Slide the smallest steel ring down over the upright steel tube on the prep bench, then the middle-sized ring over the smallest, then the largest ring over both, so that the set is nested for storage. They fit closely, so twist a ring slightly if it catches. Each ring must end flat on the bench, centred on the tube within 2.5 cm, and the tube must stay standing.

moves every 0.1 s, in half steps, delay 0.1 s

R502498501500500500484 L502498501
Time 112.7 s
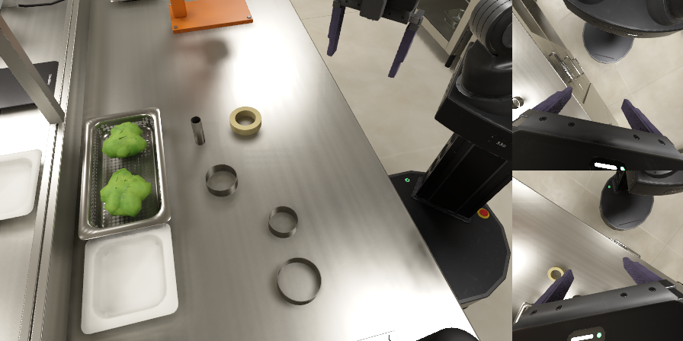C555 R548603385500600500585500448110e622524425 L620599324500600500585500448110e699525353

R495504490499502502500
R487514473497504503500
R473526453495506502500
R459536435492508503500
R450544423491512507500
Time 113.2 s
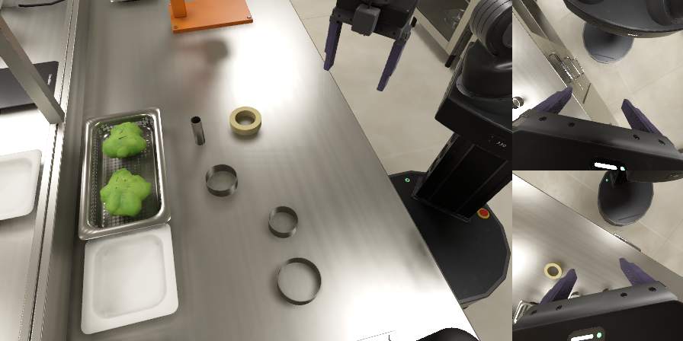C555 R544607377499600498583500444094e616525424 L620599324500600500585500448110e699525353

R448548418488514510500
R448548418487516512500
R448548422487518512500
R448550424486518514500
R444552427486518514500
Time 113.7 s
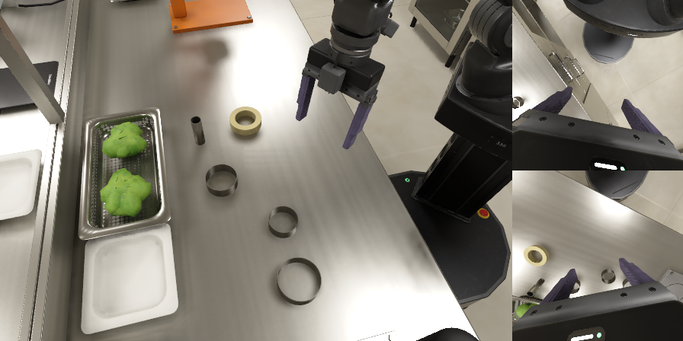C555 R529621355490599489574500433094e594532423 L620599324500600500585500448110e699525353

R444554427487516512500
R444558427489516513500
R449560431491514514500e442548467
R457560439491512514500e451546466
R467556453492510510500
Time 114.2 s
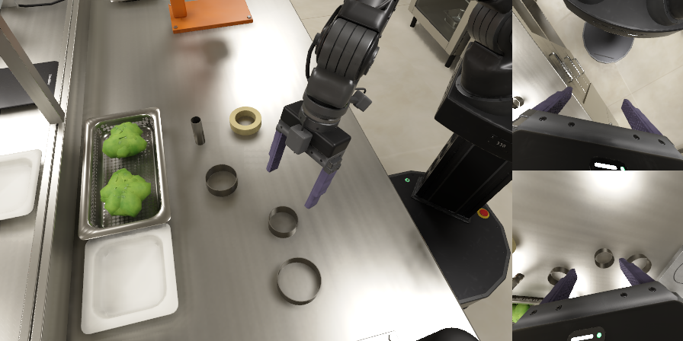C555 R513638336478596482563500422094e576544415 L620599324500600500585500448110e699525353

R480552469495506507500
R489540483498504506500
R494528493
R498514499
L504500501
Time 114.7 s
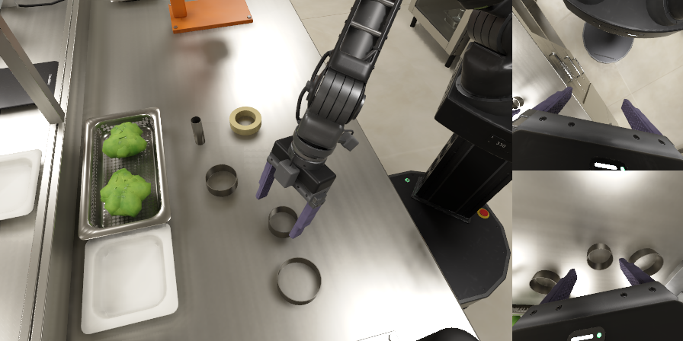C555 R509650329473594480560500420094e569552409 L620599324500600500585500448110e699525353

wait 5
R504496501
hold
R504496501
hold
hold
R508514501
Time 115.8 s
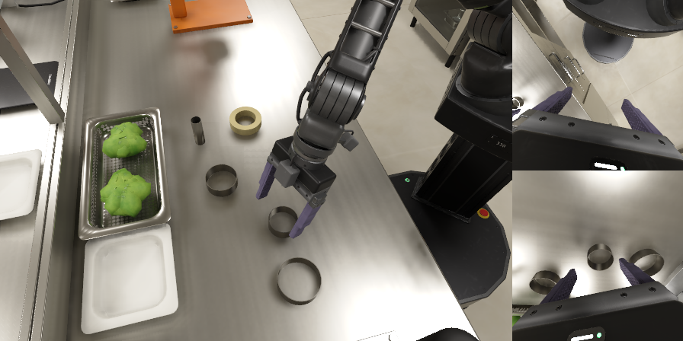C555 R509650329473594480560500420094e569552409 L620599324500600500585500448110e699525353

R510528502500500500492
R508530501
R504526500
R503514499
hold
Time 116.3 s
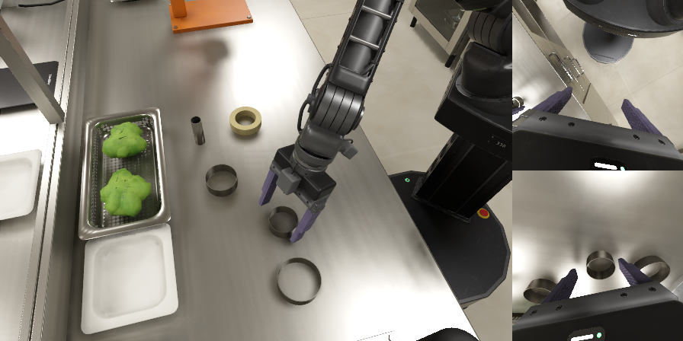C555 R510657329473594480560500420087e568554407 L620599324500600500585500448110e699525353

hold
R501498503500500500460
R502498501500500500460
R502498501499500502461
hold
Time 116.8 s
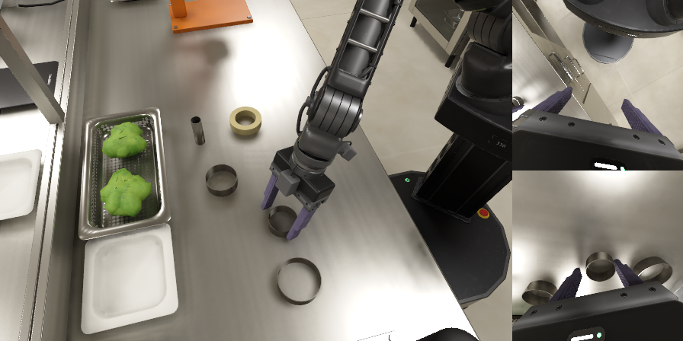C555 R510657329473594480560500420068e567554407 L620599324500600500585500448110e699525353

R504496501500500500500
hold
R502494501
R502480501
R502464501
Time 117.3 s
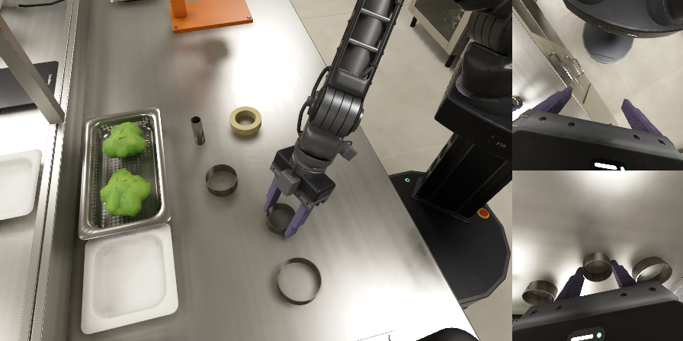C555 R510657329473594480560500420059e568554407 L620599324500600500585500448110e699525353

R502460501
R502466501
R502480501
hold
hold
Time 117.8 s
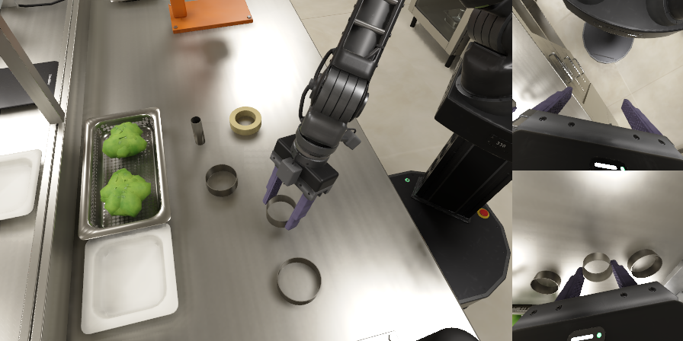C555 R510649330473594480560500420059e570551409 L620599324500600500585500448110e699525353

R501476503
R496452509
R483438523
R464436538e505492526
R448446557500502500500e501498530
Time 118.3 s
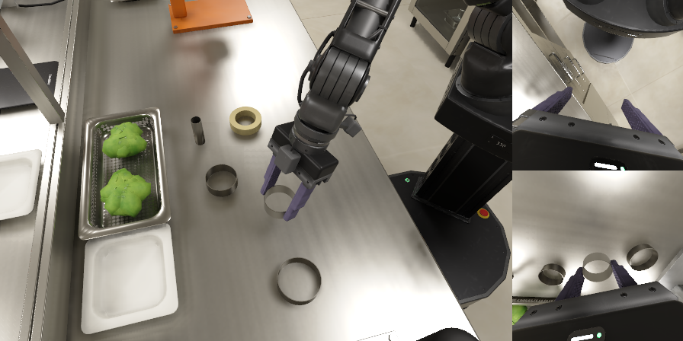C555 R508643331472594480560500420059e572548411 L620599324500600500585500448110e699525353

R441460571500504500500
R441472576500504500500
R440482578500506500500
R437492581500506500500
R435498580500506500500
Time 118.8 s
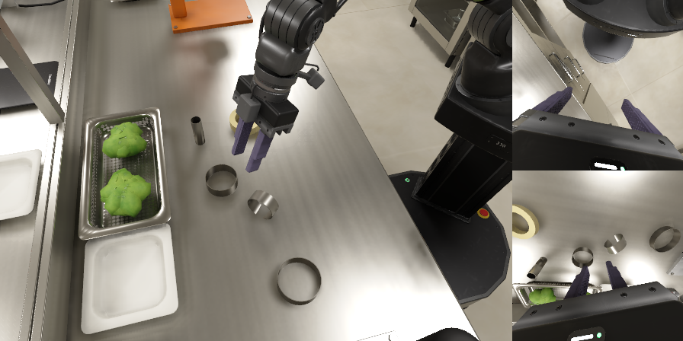C555 R491631351472594481557500418038e572548419 L620599324500600500585500448110e699525353

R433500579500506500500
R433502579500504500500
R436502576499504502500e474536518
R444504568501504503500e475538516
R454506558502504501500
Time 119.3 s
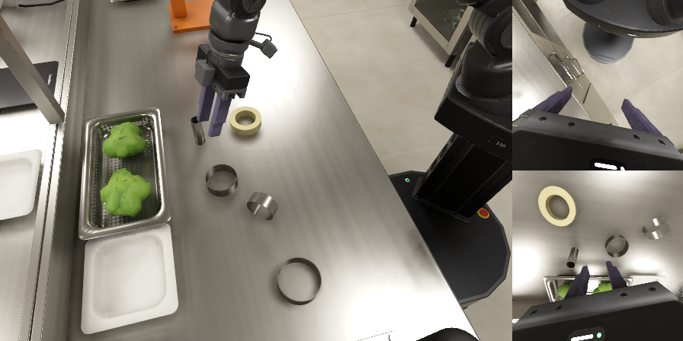C555 R472632372472594482553499415038e566555423 L620599324500600500585500448110e699525353

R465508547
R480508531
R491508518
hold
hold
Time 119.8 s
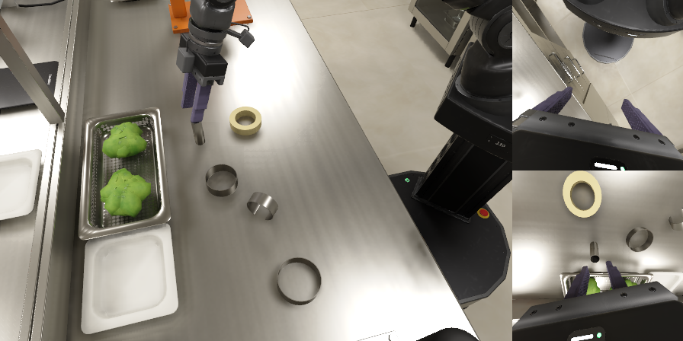C555 R463634383471594483552500414038e562562425 L620599324500600500585500448110e699525353

hold
R502498501
R503498499497502501540
R511496494492514499540
R518492487484526496540
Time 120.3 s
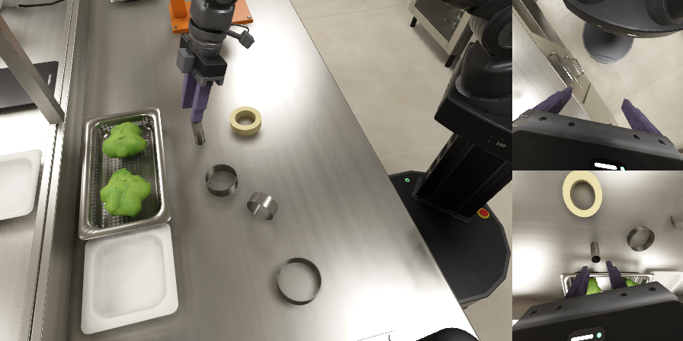C555 R463635383471594482549499413039e562562425 L620599324500600500585500448110e699525353

R522490487480532497540
R524490488480532497540
R524490488481532495533
R523492485479530492500
R524492483479530492500
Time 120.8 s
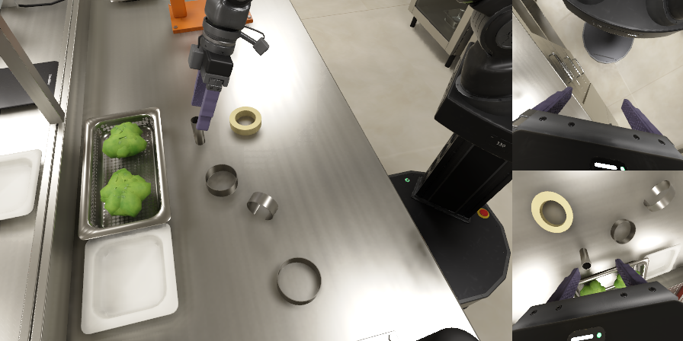C555 R469633379468591475521481404083e567555428 L620599324500600500585500448110e699525353

R524490481479530492500
R525488480479530492500
R525490480479530492500
R526492478479528492500
R526492476478528490500
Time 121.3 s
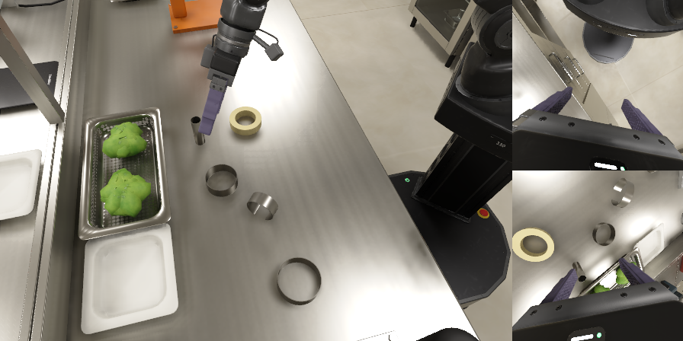C555 R475631374466588466491461408094e572549429 L620599324500600500585500448110e699525353

R528492477478528490500
R528494478478528490500
R529494479479528488500
R533496476479528488500
R533496476479528488500
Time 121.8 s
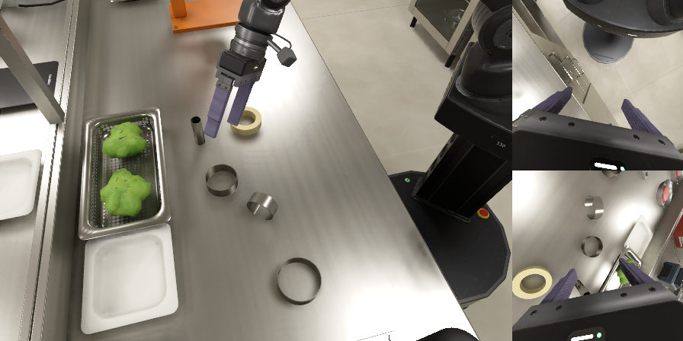C555 R481630368465584459465448422094e577544430 L620599324500600500585500448110e699525353

R530496477479528488500
R531498475478526485500
R532498474478526485500
R530498473478526485500
R530498473478526485500
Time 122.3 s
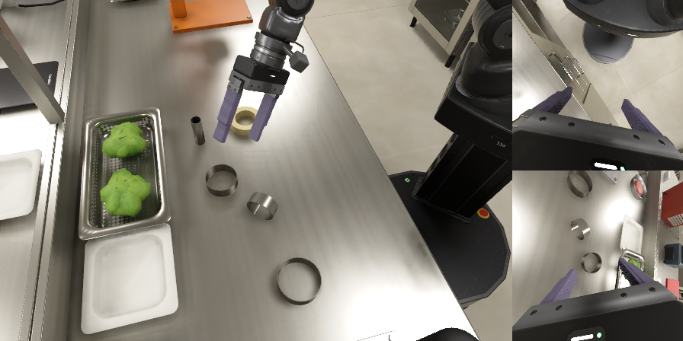C555 R490630360464579451437440450094e582540429 L620599324500600500585500448110e699525353

R529502475478526485500
R528504477478524485500
R526504476479524483500
R525506473479524483500e496504509
R523508473477524483500
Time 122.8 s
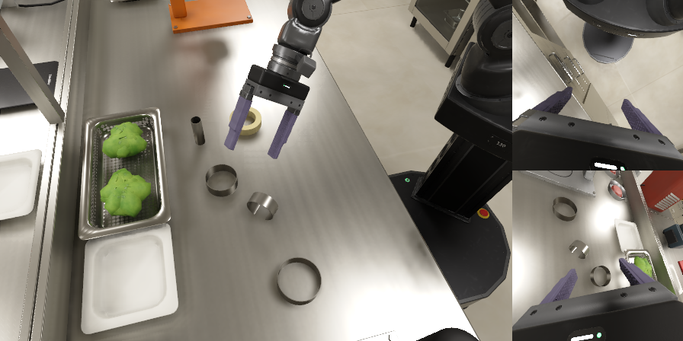C555 R497631353463574444419444480094e585538429 L620599324500600500585500448110e699525353

R520510476477524481500
R519512477477522481500
R519514479477522481500
R515516482477522481500
R513514482477522481500
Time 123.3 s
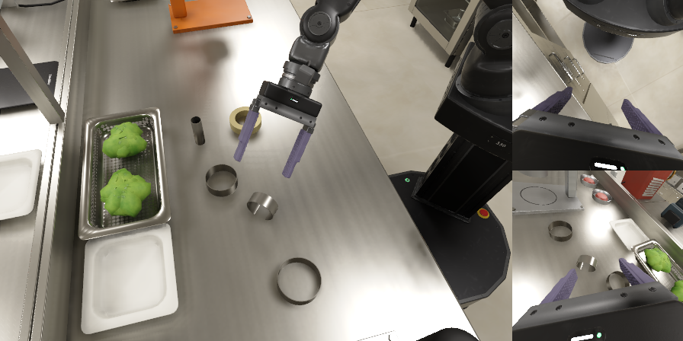C555 R501635347463569437410458508094e582541432 L620599324500600500585500448110e699525353

R513516482477522481500
R511516483477520481500
R508516486478520479500
R507514488478520479500
R506514490476520478500
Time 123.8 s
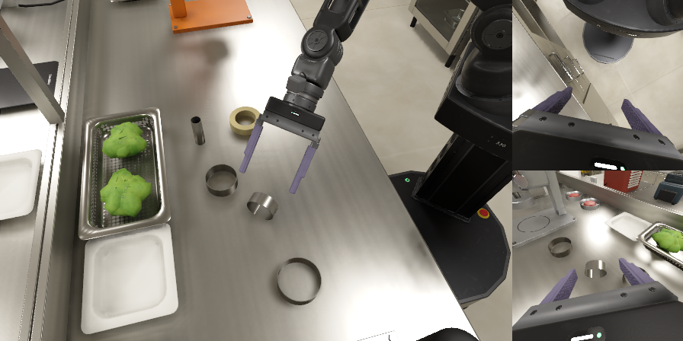C555 R503640342462562431408481534094e576549440 L620599324500600500585500448110e699525353

R505514493478518479500
R503506497487510489500
R503500497
R503498499500500500500
hold
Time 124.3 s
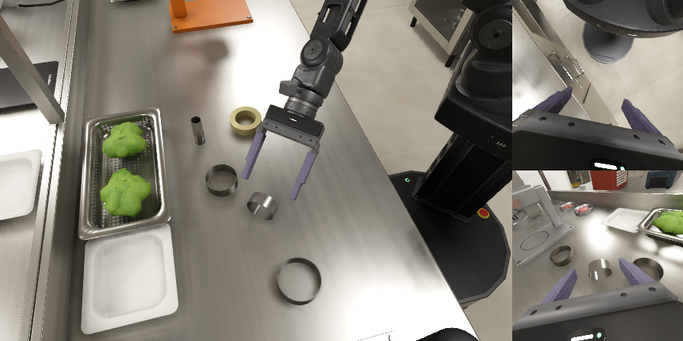C555 R504643340462557427412500547094e572559448 L620599324500600500585500448110e699525353

hold
R500514496
R497528490
R493536485
R494536483500502500492
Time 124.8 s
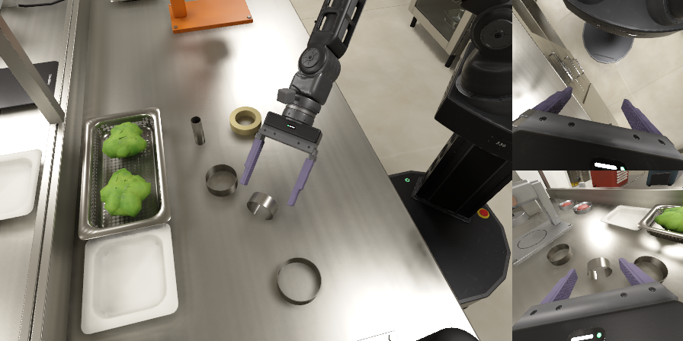C555 R503647338462557428411500546094e570562448 L620599324500600500585500448110e699525353

R496532488
R500522494
R503510497
hold
hold
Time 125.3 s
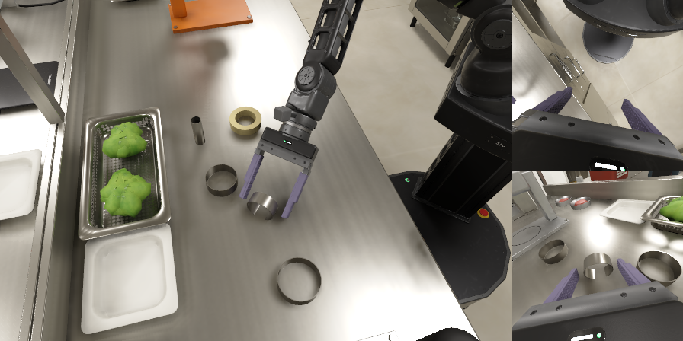C555 R502654336461558428412500547086e565571448 L620599324500600500585500448110e699525353

R503496499500500500460
R503498499500500500460
R502498501500500500461
hold
hold
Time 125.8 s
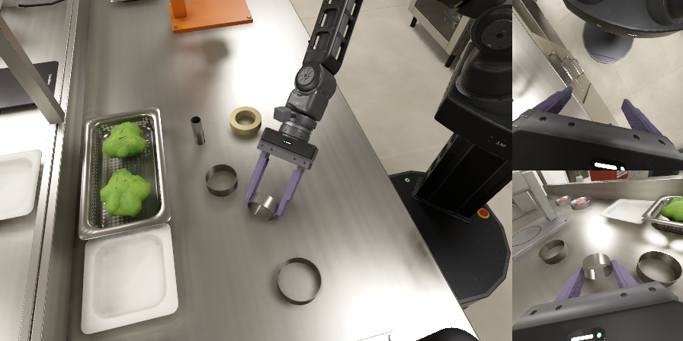C555 R502654336461558428412500547060e564571448 L620599324500600500585500448110e699525353

hold
R504494501
R502480501
R502466501
R502460501
R504464500
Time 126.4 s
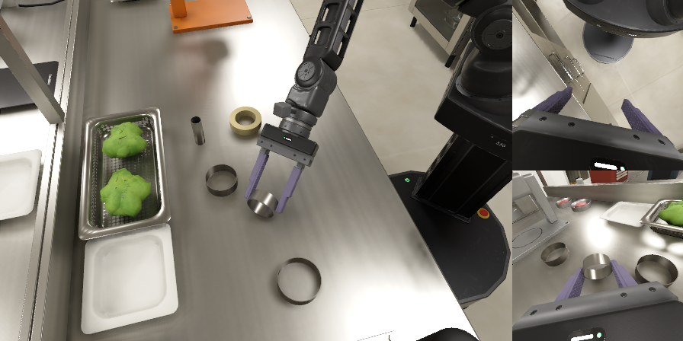C555 R502651336461558428412500547059e566567446 L620599324500600500585500448110e699525353

R502480501
R502492501
hold
hold
R498476506508494512500
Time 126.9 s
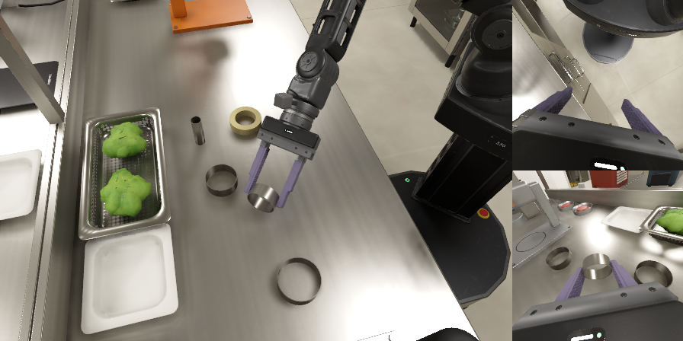C555 R502646336461558428412500547059e568562444 L620599324500600500585500448110e699525353

R493456512519486522500
R492450516525484525500 L504498500
R488450521527486525500
R484456526525484525500
R480462529525484525500
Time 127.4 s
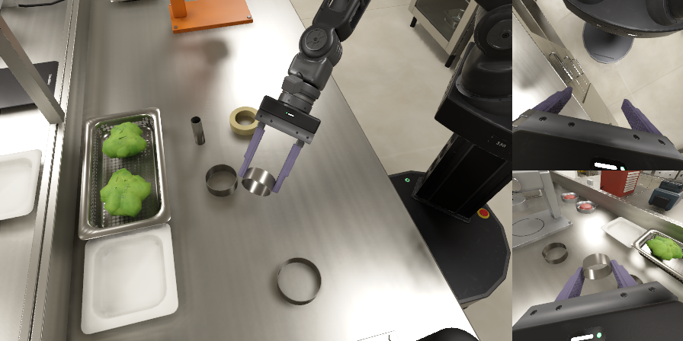C555 R499635340458563435409474533059e577546434 L620599324500600500585500448110e699525353

R475470531526484523500
R474478535526484521500
R475484538526484521500
R476490540526482521500
R474496539526482521500
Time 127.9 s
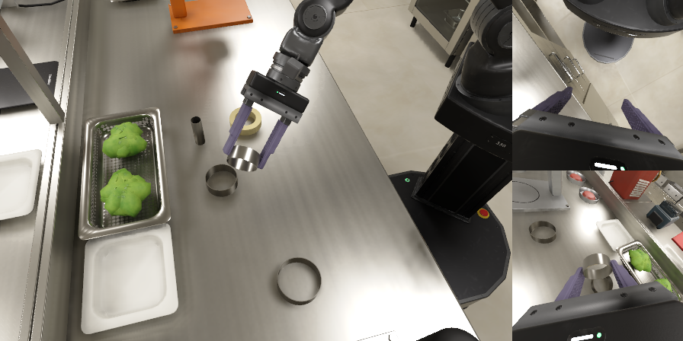C555 R491629349454568444414450509059e584539427 L620599324500600500585500448110e699525353

R473500537526482521500
R474500535527482519500
R476498536528482517500
R476496534528482517500
R476496534528480517500
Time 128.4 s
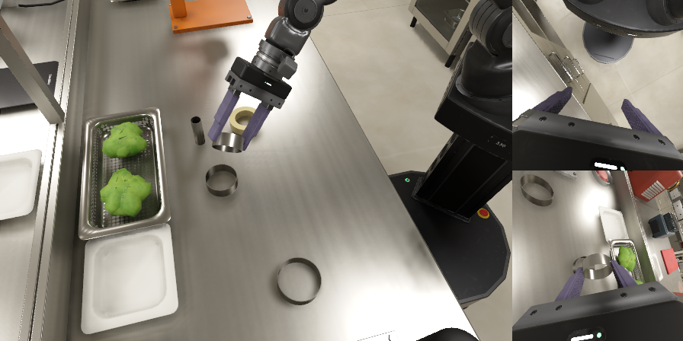C555 R483629359450573453426436479059e583539425 L620599324500600500585500448110e699525353

R479498533528480517500
R480498531528482515500
R483498528528480515500
R483496528529480513500
R482496530529480513500
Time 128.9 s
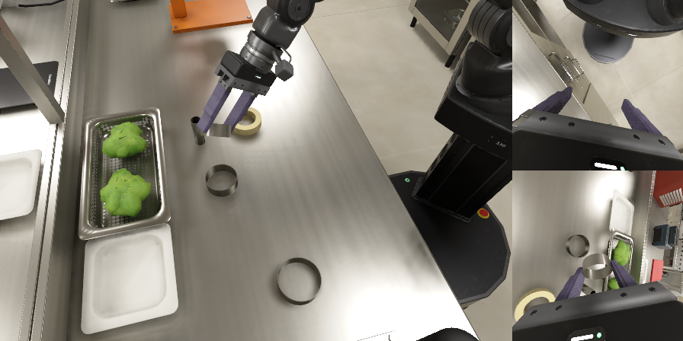C555 R477629367447577464443436448059e582539424 L620599324500600500585500448110e699525353

R480498529527480513500
R483500528528478511500
R486498527530478511500
R486500525531478510500
R484502524529480509500
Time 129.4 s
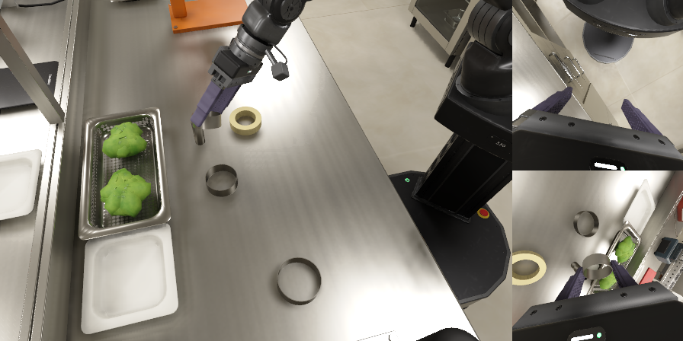C555 R471630374445580474463449422059e580540422 L620599324500600500585500448110e699525353

R484502524529480509500
R485500522529478507500
R488504521529478507500
R489506517529478507500e488510498
R491504514530478505500
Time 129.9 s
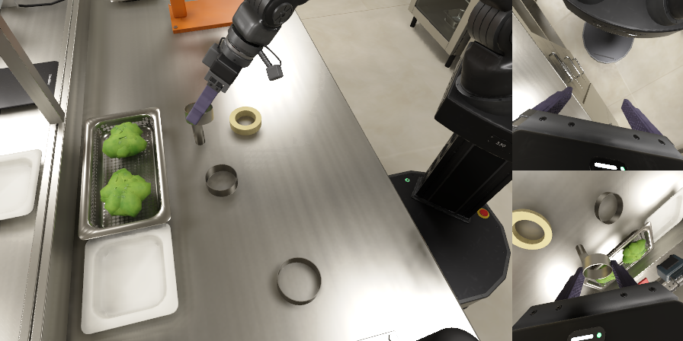C555 R467631380444581485482470406059e578542420 L620599324500600500585500448110e699525353

R492504516531478503500
R491504514531478503500
R492504514528480504500
R496502509516488502500
hold
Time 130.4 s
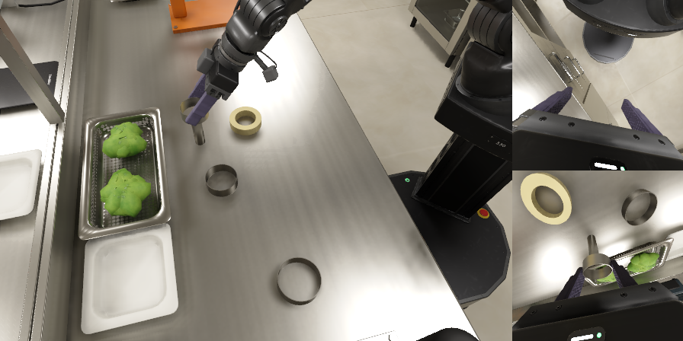C555 R464633384443582497505499400059e575545418 L620599324500600500585500448110e699525353

hold
R504496500500500500500
R504500500
R504518500
R503540499
R501556498
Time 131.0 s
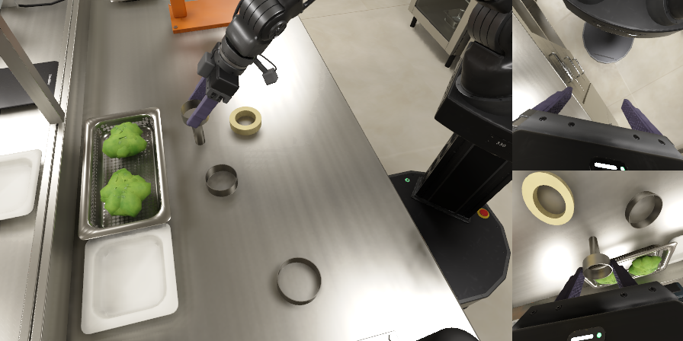C555 R464637384443582497505500400059e574546418 L620599324500600500585500448110e699525353

R501566498
R503564499
R502554501
R502540501
R502526501
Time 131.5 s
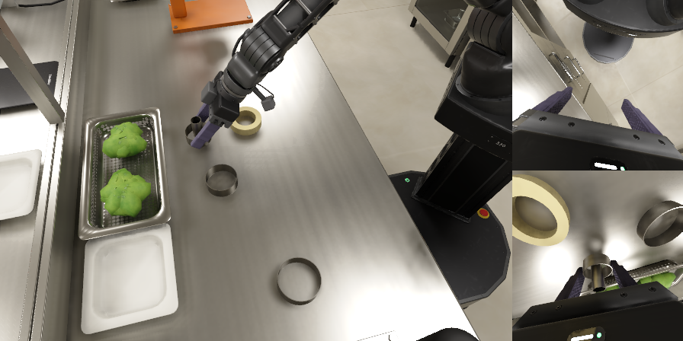C555 R463654384443582497505500400059e569552414 L620599324500600500585500448110e699525353

R504512501
hold
hold
hold
R502498501500498500514
R502498501500498500511
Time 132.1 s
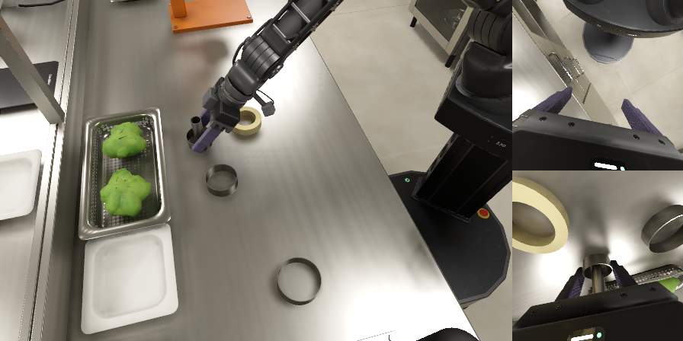C555 R463656384443582497505500400059e567553413 L620599324500600500585500448110e699525353

hold
hold
hold
hold
R503492499
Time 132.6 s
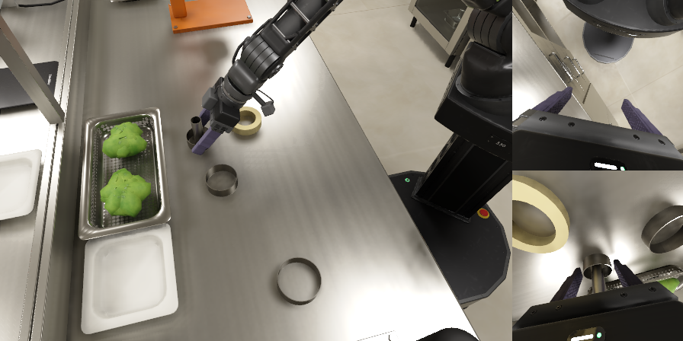C555 R463657384443582496506500400070e567553413 L620599324500600500585500448110e699525353

R503476499
R505454498499502502534
R509428493
R513412483501498498500
R523418462501490492500
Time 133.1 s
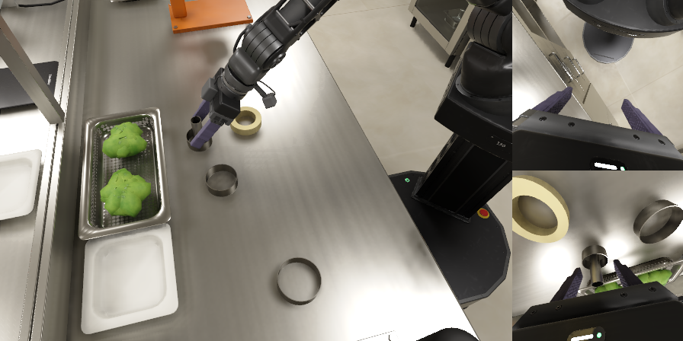C555 R464647383442582497505500400070e571549414 L620599324500600500585500448110e699525353

R534436440502480484500
R541466428503474480500
R543496422504472478500e482520491
R539526425505474481500e472532485
R535546436505476481500
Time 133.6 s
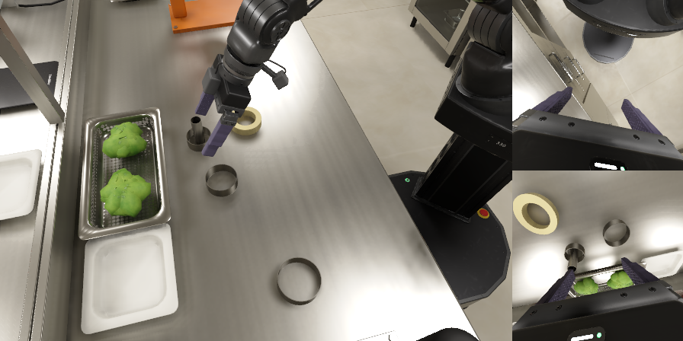C555 R472634367456589489524500403104e572548415 L620599324500600500585500448110e699525353

R526554454503482486500
R518552475503488493500
R510538491501494496500
R504522500
R504510501
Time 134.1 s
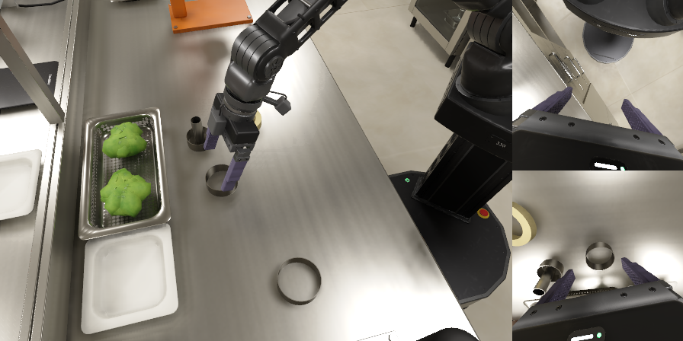C555 R478648356468594487538500408104e566556410 L620599324500600500585500448110e699525353

hold
hold
hold
R502514501
R503530499500500500492
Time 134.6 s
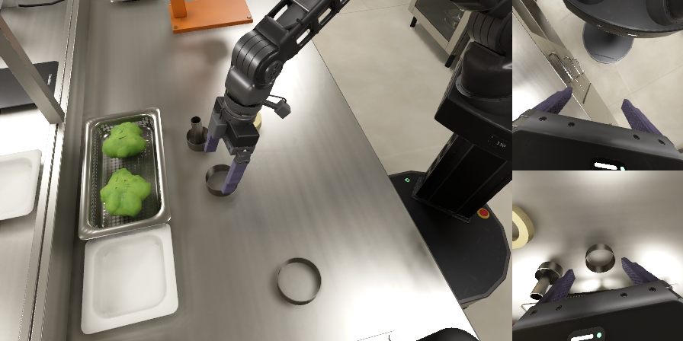C555 R478650356468594487538500408104e565556410 L620599324500600500585500448110e699525353

R503534499
R503528499
R503516499
hold
hold
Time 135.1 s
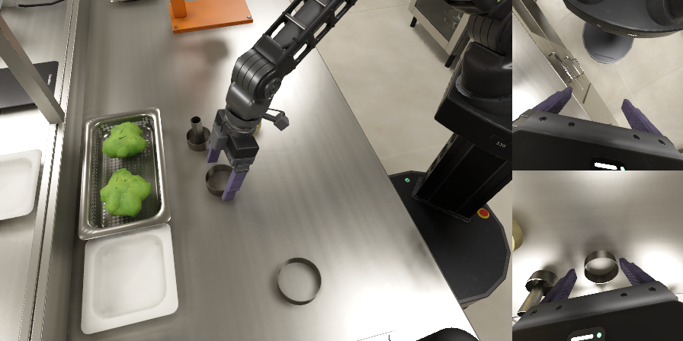C555 R478657355469594487538500408096e563559409 L620599324500600500585500448110e699525353

R502496501499500502460
R502496501500500500460
R502496501500500500460
hold
R504498501
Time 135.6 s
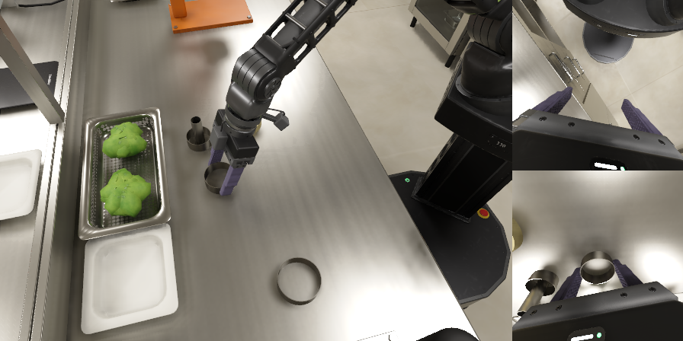C555 R478657355469594487538500408070e563559409 L620599324500600500585500448110e699525353

hold
R502494501
R502478501
R502462501
R504458501
R506464500
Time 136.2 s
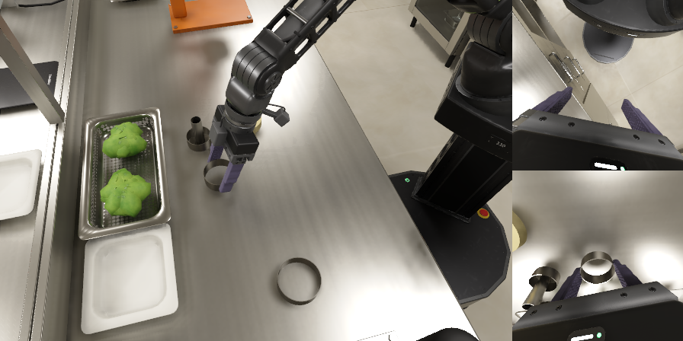C555 R478653356468594487538500408069e564558410 L620599324500600500585500448110e699525353

R504480500
R503492499
hold
R504498501
R504494501
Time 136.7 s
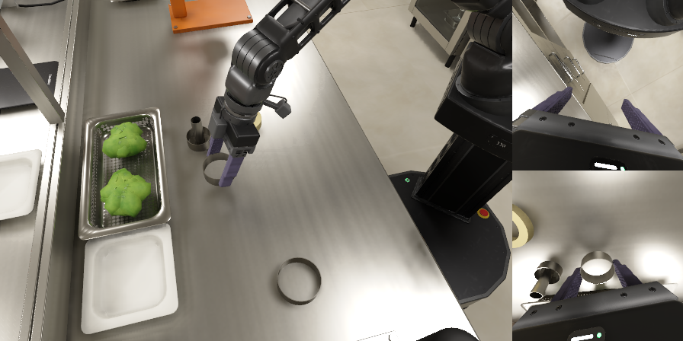C555 R478649355468594487538500408069e565556410 L620599324500600500585500448110e699525353

R499474502
R497452503
R491434518500504500500
R484426537500510500500
R477440555500520500500
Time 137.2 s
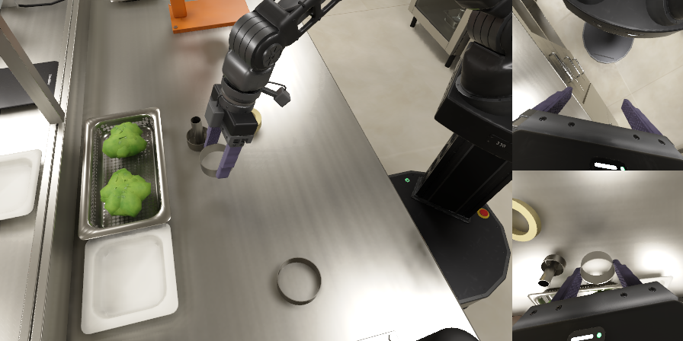C555 R477642356468594487538500407069e567554411 L620599324500600500585500448110e699525353

R469460570500530500500
R470480574500536500500
R470496572500536500500
R468510571502534501500
R471522566502530501500
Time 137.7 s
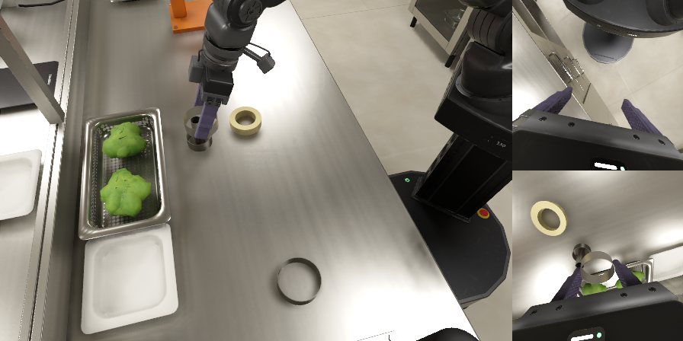C555 R469631373466594495513500401069e567553413 L620599324500600500585500448110e699525353

R482544540500518500500e484524509
R494560515e485524507
R502558501e489518500
R503546497e494514500
R503530499
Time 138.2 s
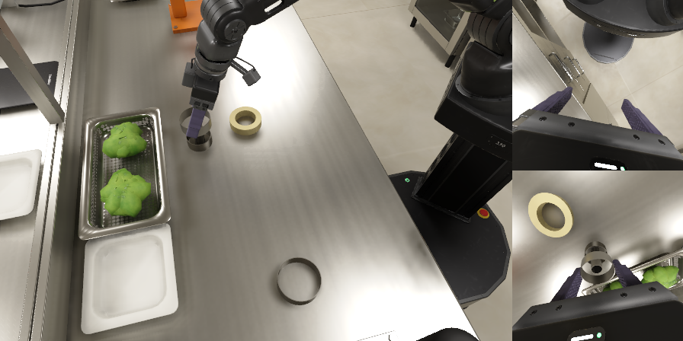C555 R464642384467594502496500400069e563559414 L620599324500600500585500448110e699525353

R502518501
hold
hold
hold
hold
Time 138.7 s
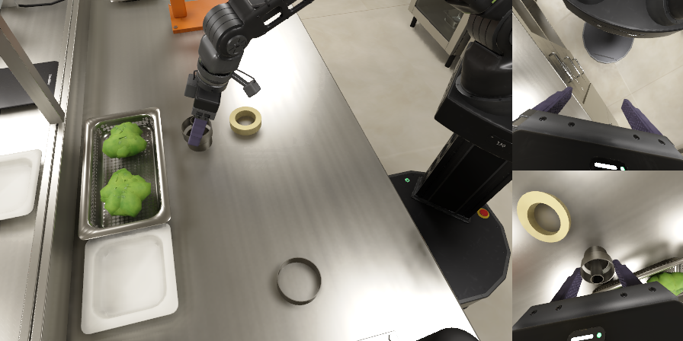C555 R464649384466594501496500400069e562561414 L620599324500600500585500448110e699525353

hold
hold
R504498500
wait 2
R502496501
hold
R504502501
R503508503
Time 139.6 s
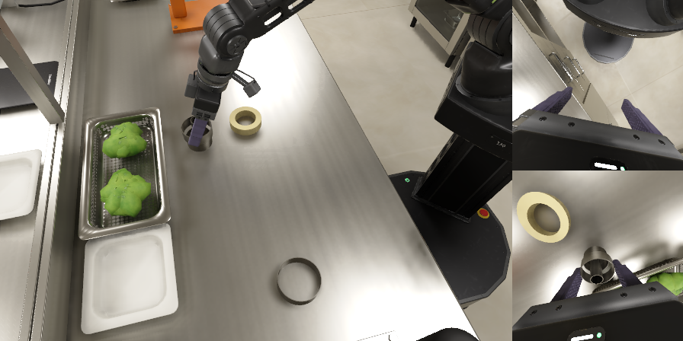C555 R464649384466594501496500400069e562561413 L620599324500600500585500448110e699525353

R503512503
R503510503
R503504503
hold
hold
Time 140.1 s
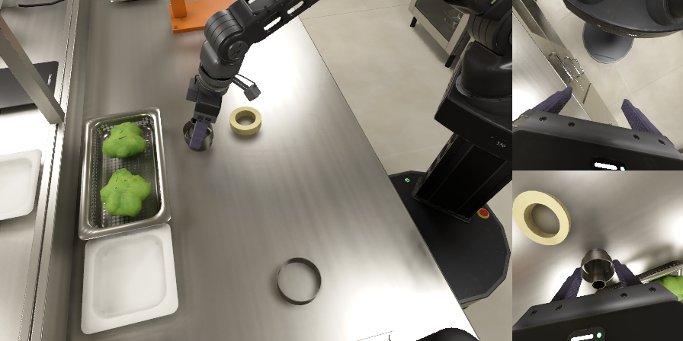C555 R464652384466594501496500400069e562562414 L620599324500600500585500448110e699525353

R503510499
R503522499
R503522499
R504516501
R504508501
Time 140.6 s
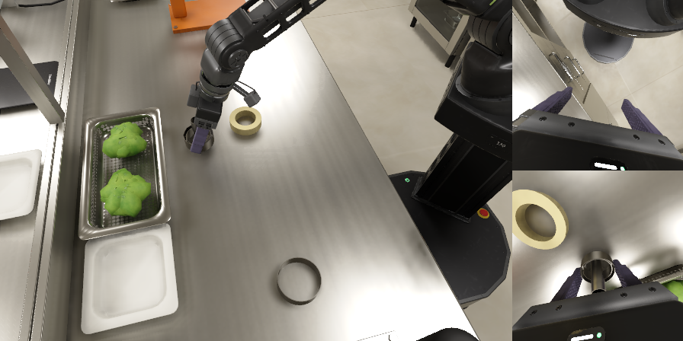C555 R464656384466594501496500400069e561563413 L620599324500600500585500448110e699525353

R502500501499500502500
hold
hold
R502498501500500500514
R502498501500500500511
hold
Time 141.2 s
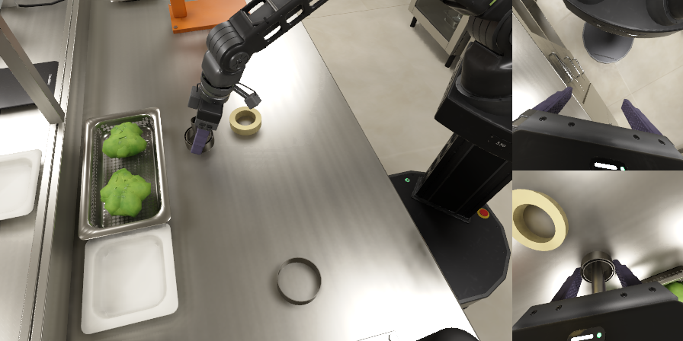C555 R464657384466594501496500400069e561563413 L620599324500600500585500448110e699525353

hold
hold
hold
R504494500
R503476497
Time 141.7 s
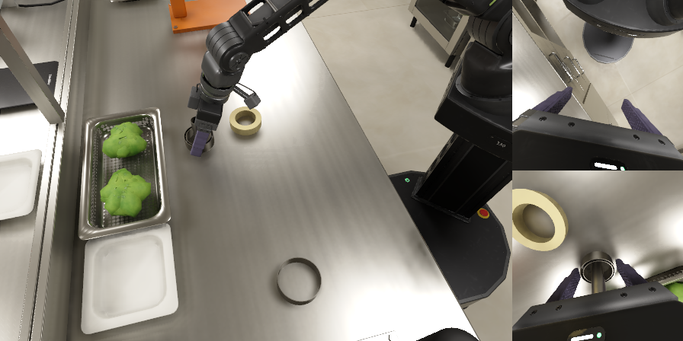C555 R464657384466594501496500400080e561563413 L620599324500600500585500448110e699525353

R502454494500500500531
R511434483
R523422468
R538426446500496500500
R548436431500492500500
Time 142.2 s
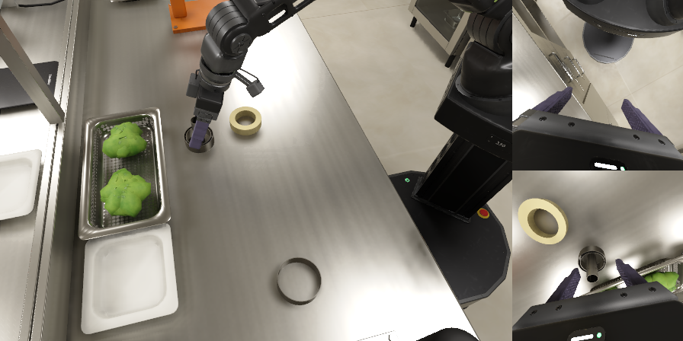C555 R466644380466594501496500400080e564558412 L620599324500600500585500448110e699525353

R555452418500488500500
R559468413500486500500
R561484412500484500500
R561494414500482500500
R559498413500482500500e505498481
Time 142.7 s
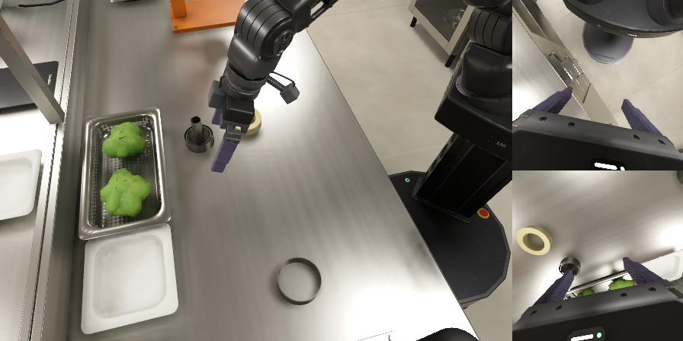C555 R480633357466594497508500400110e571549407 L620599324500600500585500448110e699525353

R558500411500482500500e502502479
R558502411500480500500
R558502411500480500500
R558506409500482500500
R559512407500482500500
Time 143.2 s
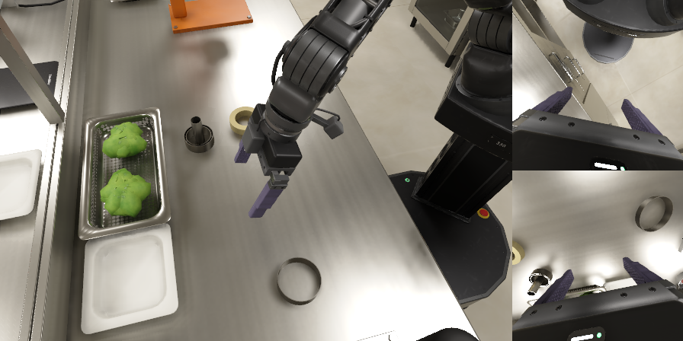C555 R496634333467594492526501403110e573549401 L620599324500600500585500448110e699525353

R558514409500482500500
R559514413498484499500
R553522422498486499500
R545532432500488500500
R535540449500492500500
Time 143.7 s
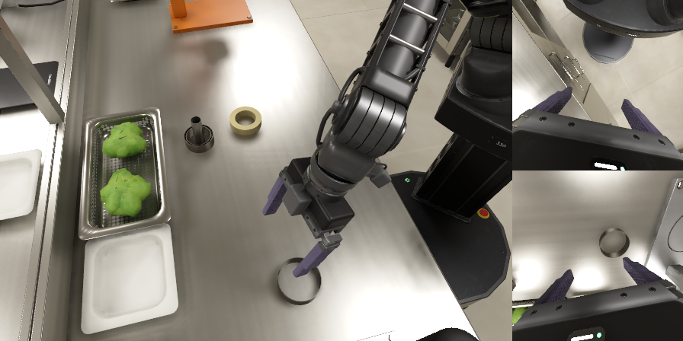C555 R511639308469594486540500409110e574553389 L620599324500600500585500448110e699525353

R523542468
R512534485497498501500
R508522497
R504510500
hold
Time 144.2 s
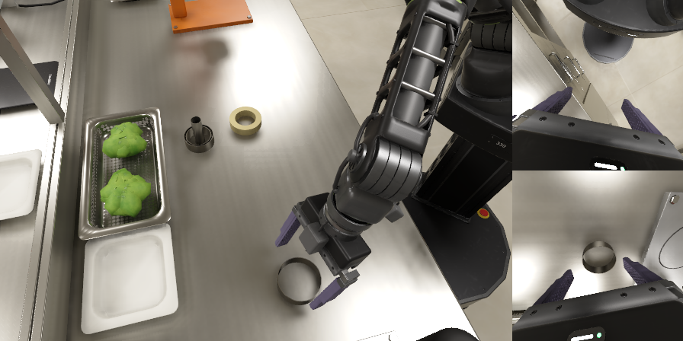C555 R517649300469594485544500410110e573557382 L620599324500600500585500448110e699525353

hold
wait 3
R501498503
hold
hold
hold
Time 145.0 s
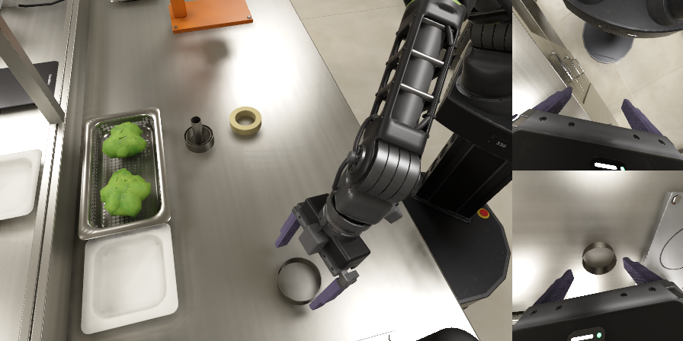C555 R516649300469594485544500410110e573558382 L620599324500600500585500448110e699525353

R501514503
R501530503500500500492e488518498
R502534501
R502528501
R502514501
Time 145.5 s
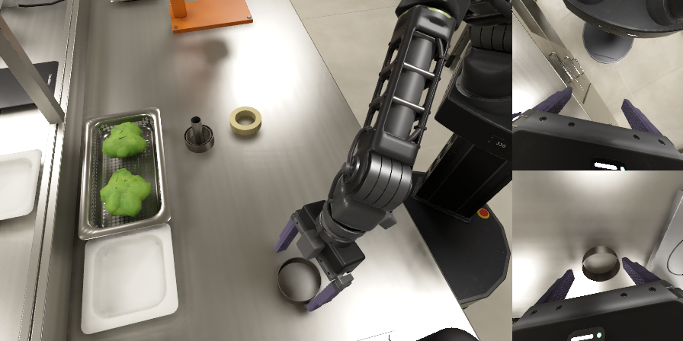C555 R516656300470594485544500410103e571560382 L620599324500600500585500448110e699525353

hold
hold
R502496501500500500460
R502496501500500500460
R502498501500500500462
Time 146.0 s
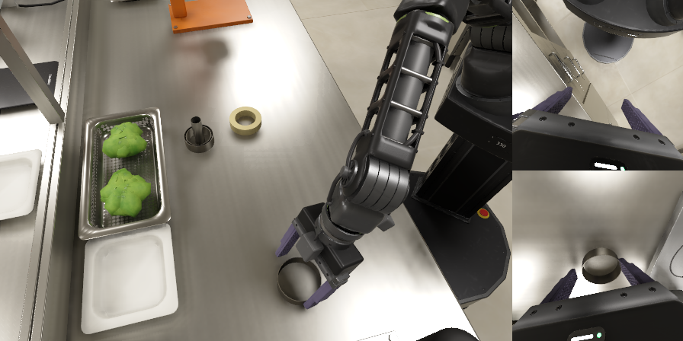C555 R516657300470594485544500410089e571561382 L620599324500600500585500448110e699525353

hold
hold
hold
R502496501
R502480501
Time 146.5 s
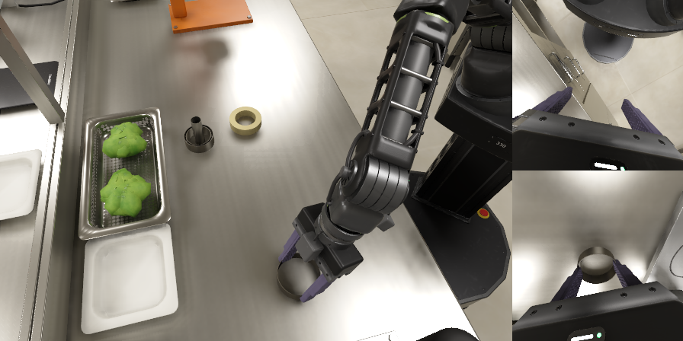C555 R516657300470594485544500410069e571561382 L620599324500600500585500448110e699525353

R502464501
R502458501
R500464500
R501478498
hold
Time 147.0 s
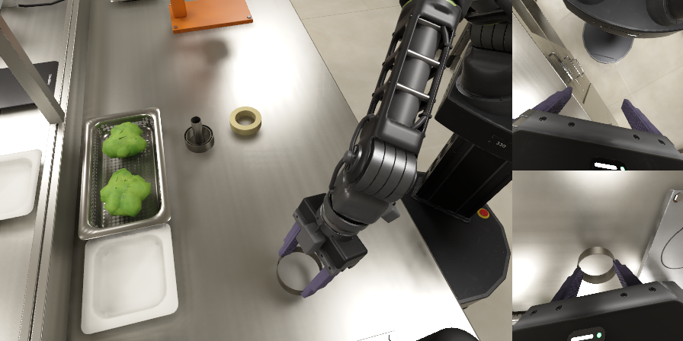C555 R516649300470594485544500410069e572559383 L620599324500600500585500448110e699525353

hold
hold
R500476506
R495452513
R485440528
R474442546500498500500
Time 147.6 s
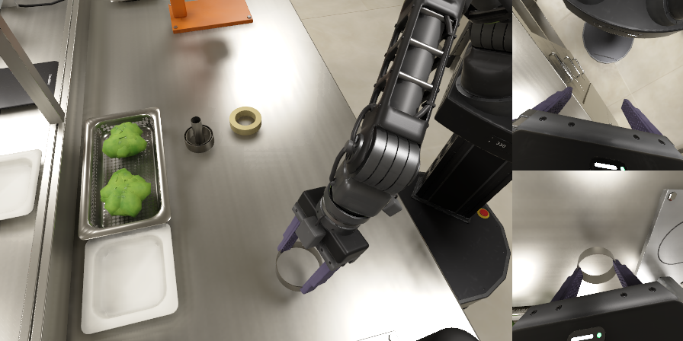C555 R515645301469594485544500410069e573556384 L620599324500600500585500448110e699525353

R462450565
R457460580500498500500
R451472588
R446480591502496501500
R444486590
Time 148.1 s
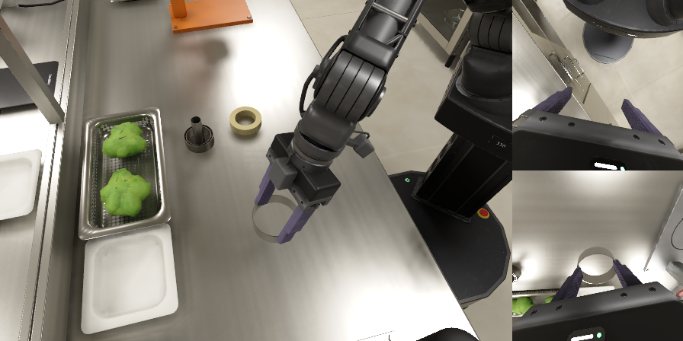C555 R504632320469594484546500411069e573549398 L620599324500600500585500448110e699525353

R444490590500496500500
R447498589
R445502588500496500500e485512539
R444502584e482516536
R444498584500496500500
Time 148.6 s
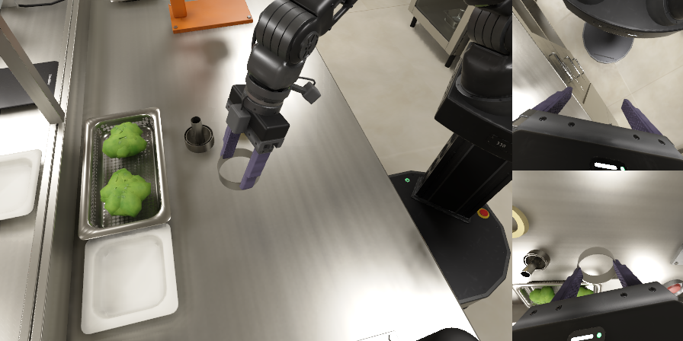C555 R487631344470594483550500413069e571549410 L620599324500600500585500448110e699525353

R444498584
R444498586500496500500
R447500587
R453502589501498503500
R454508585501498503500
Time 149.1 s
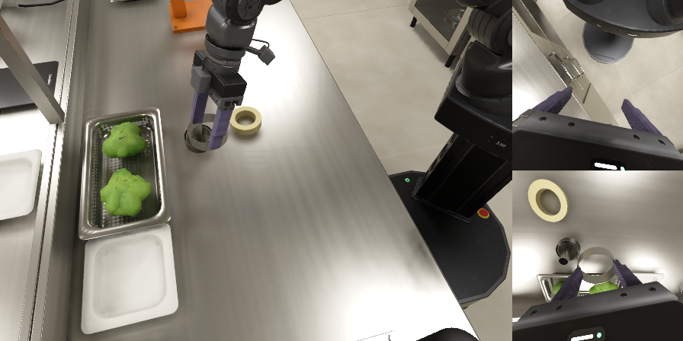C555 R473631365472594482553499415069e566555417 L620599324500600500585500448110e699525353

R461520575
R476544546
R494562517
R504558501
R506542500
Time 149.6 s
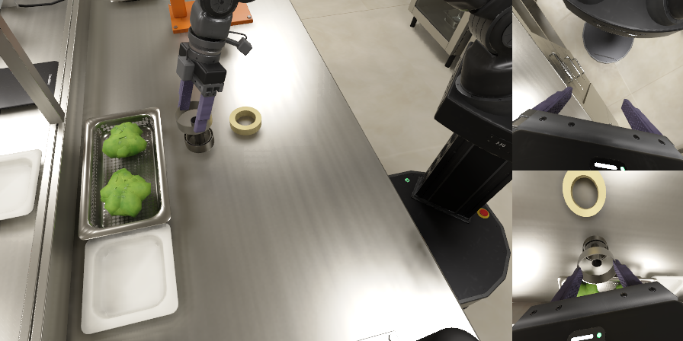C555 R462641383471594482554500416069e562562421 L620599324500600500585500448110e699525353

R506528500500498500500
R504518500
R504506500
hold
hold
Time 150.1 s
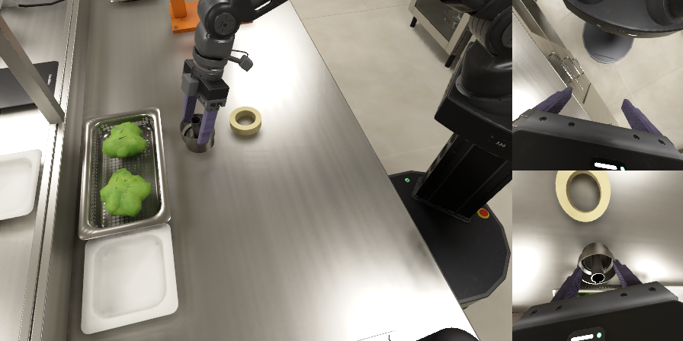C555 R463649383471594482554500416069e560564422 L620599324500600500585500448110e699525353

hold
R503500499
R503502499
R504506500
R504508500
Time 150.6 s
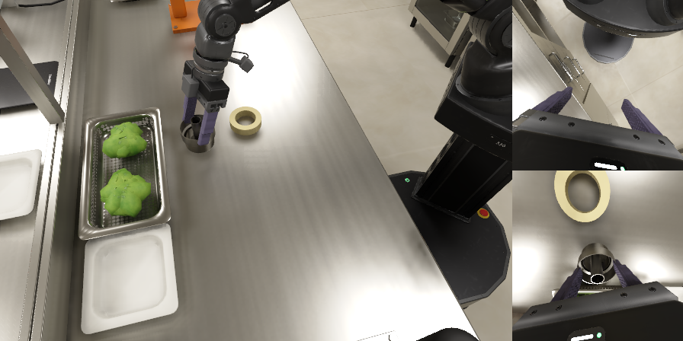C555 R463650383471594482554500416069e560564422 L620599324500600500585500448110e699525353

R504506501
hold
hold
hold
R504508500
R504520501
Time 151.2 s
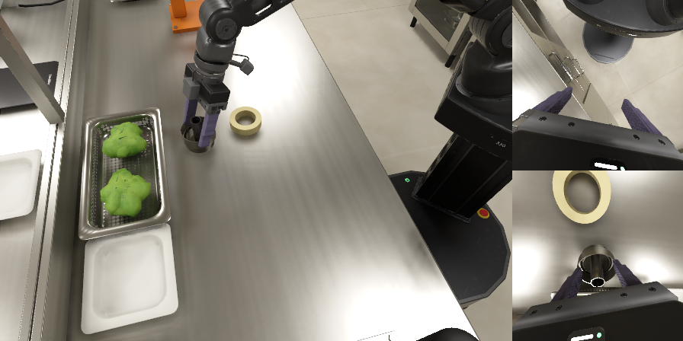C555 R463651383471594482554500416069e560565422 L620599324500600500585500448110e699525353

R502524501
R501518503
hold
R504500501
hold
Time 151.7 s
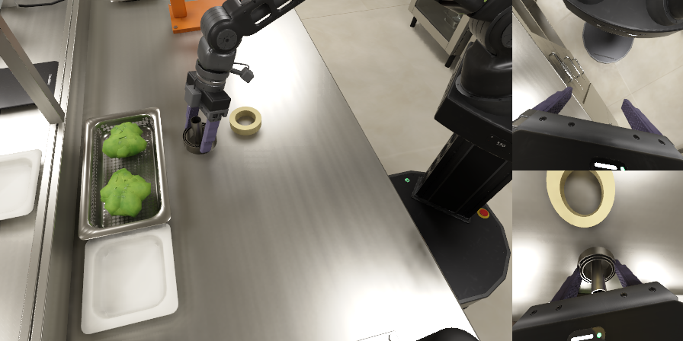C555 R463657383471594482554500416069e559567422 L620599324500600500585500448110e699525353

hold
R502496501500500500521
hold
hold
hold
hold
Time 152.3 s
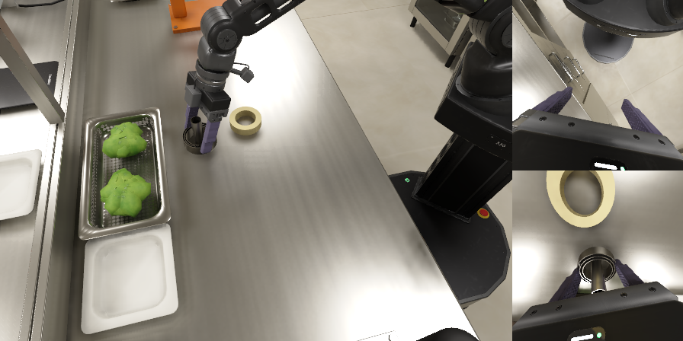C555 R463657383472594482554500416073e559567422 L620599324500600500585500448110e699525353

hold
R502494501500500500516
R502476501
R504454500
R506428502e512478507
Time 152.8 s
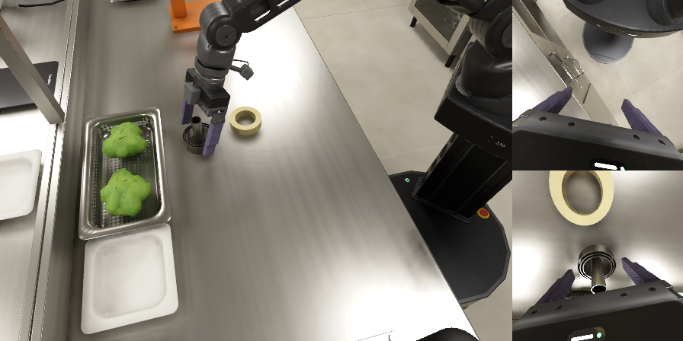C555 R463654383472594482554500416106e559566422 L620599324500600500585500448110e699525353

R505410504
R511402504
R523404502
R543422506
R558444510500500500500
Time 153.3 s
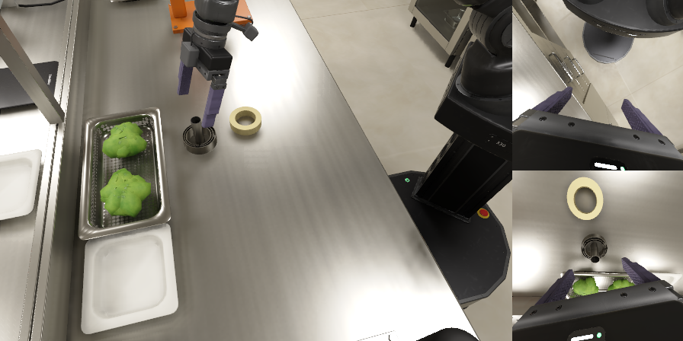C555 R467630384471594482554500416106e565557423 L620599324500600500585500448110e699525353

R554466510
R544484508
R526496506
hold
hold
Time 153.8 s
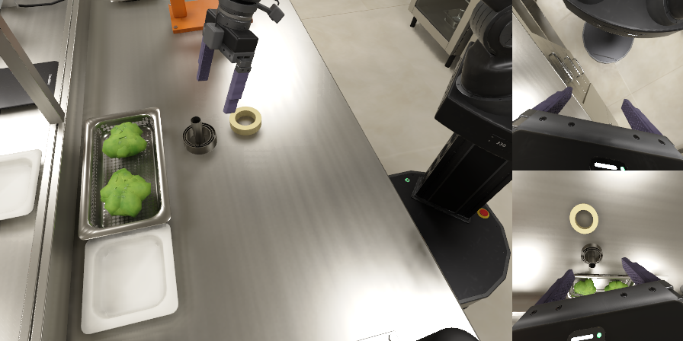C555 R477624386471594482554500416106e576545426 L620599324500600500585500448110e699525353

hold
hold
hold
hold
hold
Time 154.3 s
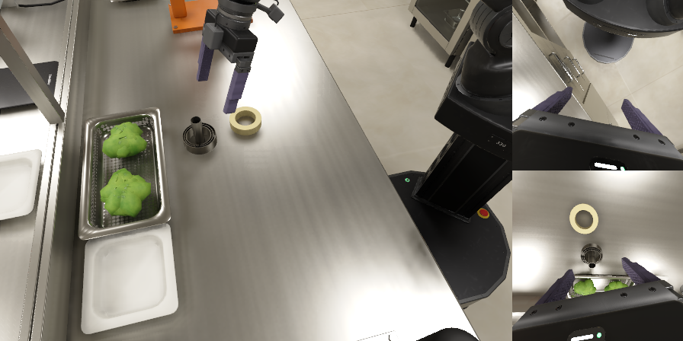C555 R477624386471594482554500416106e575545426 L620599324500600500585500448110e699525353

hold
hold
hold
hold
hold
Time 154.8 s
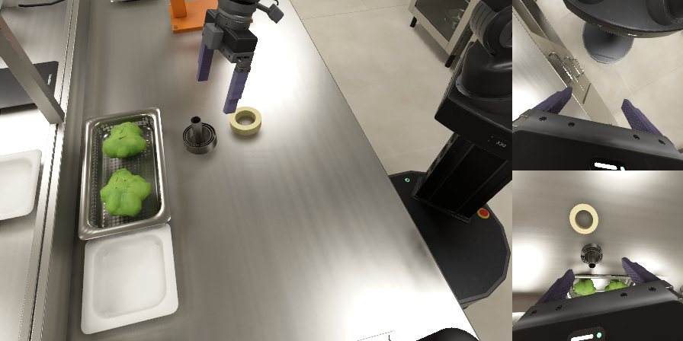C555 R477624386471594482554500416106e575545426 L620599324500600500585500448110e699525353

done
